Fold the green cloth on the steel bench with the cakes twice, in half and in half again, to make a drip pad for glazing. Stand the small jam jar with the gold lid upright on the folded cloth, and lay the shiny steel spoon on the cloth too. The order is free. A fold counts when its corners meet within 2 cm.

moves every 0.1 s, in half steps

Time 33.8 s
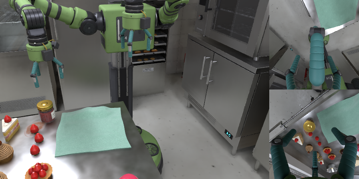C530 R419598437500600500595500530102e385534498 L503572447500600500405500470102e548529499

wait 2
R498502496498498500500
R491504491494496501500
R486506483488494501500
R479508476484490500500e489508513
R474510469480486500500e486510516
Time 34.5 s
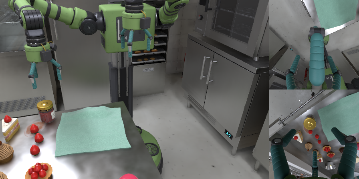C530 R418599435499600496594502533102e384535499 L503572447500600500405500470102e548529499

R469510461474482503500e484514518
R469512455470480505500e480522518
R466514449466474506500e478528521
R467512443463470508500e476532523
R473512441459464511500e476538523
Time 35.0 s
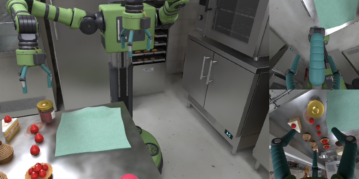C530 R410602424500596471587515548102e379540503 L503572447500600500405500470102e548529499

R481510438455458513500e476542523
R493508434451452516500e478548519
R507502433450448520500e481552512
R527498433446442524500e485560506
R549490432443436527500e488562501
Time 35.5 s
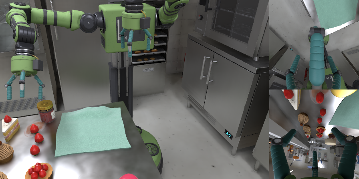C530 R408603411505581442564542564102e375551507 L503572447500600500405500470102e548529499

R575482437437430529500e493560495
R598470443431426534500e498558486
R615452449424424539500e504556481
R620432454416426544500e505554477
R611416463411430546500e509548473
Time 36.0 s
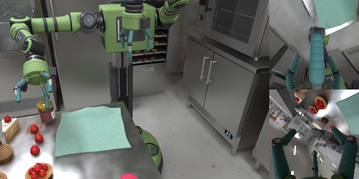C530 R430595397532543416506588547102e374565504 L503572447500600500405500470102e548529499

R600408473407436549500e513534472 Le500498500
R593410488405438553500
R595420503406438557500
R599440523408436563500
R597466537413438564500
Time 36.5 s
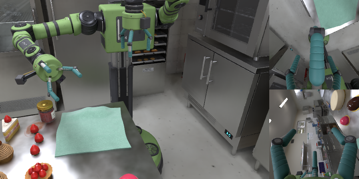C530 R452577395566503425461587469102e378571497 L503572447500600500405500470102e548528499

R596494552417438568500
R589524560421436571500e522502463
R576548564428436575500
R557568562432434576500
R535586558440436577500e524492465
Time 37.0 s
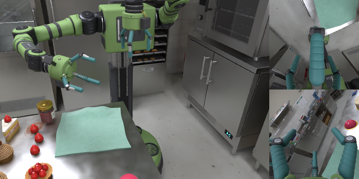C530 R471583408592514463461523411102e383572489 L503572447500600500405500470102e548528499

R512596551446436578500e526484463
R489600542453440580500e524478467
R465598530459442579500e523478471
R444592520465446578500e523476471
R427582510470450576500e523478473
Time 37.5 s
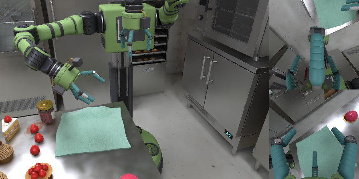C530 R468605417579561493509476403102e388568482 L503572447500600500405500470102e548528499

R414566502476456573500e520476478
R407552494482462570500e520474480 Le500496500
R402536491487468566500e520470482
R404522489491472561500
R408510486492478555500
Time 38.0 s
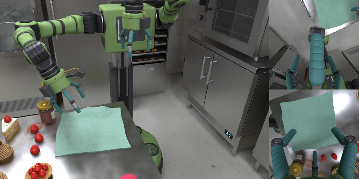C530 R449616417542591500548478415102e393562478 L503572447500600500405500470102e548528499

R416500487495482549500
R424494488497486543500
R437490491498488536500
R449490494499492530500
R461492496498494522500
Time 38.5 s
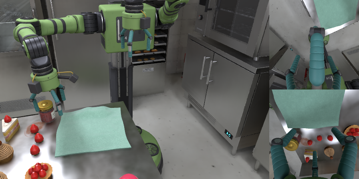C530 R430615414506600500564496423102e395559476 L503572447500600500405500470102e548528499

R475494497500498514500
R488496499
R496498498500500502500
hold
hold
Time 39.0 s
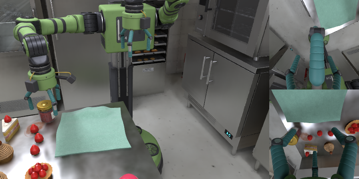C530 R427614413500600500565500424102e395559476 L503572447500600500405500470102e548528499

R502500500
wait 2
R500506500500500500460e502494498 L493520489498490504460
R500510500500500500460 L485540477499478506460
R500518500500500500460 L476568464497464512460
R500522500500500500460 L469582455498456514460
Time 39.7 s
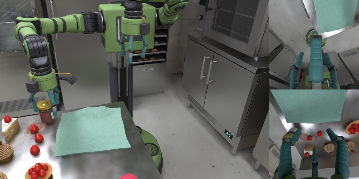C530 R427615413500600500565500424067e395558475 L501578444496600499409496459064e548531497

R498526500500500500475 L466594451498452516478
R500526500 L466596451498448518500
R500526500 L467598453500446520500
R500526500 L469598455500446522500
R500526500 L471598457502446522500
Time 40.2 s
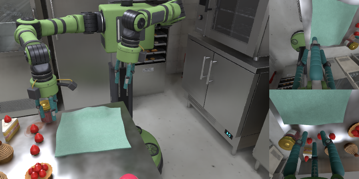C530 R427621413500600500565500424043e395560475 L493600433483598495434485427043e545545492

R500528500 L471600459505444524500
R500530500 L473602461507442523500
R500528500 L476600462509444523500
R500524500 L481586470508452521500
R500518500 L486566479506462517500
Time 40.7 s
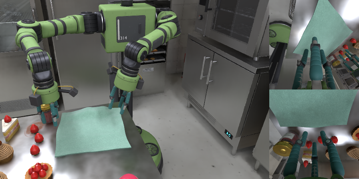C530 R427627413500600500565500424043e396562475 L488621425471595491470482406043e541561490

R500510500 L493538489503476512500
hold
L500502498
hold
hold
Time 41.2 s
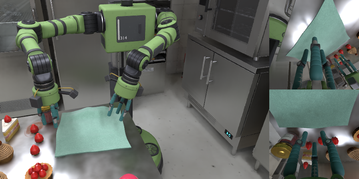C530 R427629413500600500565500424043e396563475 L487627423466593489485482403043e541564490

R502532500 L498534500
R502560502 L498562500
R502568502 L498570500
R500552498 L500552498
R500530500 L502530500
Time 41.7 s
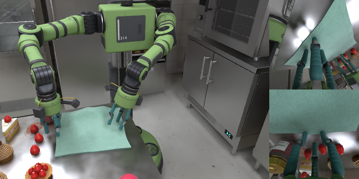C530 R427640413500600500565500424043e397566474 L486639423466593489484483403043e539571490

R502518502 L502518502
R510508503 L504508504
R519504504 L508508503
R516504502
L506506499
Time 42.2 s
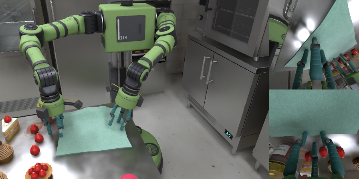C530 R430641414500600500565500424043e397567474 L487639424466593488484482403043e540572490

hold
hold
hold
R502504498500500500479 L508508501500500500479
L510510501
L510510501
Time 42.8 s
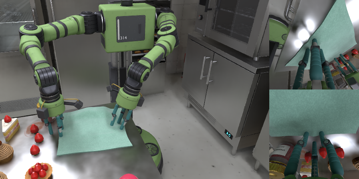C530 R430641414500600500565499424036e397567473 L488639424466593488484482403034e542571490

hold
hold
hold
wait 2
R498504500502500502490 L502508500502500498490
R498504500502500502490 L502508500502500498490
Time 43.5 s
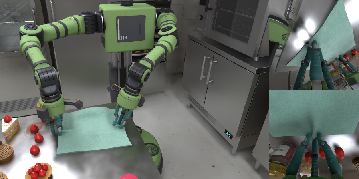C530 R430641414500600500565499424019e397567473 L488640424466593488484482403020e542571490

R498504498500500500491 L502508500502500500490
R498502498500500500494 L502504500500500500494
R498502498500500500494 L502504500500500500494
R500502498500500500494 L502504500500500500494
hold
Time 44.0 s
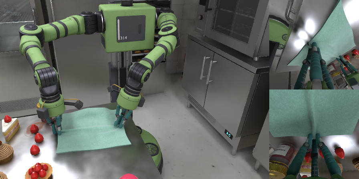C530 R430641414500600500565500424012e397567473 L489640424466593488484482403007e542572490

hold
hold
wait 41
R498498498 L502498498
R498488498 L502490498
R498470500 L500474498
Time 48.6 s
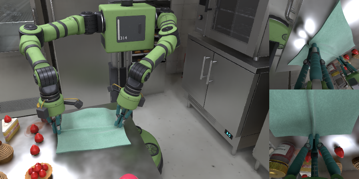C530 R430640414500600500565500424007e397567474 L488639424465593488484482403007e543571490

R500454500 L502456500
R500436500 L502438500500500496500
R500422500498500500500e493468507 L502424500499500494500e502470500
R500414500496502500500e494478505 L502418498499500492500e492444501
R500414498494502501500e493466509 L503416494497500490500
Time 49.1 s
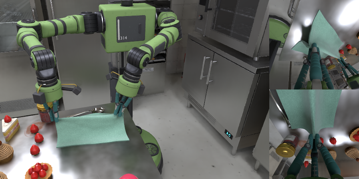C530 R430624414501600498565498424007e395562475 L489624424469594488484482403007e544564490

R500432498496502500500 L503432492
R498460500498502500500 L502462496497502494500
R500486500 L502486498
hold
hold
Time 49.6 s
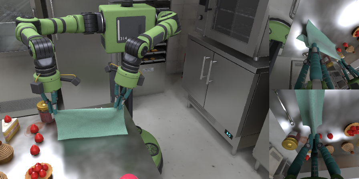C530 R430617414501600497564497423007e395558476 L489617423472595486482481403007e542557490

hold
hold
R500496500 L502496500
R502474496498502500500 L505474491496502496500
R505448491494506499500 L508448479491504493500
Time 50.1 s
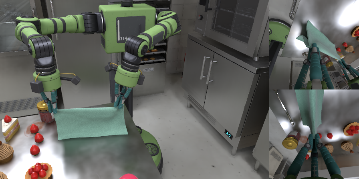C530 R431615413501600496564497423007e395558476 L489615422472595485481480404007e541557490

R510430485490516499500 L513432456477510489500
R516432482486524500500 L519434437462516484500
R521452475486528500500 L523454421450520483500
R525474471486530502500 L526476413446520484500
R529492469488530501500 L526494409446520484500
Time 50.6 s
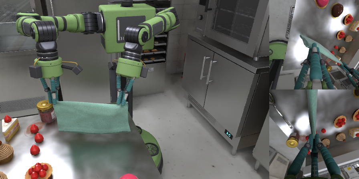C530 R434603409500599487550489414007e397554475 L493604409479590462468457416006e539552491

R531498468488530501500 L526500407446520484500
R529504471490530501500 L524506409446520482500
R529510475492530501500 L521512417448520484500
R528532495494524501500 L520532449466516486500
R529554521496516500500 L523554489493510489500
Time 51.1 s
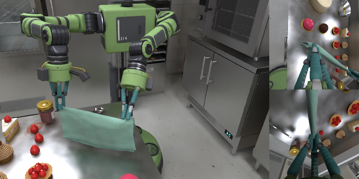C530 R441605403495598480529483406007e403554471 L498606391481573434450435443006e540557490

R526566555 L524564534521506488500
R525566578 L525562566541502485500
R522568590 L523560582547502485500
R522570590 L524566586547500487500
R524576588e478516517 L525574584545500489500
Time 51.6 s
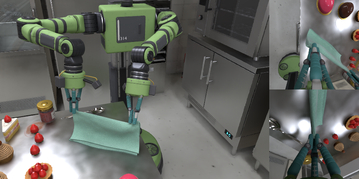C530 R448621421494598479526481405007e397559475 L504621405488590458442460429006e543560490

R526576584e483520512 L527576579541500489500
R521570578e491520507 L524568574533500490500
R518560570e494516505 L520556566525500493500
R512546557502500500500e496516502 L516544555518500496500
R511534543e496514502 L513532541512500497500
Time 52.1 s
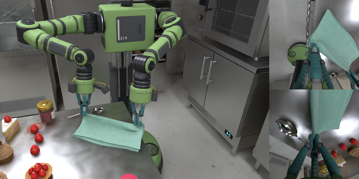C530 R452635436494598479526481405007e394563476 L508635420493597478440478423006e547562490

R505520526e498508502 L509520523
hold
hold
hold
hold
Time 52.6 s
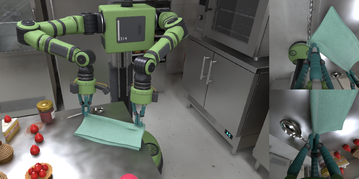C530 R453636438495598480526482405007e394563476 L509636422494598480440480422006e549562490

R500500502500500500532 L500500500502500500537
hold
hold
R500500500
R500498500 L498498502
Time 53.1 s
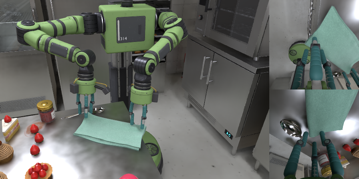C530 R453636438495598480526482405039e394563477 L509636422494598481440481422043e549563490

R500484502 L500482504
R502466500502502500500 L501464508498496500500e510460503
R506444481504508498500 L496440523498482504500e523436507
R511434454508514495500 L489428542497464508500e534422512
R522448423511522493500 L474444551498442516500e528428515
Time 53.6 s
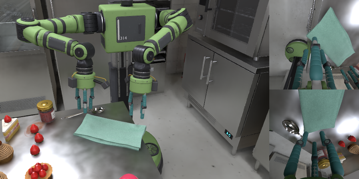C530 R454627433495598483520484403039e395560476 L508626427494597478453478415043e553553491

R529472402515528492500 L457470551496426521500
R541492397515532492500 L442494541499418524500
R548500404515534492500 L432502526499416526500
R554502422515534492500 L427502510499416528500
R555502437515534492500 L423500499497418528500e447506496
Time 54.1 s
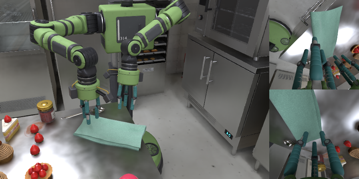C530 R464624413499600497494497400039e413559464 L494624433491595471517473405043e549543493

R555500454515534494500 L424500484497418530500e449528492
R553502466516532496500 L428500472499420530500e451542491
R542502479514528496500 L444500466499432526500
R529502489510522497500 L460500468498448522500
R514500496 L478500480497470512500e482522498
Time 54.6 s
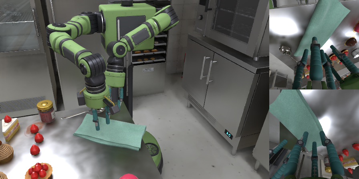C530 R474625406503600508473509404039e431562459 L481624427490593465568481429043e538550492

R506498501502504500500 L489500491499486506500e494514499
L498500498
R502500500
hold
R500502498500500500503 L500502502500504498503
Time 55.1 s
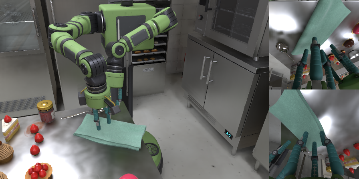C530 R474624407502600509472509404039e432562458 L480624426489593464570481431043e537552491

R504506498 L506506503501522492500
R509512495500502500500 L515512506502546486500
R515520492 L523518509506566479500
R519522490 L527522511507578475500
R521524490 L527524511507584473500
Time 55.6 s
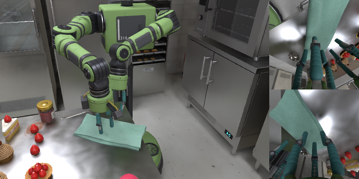C530 R477628405503600509471509405042e436564458 L484627428489595472532477408046e540555491

R519524490498502500500 L527524511505588471500
R519524490 L529524511505588471500
R517524490500502500500 L527524511505582473500
R513530492500502500500 L519530508504556481500
R506538495 L511538505503528490500
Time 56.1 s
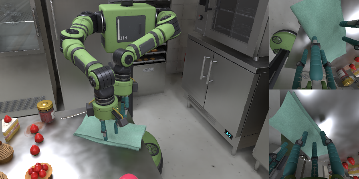C530 R481634403503600509470509405042e443567457 L490633431493598481472480406046e541560490

R500538498 L502540502
R498534500 L498536500
R500528500 L498526498
R502520502 L500520498
R505512509 L499512488
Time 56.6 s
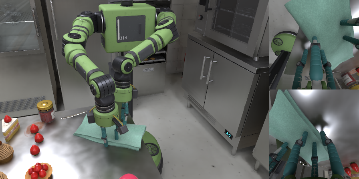C530 R481640403503600508470509405042e444571457 L490640430494598481471480406046e539565490

R506506517 L494506483
R504506516 L494504481
hold
hold
hold
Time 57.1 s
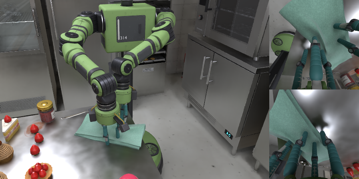C530 R481641406503600508470508405042e442571458 L489640428494598482470481406046e536567490

hold
R500504500502500500490 L500504496498500500460
R500504500502500500490 L500504496498500500460
R500506500500500500490 L500504496498500500460
R498506498500500500490 L500504496500500500464
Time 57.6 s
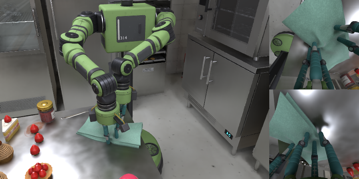C530 R482641406503600508470509405028e442571458 L489640428494598481470480407009e536567490

R498504498500500500490
R498506498500500500490
R500506498500500500490
R498506498500500502491
R498504500500500502493
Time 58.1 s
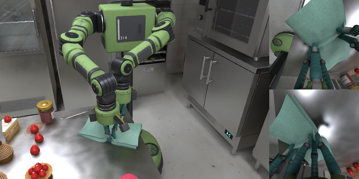C530 R482641406503600508470509405010e442571458 L489640428494598481470480407008e536567490

R498506498500500500494
R498504498500500500495
R498506498500500500495
R498500498 L500500500
R500492498 L500494500
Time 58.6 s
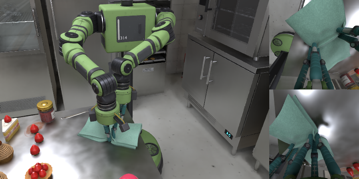C530 R481640406503600508470509405009e441571458 L489640428494598481470480407008e536567490

R498476498 L500478500
R498458498 L500458500
R500454500 L500454500
R500468502
L500490502
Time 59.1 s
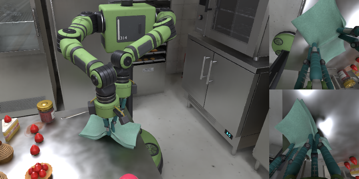C530 R481633406503600508470508405009e440567457 L489633428494598481470480407008e537563490

hold
hold
hold
R500500500
R500484500500500498500 L500486502498500500500
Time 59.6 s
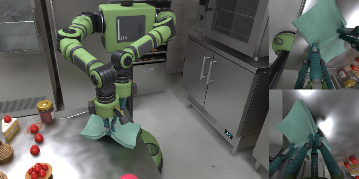C530 R481633406503600508470509405009e440567457 L489633428494598481470480407008e537562490

R500458498500500496500 L500460500496500496500
R498428496497502492500 L502430498493502495500
R498406498497504488500 L502406498491502491500
R496394496494510487500 L503394494487506489500
R497390490494516483500 L507392487484512486500
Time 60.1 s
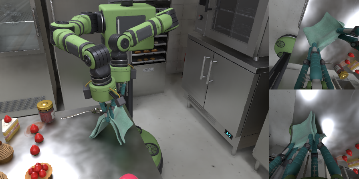C530 R481615405511599505467508406009e435560458 L489615427499597474467475409008e538552491

R496402482492526481500 L513404476482522482500
R495422474489536477500 L522424463481532478500
R493448471485546476500 L525448451481540476500
R492472467485550476500 L528472445481546476500
R494488466483552478500 L528488441483548478500
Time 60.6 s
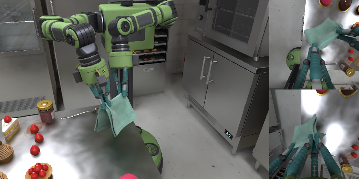C530 R480601399527596490441508420008e425554461 L494601418506591460439471426008e537545493

R498498468484554482500 L529498438486548479500
R501504470484556484500e461500514 L529504438488550481500
R499512474487556487500e475496509 L526512441488552485500
R493528491489546491500 L514530464491544491500
R482552522493530495500 L496552500497528494500
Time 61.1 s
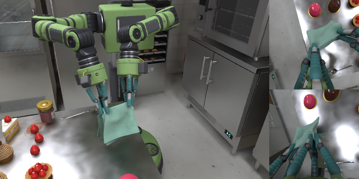C530 R479603394528591469416508446008e417554463 L499603406500588452415475454007e539550491

R468566552 L474564541
R458562575 L462560571e524482501
R453556586 L453554586
R455554588 L455554588502502500500
R457562583 L459562585
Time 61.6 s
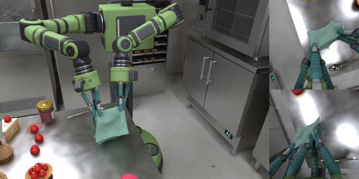C530 R470618411527590466413508451008e400559471 L491618422499588452412476458007e543548491

R458568577 L461566579
R462566571 L462566573e494520497
R465562564 L465560566e491528495
R474550553 L472550553e491530495
R480538540 L480538540e497534494
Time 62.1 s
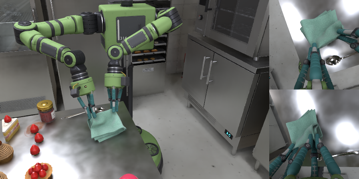C530 R462631426528590466413508451008e389565481 L483631437499588452412476458007e542552491

R487524526 L489526525e502526496
Le506518497
R498506504 L498504504
R500502500
hold
hold
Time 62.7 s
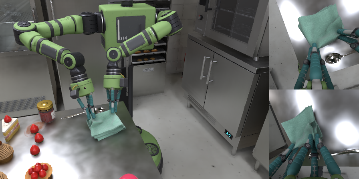C530 R461634428527590467413508451008e387566483 L482634439499588452412476458007e542556490

R500500500500500500535 L500500500500500500535
hold
hold
hold
hold
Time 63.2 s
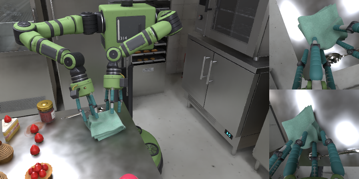C530 R461634428527590467413508451043e387566483 L482634439499588452412476458043e542556490

hold
R498492500 L502492502
R496478502 L505478506
R494460501507500505500 L517458512508500499500
R492444501518502514500 L535438522524500499500
R491440495525500521500e534460466 L556430530538500498500
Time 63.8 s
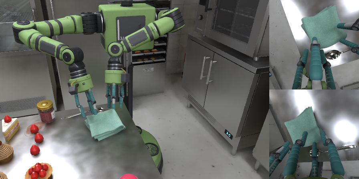C530 R460629429526591469413508451043e388564483 L483629441499589455412477458043e546551491

R493446491529500525500e542462459 L572434532542500499500
R492456487529500523500e549466456 L582444533540500500500
R492466485527500521500 L590452532538500500500
R492474483522500518500 L592458534534502498500
R492480483520500518500 L596462533532502498500
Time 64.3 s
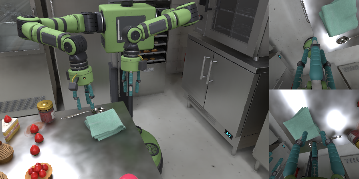C530 R458618426508599490412503453043e398557474 L503614449499599485412492453043e562546494

R494484483518500514500 L588470532526500499500
R494488487513500511500 L575478526522500498500
R497494490509500507500 L550488517514500498500
L525494509
L506498503
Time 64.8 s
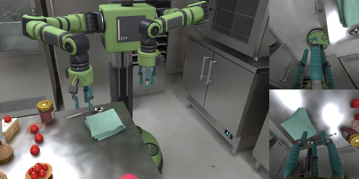C530 R457615423500600500412500453043e405555469 L517609454500600499412499453043e572545497

hold
hold
hold
R512506481496500500500
R526514459494500499500
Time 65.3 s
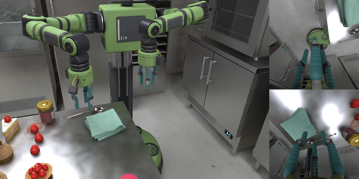C530 R457616422500600500412500453043e405555469 L517609454500600500412500453043e572545497

R545524431492500497500
R557532413489500495500
R564540404487500495500
R564548404488500497500
R555566417
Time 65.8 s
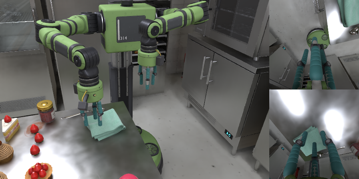C530 R469623404503600493412499453043e422559461 L517609454500600500412500453043e572545497

R545580433494500499500
R527580457
R513564476
R503544492
R498528500
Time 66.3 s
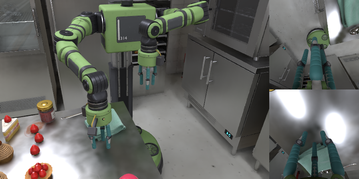C530 R475639394503600491412498453043e437569458 L517609454500600500412500453043e572545497

R497516506
R493506511
R490502515
R486500516
R484500518
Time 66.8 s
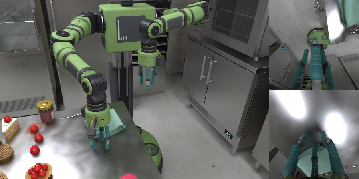C530 R474641397503599490412498453043e432569458 L517609454500600500412500453043e572545497

R484500516
R484500516
R487500512
R491500507
hold
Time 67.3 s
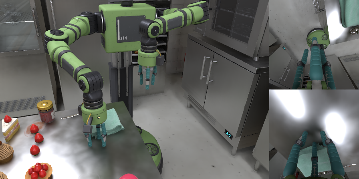C530 R470641400503599490412498453043e427568459 L517609454500600500412500453043e572545497

hold
hold
R505488493500496500491 L500500500500500500460
R509476489498490500500 L500500500500500500460
R509464491490468501500 L500500500500500500461
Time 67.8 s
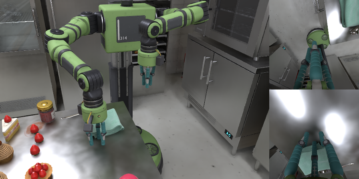C530 R471638399504599489414498449034e427568459 L517609454500600500412500453006e572545497

R506460499480446504500e467470508 Le500500500
R501458510475430507500
R500462520473426507500
R499468528473426511500
R500474534473426513500
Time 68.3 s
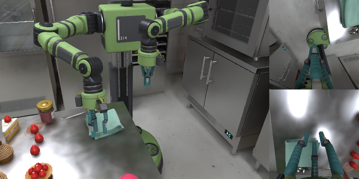C530 R472629402508596473453479414034e417562462 L517609454500600500412500453002e572545497

R500482540472426517500
R501490542472428517500
R501500542470430521500
R500508536470432521500
R501518530474442521500
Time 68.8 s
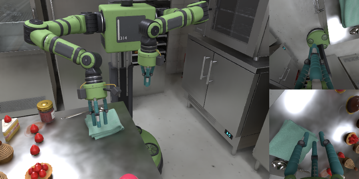C530 R472628411514589457509455411034e405561468 L517609454500600500412500453002e572545497

R500526520480454518500e483506510
R501530512487474512500e496502502
R500532504494488505500e504506498 L498500498
R502526500e504510498 L479502494494502505500
R502518496 L456502487489504511500
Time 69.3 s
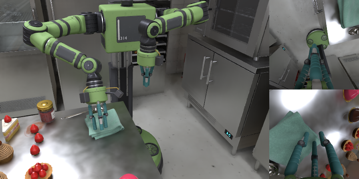C530 R472635413515587452527450418034e404562469 L515609453498600498412498453002e572545497

R503510490 L425510478480506516500
R508502479 L402516473472508521500
R514500464 L390522470468510524500e466516484
R517500456 L388526468467510526500e464518484
R517500456 L390534466469508526500e460522484
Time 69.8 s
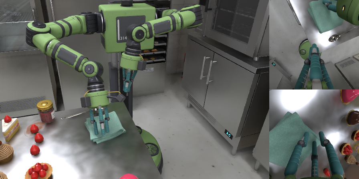C530 R474635406515587453526450417034e408563467 L493614447482596478411474462002e565549494

R516498464 L392540468469508526500e458530485
R513484470 L394544470468508524500e456540485
R511470471 L394546472468508522500e450546485
R519470456 L398552471470506519500e440550487
R526482441 L402552473474506517500
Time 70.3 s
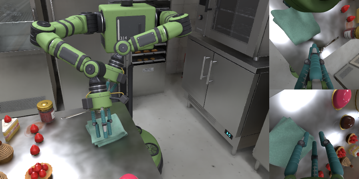C530 R478631398515587452526450418034e413561464 L469624440465584458415452476002e553557490

R524508445 L423546476483504512500
R516526462 L445534480
R506526483 L471518489
L487508495
hold
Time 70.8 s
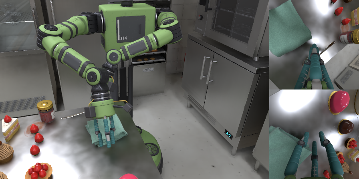C530 R481635391515587452526450417034e421564461 L460630437461580454417448480002e544564490

hold
hold
hold
hold
R502512504 L506524499
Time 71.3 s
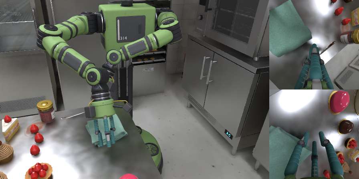C530 R481635392515587452526450418034e421564461 L460630437461580454417448480002e544565490

R507524505 L512544497
R507530507 L511554495
R503522508 L509542491
R497512510 L503528494
R493504513 L502516496
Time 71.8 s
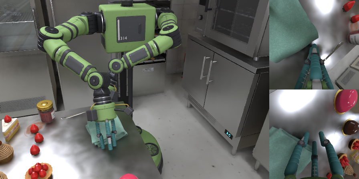C530 R481639393515587452526450418034e421566461 L462640435461580454417448479002e544570490

R490500515 L500506498
R488500517
R486500518
R484502520
R484500520
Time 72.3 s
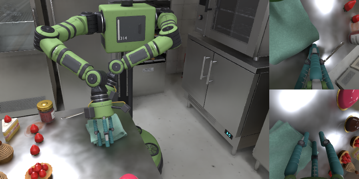C530 R478639398515587452526450418034e417566462 L462640435461580454417448479002e543571490

R484500520
R489500513
hold
hold
hold
R503496494500500500503 L499496508
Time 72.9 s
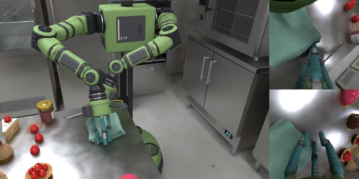C530 R477639400515587452526450418034e414565464 L462640435461580454417448479002e543571490

R507490487 L498488518
R511476487504502502500 L501472528
R511460491508504501500 L510456531
R514444500516510500500 L528440535504500496500
R515440510522514500500 L549428539509500491500
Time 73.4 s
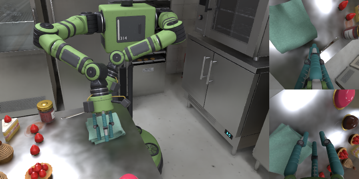C530 R479632398513590458523456413037e417563462 L465631442462581455417449479002e548565490

R518448520526520501500 L569428539519500486500
R521464530528524501500 L584434535524500481500
R524472534530528501500 L592440532528500479500
R522478536530528501500 L598444529528500477500
R522484534528526501500 L602458527529502475500
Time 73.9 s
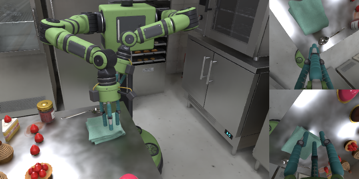C530 R484624405507597477505476403037e424558460 L484617449475592470410466471002e561551492

R520494532524524501500 L607470524530502477500
R519502530522524502500 L613482520528500477500
R517508528521524504500 L616488515526500477500
R517510526519524504500 L618492515526500477500
R517510526519522504500 L614492515528500479500
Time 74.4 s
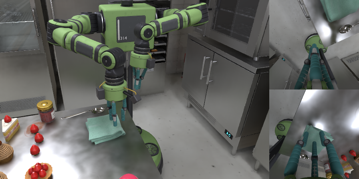C530 R488624411502600493486493401037e432558459 L510613454492599490406489467002e572547497

R515508524516518502500 L598492513524500481500e530486517
R512506519512514503500 L576494510519500486500e519488512
R507504511508508501500 L545498505e511492507
L518500502506500495500e504502502
Le498498500
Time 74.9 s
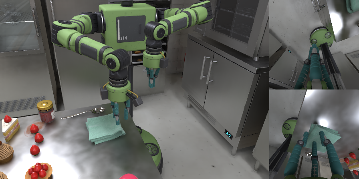C530 R490625415500600500478500402037e436559458 L522612455500600500406500466002e577545499

Re504492500
hold
L500500500
hold
R498504498500500498506
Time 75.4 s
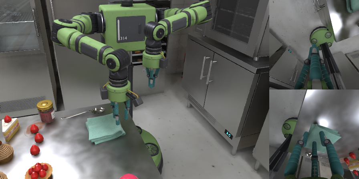C530 R490625415500600500479500402038e436558458 L522612455500600500406500466002e576545499

R490522497503500488500
R481542496507500477500
R482550498508500479500
R490546497
R498532498
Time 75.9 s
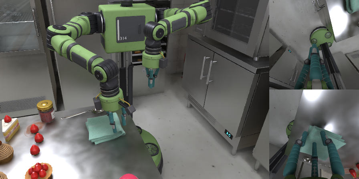C530 R487634414512599504479507402043e431563459 L522612455500600500406500466002e576545499

R500522500
R502512500
hold
R498502500
hold
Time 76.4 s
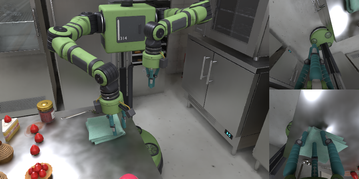C530 R487636414512599504479506402043e431565458 L522612455500600500406500466002e576545499

hold
R500500500500500500490
R500500500500500500490
R500500500500500500490
R500500500500500500490
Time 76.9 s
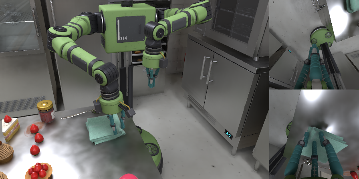C530 R487636414512599504479506402033e431565458 L522612455500600500406500466002e576545499

R500500500500500500490
R500500500500500500490
R500500500500500500490
R500500500500500500495
hold
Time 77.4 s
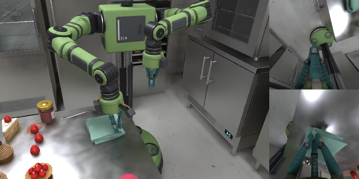C530 R487636414511599504479506402009e431565458 L522612455500600500406500466002e576545499

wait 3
R500498500
R498490498
R496482498
R494470497
R494466497
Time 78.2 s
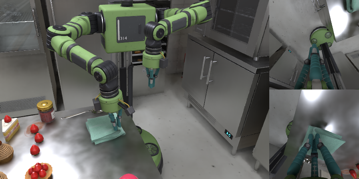C530 R486634414511599504479506402009e430564459 L522612455500600500406500466002e576545499

R494474497
R498488498
hold
hold
R500500500
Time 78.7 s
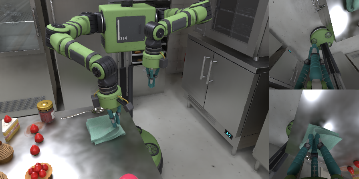C530 R486630413512599504479506402009e430562459 L522612455500600500406500466002e576545499

R498498500
R490484499
R480468498
R472456497
R466454498
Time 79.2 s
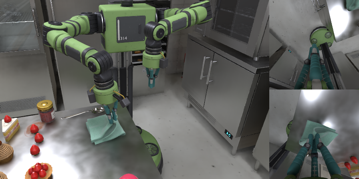C530 R482625413512599504479506402009e427560459 L522612455500600500406500466002e576545499

R466456498
R468460500
R482470502
R494480505
R507490507
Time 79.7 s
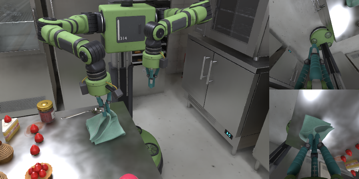C530 R477617413512599504479506402009e422557461 L522612455500600500406500466002e576545499

R513496509
R513498505
hold
hold
hold
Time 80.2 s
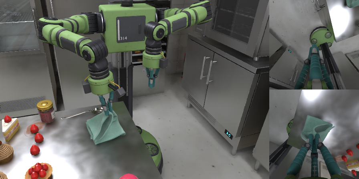C530 R479617414512599504479506402009e423556461 L522612455500600500406500466002e576545499

hold
R508510501
R516520502
R527534503
R532542502
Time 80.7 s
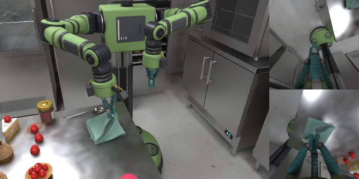C530 R482621414512599504479506402009e425558460 L522612455500600500406500466002e576545499

R535550504
R535552504
R528550503
R522546502
R514538502
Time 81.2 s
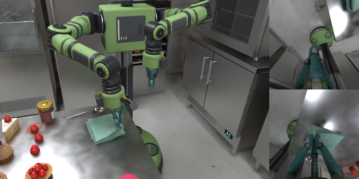C530 R489632415511599504479506402009e431563459 L522612455500600500406500466002e576545499

R511530505
hold
R502506502
hold
hold
R500500500500500500518
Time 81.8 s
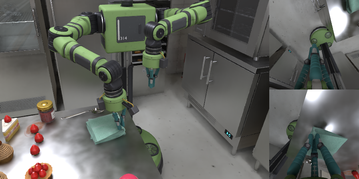C530 R490635415511599504479506402009e432565458 L522612455500600500406500466002e576545499

hold
hold
hold
R500492500
R498478500
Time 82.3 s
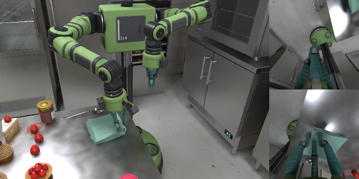C530 R490635415511599504479506402027e432565458 L522612455500600500406500466002e576545499

R486458498500508500500
R467440496500522502500e473462507
R443440492503542506500
R423456493505562509500
R407478492505576511500
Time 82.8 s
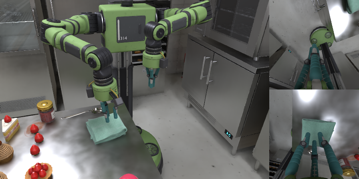C530 R479623414509600502452506413027e425558460 L522612456500600500406500466002e576545499

R396496492503580512500
R394510492501582510500
R401522493501582510500
R421526495501576508500
R449526498501562508500
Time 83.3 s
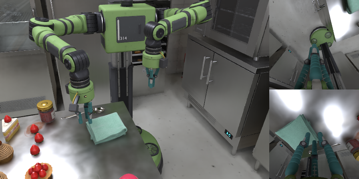C530 R459626413502600500412502453027e413558465 L522612455500600500406500466002e576545499

R476520499499540506500
R492512499498520504500
hold
hold
hold
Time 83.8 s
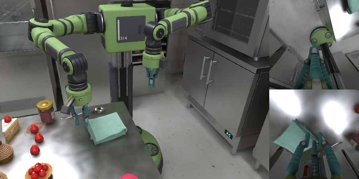C530 R456628413500600500405500470027e412559465 L522612455500600500406500466002e576545499

R512502515500496500507
R521508530500494500500e496492502
R536516550500490500500
R541524558500488500500
R531532547
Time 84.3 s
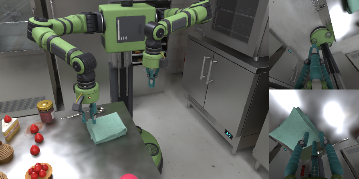C530 R462632421499600499407499464034e411558466 L522612455500600500406500466002e576545499

R517534524
R505528506
R502520500
hold
R500504500
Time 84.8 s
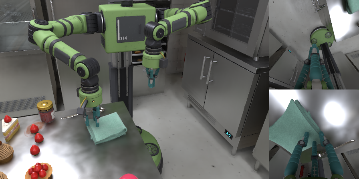C530 R463637423500600500407500463034e411560465 L522612455500600500406500466002e576545499

hold
hold
R498500500505500489500
R498502498506500483500
R496502498506500483500
hold
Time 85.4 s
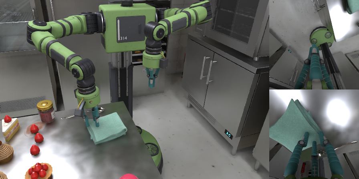C530 R463637423507600503407508463034e409561466 L522612455500600500406500466002e576545499

R500500500
hold
hold
R500500500500500500490
R500500500500500500490
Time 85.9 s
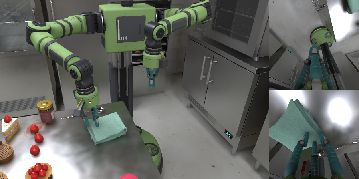C530 R463637423508600503407509463030e408562466 L522612455500600500406500466002e576545499

R500500500500500500490
R500500500500500500490
R500500500500500500490
R500500500500500500493
hold
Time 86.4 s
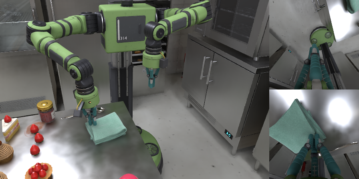C530 R463637423508600503407509463006e408562466 L522612455500600500406500466002e576545499

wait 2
R500494500
R500488502
R500476504
R501470506
R500476504
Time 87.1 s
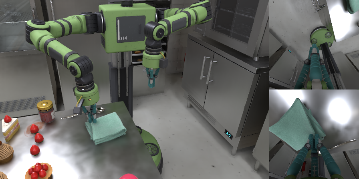C530 R463633423509600503407509463006e408560467 L522612455500600500406500466002e576545499

hold
hold
hold
R499506506
R497512510
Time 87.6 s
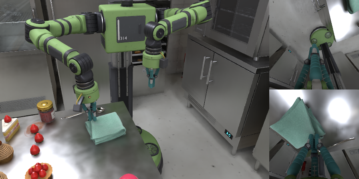C530 R463632424509600503407509463006e407560467 L522612455500600500406500466002e576545499

R495518513
R495520511
R497516508
R499512506
R500506502
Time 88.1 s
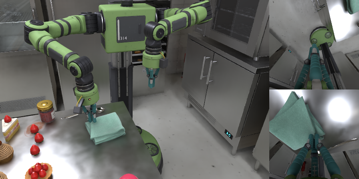C530 R462636426508600503407509463006e406561468 L522612455500600500406500466002e576545499

hold
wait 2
R502492498
R505484493
R507482489
R507492489
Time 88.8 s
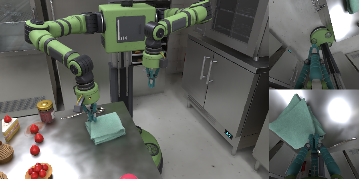C530 R463634425508600503407509463006e407561467 L522612455500600500406500466002e576545499

R505506491
R504516496
R502514498
hold
hold
hold
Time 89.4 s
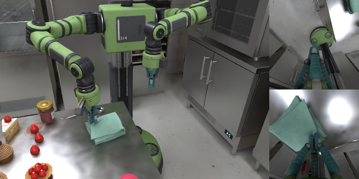C530 R464636424508600503407509463006e408561467 L522612455500600500406500466002e576545499

R502490500500490500500
R504482500500480500500
R506482499500474500500
R504492500500474502500
R502498500500482500500
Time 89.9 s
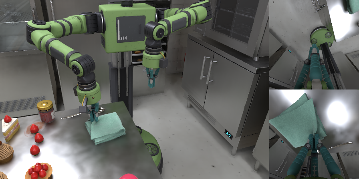C530 R464633424507600505414509450006e409561466 L522612455500600500406500466002e576545499

hold
R500500500500498500500
hold
hold
R500494498485502494500
R500486498472504485500e451490530
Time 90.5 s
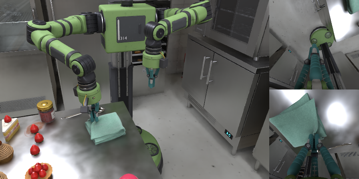C530 R464633424508600503415508448006e408561467 L522612455500600500406500466002e576545499

R500482500464506480500
R502482502464504480500
R502488502474502485500
hold
hold
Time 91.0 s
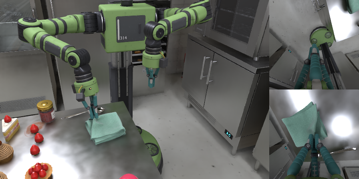C530 R465630424520596480415507448006e397560474 L522612456500600500406500466002e576545499

hold
hold
R496510504513504507500
R495518507525508511500
R495524507534510516500
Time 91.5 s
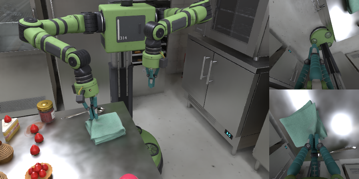C530 R464631424517597486413508451006e399560472 L522612456500600500406500466002e576545499

R496524504534508516500
R496520504526506513500
R496516504517504508500
hold
R496504502502502502500
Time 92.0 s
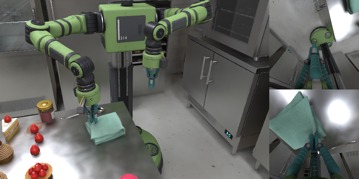C530 R463635425508600504410509456006e407561467 L522612455500600500406500466002e576545499

hold
hold
hold
hold
R500500500500500500518
hold
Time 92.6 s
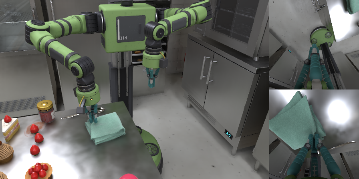C530 R463635425508600503410509457012e407561467 L522612455500600500406500466002e576545499

hold
hold
R500498500
R500490498
R498476496
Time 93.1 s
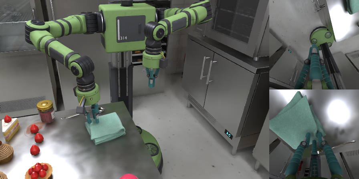C530 R463635425508600503410509457024e407561467 L522612455500600500406500466002e576545499

R492460485500506504500
R485452472499512506500
R477464452497516510500
R469486443495518511500
R472504445497516510500
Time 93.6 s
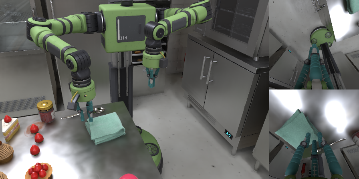C530 R459627417502600501406503466024e410558466 L522612456500600500406500466002e576545499

R477510456497512506500
R487508475
hold
hold
hold
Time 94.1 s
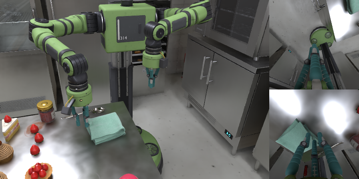C530 R456629412500600500405500470024e412559465 L522612455500600500406500466002e576545499

hold
R492522497506504503540
R487542493513508505540
R487548495513508505540
R493538495506504501527e517512492
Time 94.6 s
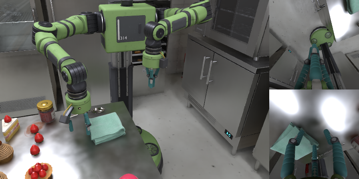C530 R454635411498600506404500473068e415562463 L522612455500600500406500466002e576545499

R498524498
R500516500
hold
hold
hold
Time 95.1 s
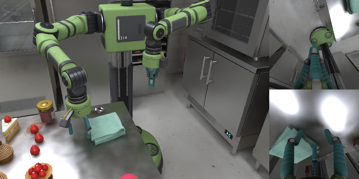C530 R454638411498600506404500474068e417562463 L522612455500600500406500466002e576545499

R498504500502496502500
R498506502504492502500
R500508502502490500500
R502510500500490500500
R502512500498494498500
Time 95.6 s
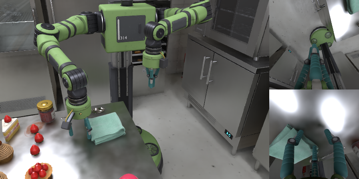C530 R454640411498600507405500468068e417563462 L522612455500600500406500466002e576545499

R500512500
R500510500498500500500
R500508500498500500500
hold
hold
hold
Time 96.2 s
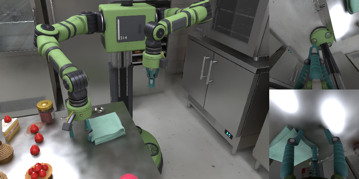C530 R454641411498600506405500467068e417564462 L522612455500600500406500466002e576545499

hold
R500504500
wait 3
R500504500498500500506
R500506500
hold
hold
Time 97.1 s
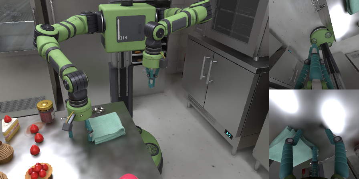C530 R455642411498600505405500468074e417564462 L522612456500600500406500466002e576545499

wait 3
R498504500500500500505
hold
hold
R500504500
hold
hold
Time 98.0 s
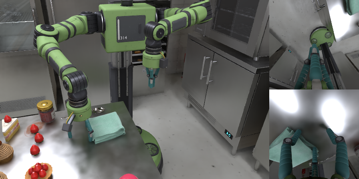C530 R454642412498600506405500468079e417564462 L522612455500600500406500466002e576545499

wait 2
R500496498
R498488498
R496480496
R494474497
R494474497
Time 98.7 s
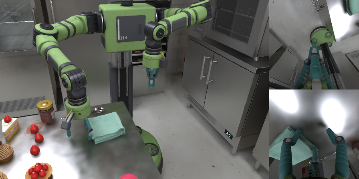C530 R454639411498600506405500468079e416563463 L522612455500600500406500466002e576545499

R496476498
R498484498
hold
hold
hold
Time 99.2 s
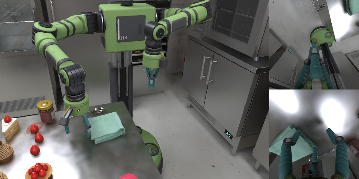C530 R453636411498600505405500468079e415562463 L522612455500600500406500466002e576545499

R504484502500490500479
R511468505498480498500
R524456513496470498500
R535458522496464496500
R548468531498460498500
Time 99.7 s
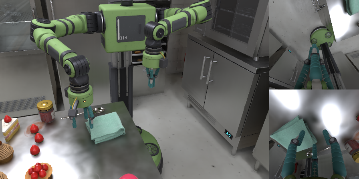C530 R458629414499600503413501450058e414559464 L522612455500600500406500466002e576545499

R554482536498460498500
R559500538498460498500
R554516534496464496500
R545528527498472498500
R533538522498480498500
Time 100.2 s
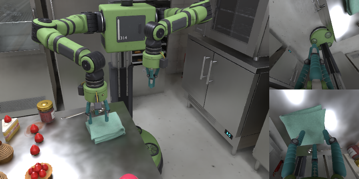C530 R469630421500600500430500428058e416558463 L522612455500600500406500466002e576545499

R522538514
R511534509
R506526503e508502497
R502520502500502500500e508500497
R504512498500512500500
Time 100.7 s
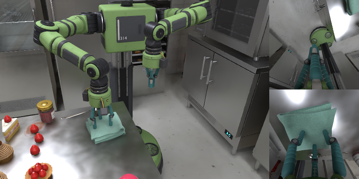C530 R472637423500600500432500427058e418560462 L522612455500600500406500466002e576545499

R506506497500524500500
R509502495500540500500
R511500493500554500500
R515500492500566500500
R517500490500574500500
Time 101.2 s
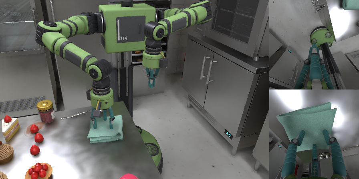C530 R474637421500600500410500457058e420561461 L522612455500600500406500466002e576545499

R519502492500578500500
R517500490500580500500
R517500490500580500500
R517500490500580500500
R517502490500578500500
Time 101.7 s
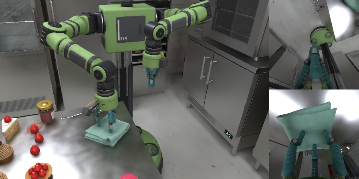C530 R478637419500600500402500518058e425561460 L522612455500600500406500466002e576545499

R519500490500578500500
R519500490500580498500e522492496
R519500492500580498500
R517500492498578500500
R517500492500572500500
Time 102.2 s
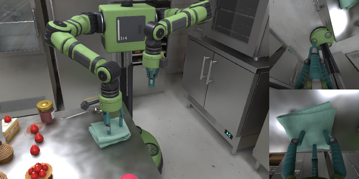C530 R482637417500600500427500568058e430560459 L522612455500600500406500466002e576545499

R515500492500564500500
R511502493500556500500
R509502495500542500500
R506500495500528500500
R502490498500514500500
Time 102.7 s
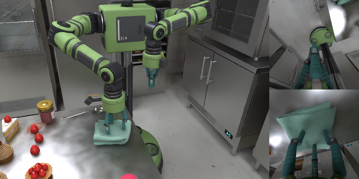C530 R485637416500600500460500592058e433560458 L522612455500600500406500466002e576545499

R498480500
R491464507500498500500
R476454517500492500500
R451452532500484500500
R427462548500476500500
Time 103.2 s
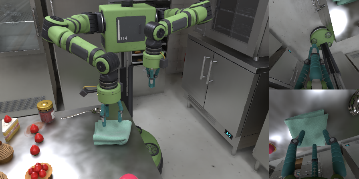C530 R479629419500600500456500590058e427556460 L522612455500600501406500466002e576545499

R408478561500472500500
R399492566500470500500
R404502561502470500500
R419508553502472500500
R449506534502480502500
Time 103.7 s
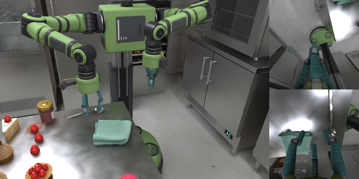C530 R459628433501600500437501577058e404555470 L522612455500600500406500466002e576545499

hold
hold
hold
R500502500500500500500
hold
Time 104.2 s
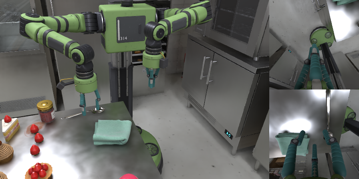C530 R457628434500600500435500576058e401555472 L522612455500600500406500466002e576545499

hold
L482502486496508498535
R502500500 L464506470492518499500
L440510452488530497500
L427516442484538498500
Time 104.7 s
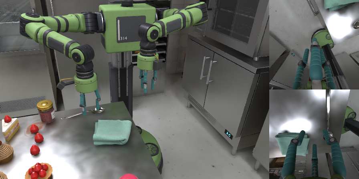C530 R458628434500600500435500576058e401555472 L515613450501600495402500479037e571546496

L418522435481544494500
L420530434479548492500
L422540436477552491500
L429550440475556489500
L435562445472560485500
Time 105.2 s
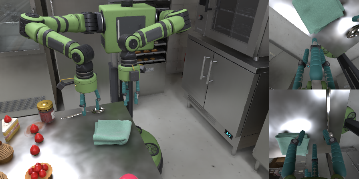C530 R457628434500600500435500576058e401555472 L498621435502598478402506518037e552553491

L446572450474558483500
L462570462481542488500
L477558474489524493500
L490536487
hold
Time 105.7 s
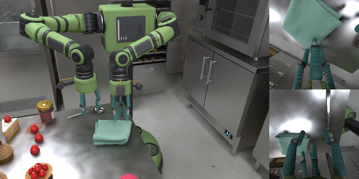C530 R457628434500600500435500576058e401555472 L491634428503595468410516540037e542562490

L500504500498500500500
hold
L500500500
hold
L502510498
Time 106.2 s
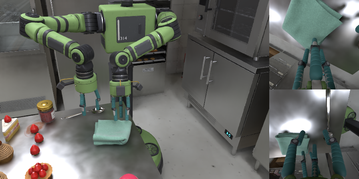C530 R457628434500600500435500576058e401555472 L491634428503594467410517540037e542562490

L502520500
L502524500
L500520500
L500514500
L500512500
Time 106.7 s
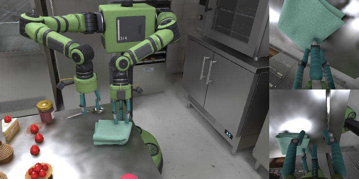C530 R457628434500600500435500576058e401555472 L491638428503594467410517540037e541565490

hold
hold
hold
L500504496500500500490
L499504494500500500490
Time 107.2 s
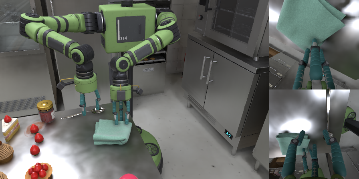C530 R457628434500600500435500576058e401555472 L491639428503594467410517540027e541565490

L500504496500500500490
hold
hold
hold
hold
L502504496502500500490
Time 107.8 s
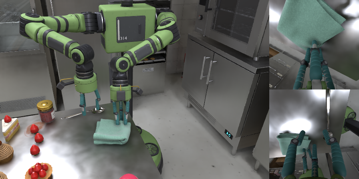C530 R457628434500600500435500576058e401555472 L491639428503594466410517540021e541565490

L501504494
L502506496502500500497
L502504498
L502500498
L502492498
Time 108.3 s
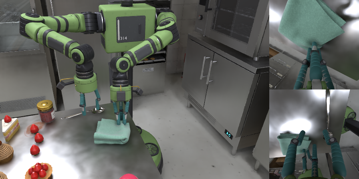C530 R457628434500600500435500576058e401555472 L491639427502594467410516540014e540566490

L502484496
L502480496
L500482498
hold
hold
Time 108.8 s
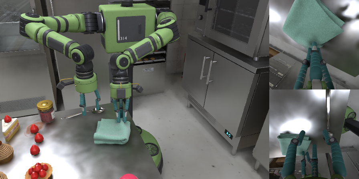C530 R457628434500600500435500576058e401555472 L491636427503594467410516540014e541564490

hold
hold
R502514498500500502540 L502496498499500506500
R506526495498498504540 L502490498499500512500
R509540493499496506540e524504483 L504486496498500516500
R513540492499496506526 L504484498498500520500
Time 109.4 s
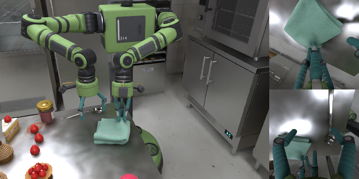C530 R459633433497600500434499575102e403556470 L492634426496594466409510540014e544563490

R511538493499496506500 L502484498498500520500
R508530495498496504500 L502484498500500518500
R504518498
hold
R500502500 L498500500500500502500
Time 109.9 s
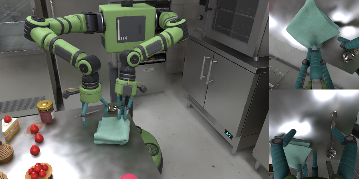C530 R460638432495600499432498574102e407557468 L492631426487593466408501540013e551563490

hold
hold
hold
R506512495
R513522490
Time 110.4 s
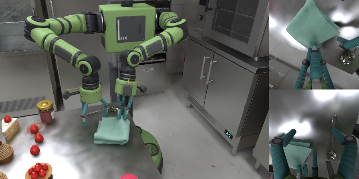C530 R460638432495600499432498574102e407557467 L492631426486593466408501540013e551563490

R517524486
R514518482
R508512483
R502508486
R501506492
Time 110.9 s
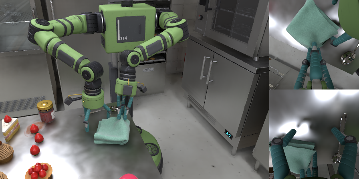C530 R463642428495600499432497574102e411560465 L492631426486593466408501540013e551563490

R500508496
R500508498
R500508500
R500506500
hold
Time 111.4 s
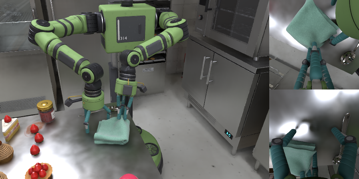C530 R463644428495600499432498573102e412560465 L492631426486593466408501540013e551563490

hold
L504500500
L506500499
L510500501
L512502501
L514502500
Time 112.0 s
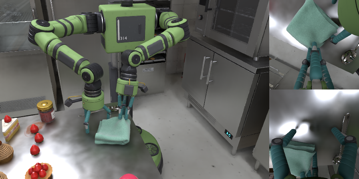C530 R463644428496600499432498573102e412560465 L493631426486593466408501540013e553563490

L514502500
L512500501
L510500501
hold
hold
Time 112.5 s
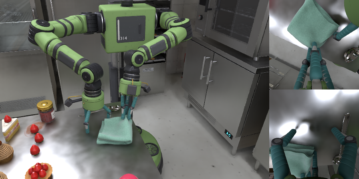C530 R463644428496600499432498573102e412560465 L496632426486593466408501540013e555562490

hold
L504502502
L508504501
L512508501500500498500
L512510501500500496500
L512512503501500494500
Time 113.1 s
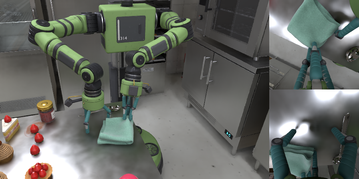C530 R463644428496600499432498573102e412560465 L498633426487593466408502540013e556563490

L512514503501500494500
L512514503501500494500
L512514503
L508508501500500496500
hold
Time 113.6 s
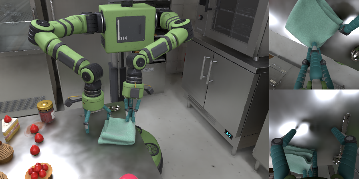C530 R463644428496600499432498573102e412560465 L500636427491594467408505540013e556563490

hold
hold
L502504500500500498500
L504506502
L506508501502500496500
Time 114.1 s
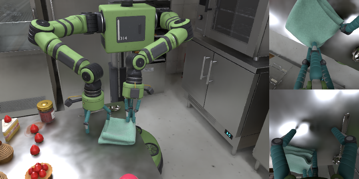C530 R463644428496600499432498574102e412560465 L501636427492594466409507540013e556563490

L506508501501500494500
hold
hold
hold
L504500504500500500519
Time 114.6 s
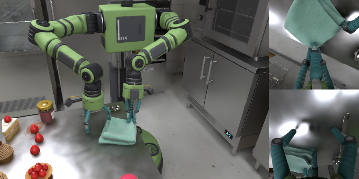C530 R463644428496600499432498573102e412560465 L501637427495594467409509540013e555563490

L505498508
L507494511
L507486511
L507474511
L505464511
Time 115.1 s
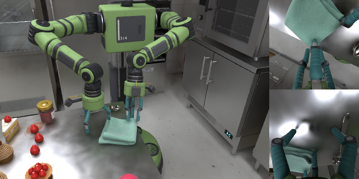C530 R463644428496600499432498573102e412560465 L503635430495594467409509540032e558561491

L503460512
L503462512
L501474508
hold
hold
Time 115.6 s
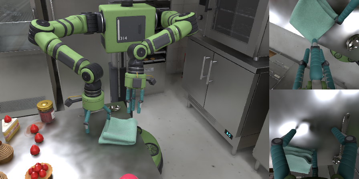C530 R463644428496600499432498574102e412560465 L503628432495594467409509540032e561556492

hold
hold
hold
R498496502
R498490502
R499486508
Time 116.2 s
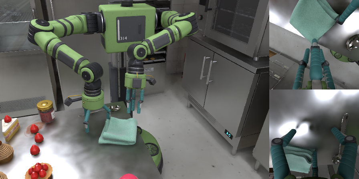C530 R463643428495600499432498574102e411560465 L503628432495594467409509540033e561556492

R499484512
R498478520
R493468523
R483454528
R475446529
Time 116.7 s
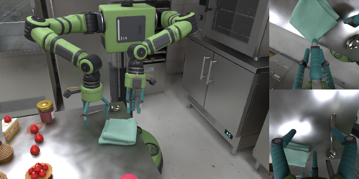C530 R461636433495600498432498574102e407557467 L503628432495594467409509540033e560557491

R480458520
hold
hold
L502500498
hold
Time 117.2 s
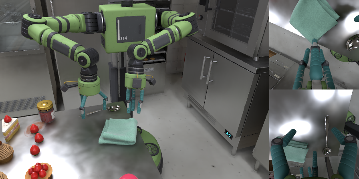C530 R459632435495600499432498574102e404556470 L503628432495594467409509540033e561557492

R500500500500498500460 L502498500
R500496502502482500460 L509492505
R500494504502462500460e498492502 L517484510
R501490508504440500460 L532474519506500499500
R502488514504424500480 L545468525514500498500
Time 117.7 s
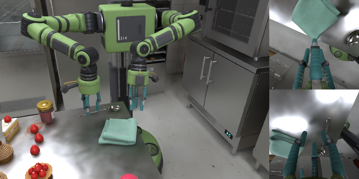C530 R459631436496600499415497553044e403555470 L507624434495595468409509540032e564554492

R502488522504414500500 L558464532520500498500
R503488526504412498500 L566464535522500496500e544474519
R503490528504410498500 L575466540522500496500e549472523
R503492528504412498500 L584466545522500496500
R503496528502412498500 L592466548522500498500
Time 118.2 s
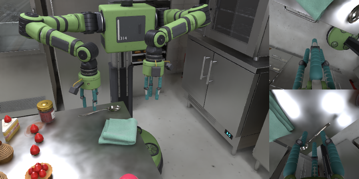C530 R459628442498600500401498487043e400555472 L524616443498599484409504541032e575549497

R505498526502414498500e491498507 L598468551522500498500
R502500522502418498500 L603470553520500496500
R502500516502426498500 L601474553520500496500
R501502508502440498500 L586478545516500496500
R500502504500454500500 L564484535512500499500
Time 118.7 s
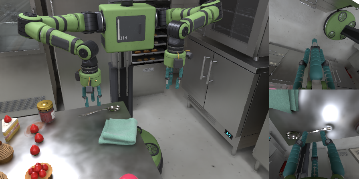C530 R460628446500600500424500434043e398555474 L545610454499600498409501541032e590546507

R500502500500474500500 L538492520
L517498508504500500500
L504500502
R498502500500500500500
hold
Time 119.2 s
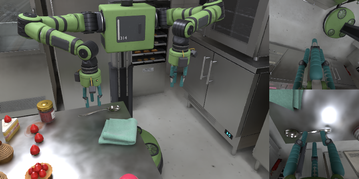C530 R460628446500600500430500429043e398555474 L548609456500600500409500541032e593546509

R500506502
R502530500
R502556500
R502564500
R502550500
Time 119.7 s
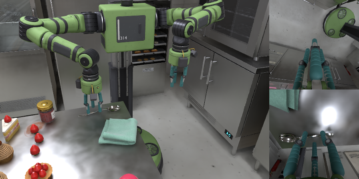C530 R460637446500600500430500429043e399558472 L548609456500600500409500541032e593546509

R500532500
R500520500
hold
R500504500
hold
hold
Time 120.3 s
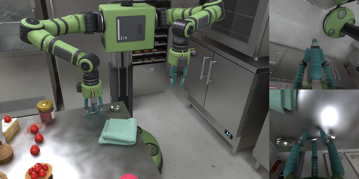C530 R460641446500600500430500429043e400560472 L548609456500600500409500541032e593546509

R500500500500500500465
hold
hold
hold
hold
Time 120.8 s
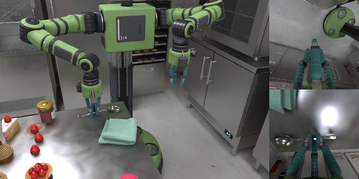C530 R460641446500600500430500429015e400560472 L548609456500600500409500541032e593546509

hold
R500492500e502492500
R500478500e500482502
R500460500e493482507
R500444502e491478509
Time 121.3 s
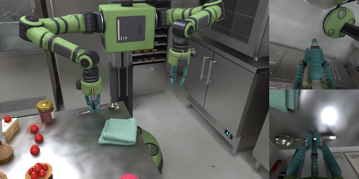C530 R460637446500600500430500429014e400558472 L548609456500600500409500541033e593546509

R500448502
R500466500
hold
hold
hold
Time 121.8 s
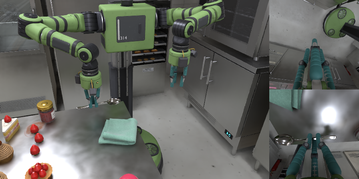C530 R460631446500600500430500429014e399556473 L548609456500600500409500541032e593546509

hold
R507484491500506500500
R518468478500512500500
R531460456500518500500
R543466439500520500500
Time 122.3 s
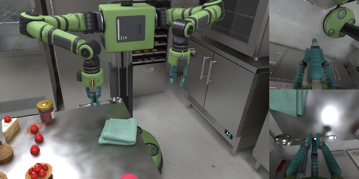C530 R464626441500600500425500434014e401554471 L548609456500600500409500541033e593546509

R550480426500522500500
R554496422500520500500
R550520426500518498500
R545538433498514498500
R533548452
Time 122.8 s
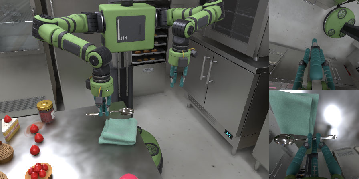C530 R475628424500600501416500446014e417555463 L548609456500600500409500541033e593546509

R519546472e535516486
R509536487
R502524496
hold
hold
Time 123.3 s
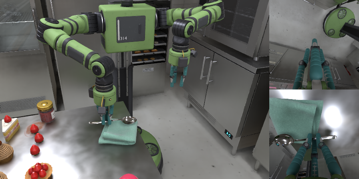C530 R476635422500600500416500446014e422558461 L548609456500600500409500541033e593546509

hold
R500500500500500500513
hold
hold
hold
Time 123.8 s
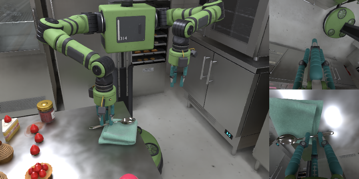C530 R476635422500600500416500446027e422558461 L548609456500600500409500541033e593546509

R500498500
R498486500
R492466503
R475438507
R451418512
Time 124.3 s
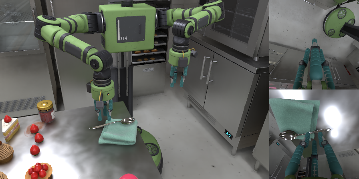C530 R474627422500600500416500446028e420555462 L548609456500600500409500541033e593546509

R425418516
R408430520
R396448524
R390462526
R384476527
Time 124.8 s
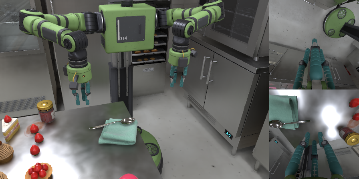C530 R455614427500600499416500446028e401551472 L548609456500600500409500541032e593546509

R382486527
R380494528
R380500528e433522568
R382506527
R386512527
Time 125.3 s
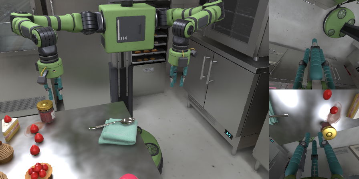C530 R428613433501600499416500446028e384556488 L548609456500600500409500541032e593546509

R404514523
R425512516
R457508509
hold
hold
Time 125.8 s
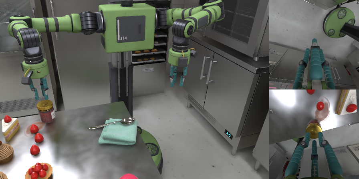C530 R412615436500600500416500446027e378561497 L548609456500600500409500541033e593546509

R500500500
hold
R500500500500500500540
R500500500500500500540
R500500500500500500540
R500500500500500500540
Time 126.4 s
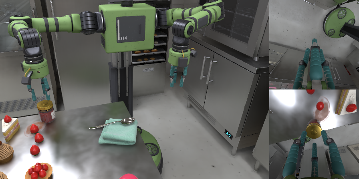C530 R412615436500600500416500446061e378561497 L548609456500600500409500541032e593546509

R500500500500500500533
hold
hold
hold
R500502500
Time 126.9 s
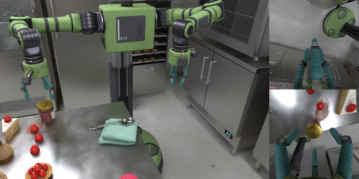C530 R412615436500600500416500446094e378561497 L548609456500600500409500541032e593546509

R502516500
R502536500
R500560500
R500574498
R500572500
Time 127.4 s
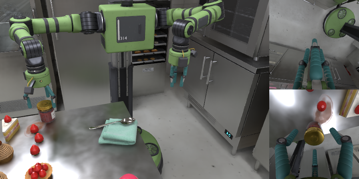C530 R413626436500600500416500446094e378563497 L548609456500600500409500541032e593546509

R500560500500500500500
R500540500
R500526500
R500514500
hold
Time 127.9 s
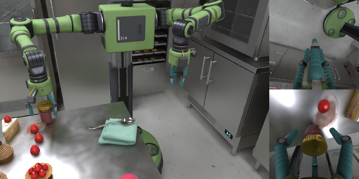C530 R413634436500600500416500446094e378564496 L548609456500600500409500541033e593546509

hold
hold
R500498500500500500460
R500498500500500500460
R500500500500500500460
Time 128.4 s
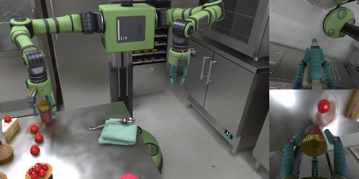C530 R413633436500600500416500446060e378564496 L548609456500600500409500541032e593546509

R500500500500500500472
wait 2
R500500500
R500490500
R500476500
R502456498
R502446500
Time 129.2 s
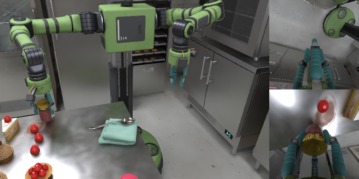C530 R412630436500600500416500446059e378564496 L548609456500600500409500541032e593546509

R502456502
R500476502
hold
hold
R515478494
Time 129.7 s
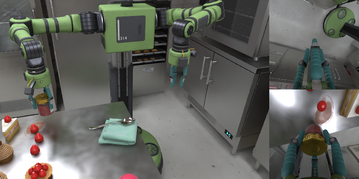C530 R413625436500600500416500446059e378563497 L548609456500600500409500541032e593546509

R537460488
R572448476e531464454
R597454469
R615464463
R620474460
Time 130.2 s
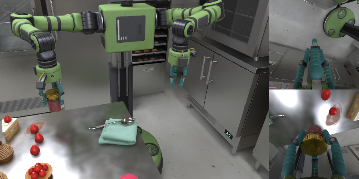C530 R428616431500600500416500446059e386556486 L548609456500600500409500541033e593546509

R622482460
R622484460
R621488462e593472433
R623492462
R622498460
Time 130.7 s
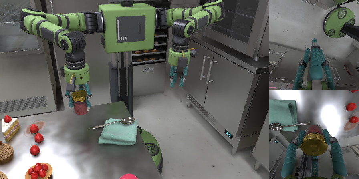C530 R456613422500600501416500446059e406550470 L548609456500600500409500541032e593546509

R622502460
R620508460
R617514463
R597522471
R570526478
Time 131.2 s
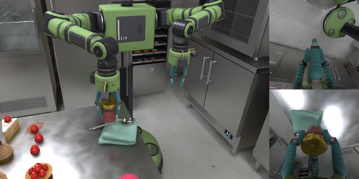C530 R483616413500600501416500446059e432551460 L548609456500600500409500541032e593546509

R537520488
hold
hold
hold
hold
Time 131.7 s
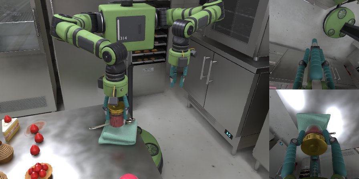C530 R487619412500600500416500446059e437553459 L548609456500600500409500541032e593546509

hold
hold
R500516500
R500534500
R500546500
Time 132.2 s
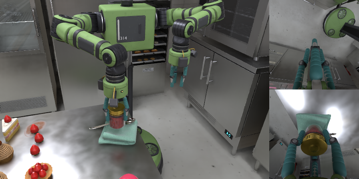C530 R488622412500600500416500446059e437554458 L548609456500600500409500541032e593546509

R500542500
R500530500
R498520502
hold
hold
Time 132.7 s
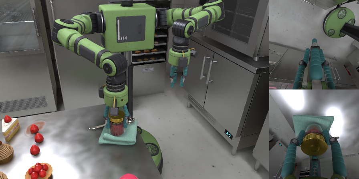C530 R487629412500600500416500446059e437558458 L548609456500600500409500541032e593546509

R500498500
hold
hold
R500500500500500500528
hold
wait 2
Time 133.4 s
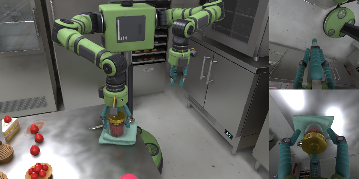C530 R487629412500600500416500446088e437558458 L548609456500600500409500541032e593546509

hold
hold
R500492500
R500476500
R500450500
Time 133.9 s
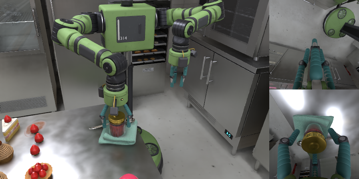C530 R487627412500600500416500446087e437557458 L548609456500600500409500541032e593546509

R496422502
R488404503e489450509
R476396505e477446515
R455406507e462448518
R431424512e440462521
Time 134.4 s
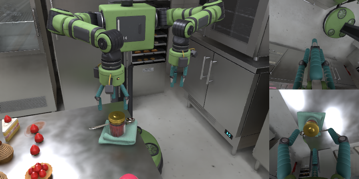C530 R484607412500600500416500446087e433547460 L548609456500600500409500541032e593546509

R411448514
R399468515
R405482515
R421492513
R447498510
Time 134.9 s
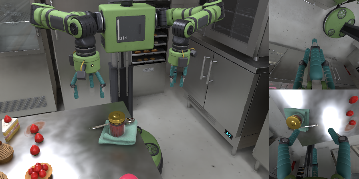C530 R463599416500600500416500446087e415544466 L548609456500600500409500541032e593546509

R472500505
hold
hold
hold
hold
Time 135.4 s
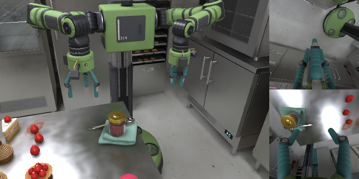C530 R460599416500600500416500446087e412544467 L548609456500600500409500541033e593546509

hold
hold
hold
hold
hold
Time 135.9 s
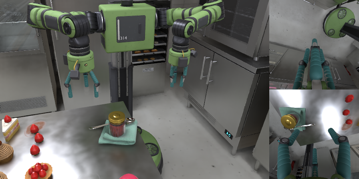C530 R460599416500600500416500446087e413545467 L548609456500600500409500541033e593546509

hold
hold
hold
hold
hold
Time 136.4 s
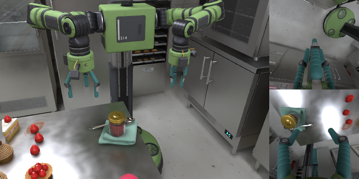C530 R460599416500600500416500446087e413545467 L548609456500600500409500541033e593546509

done
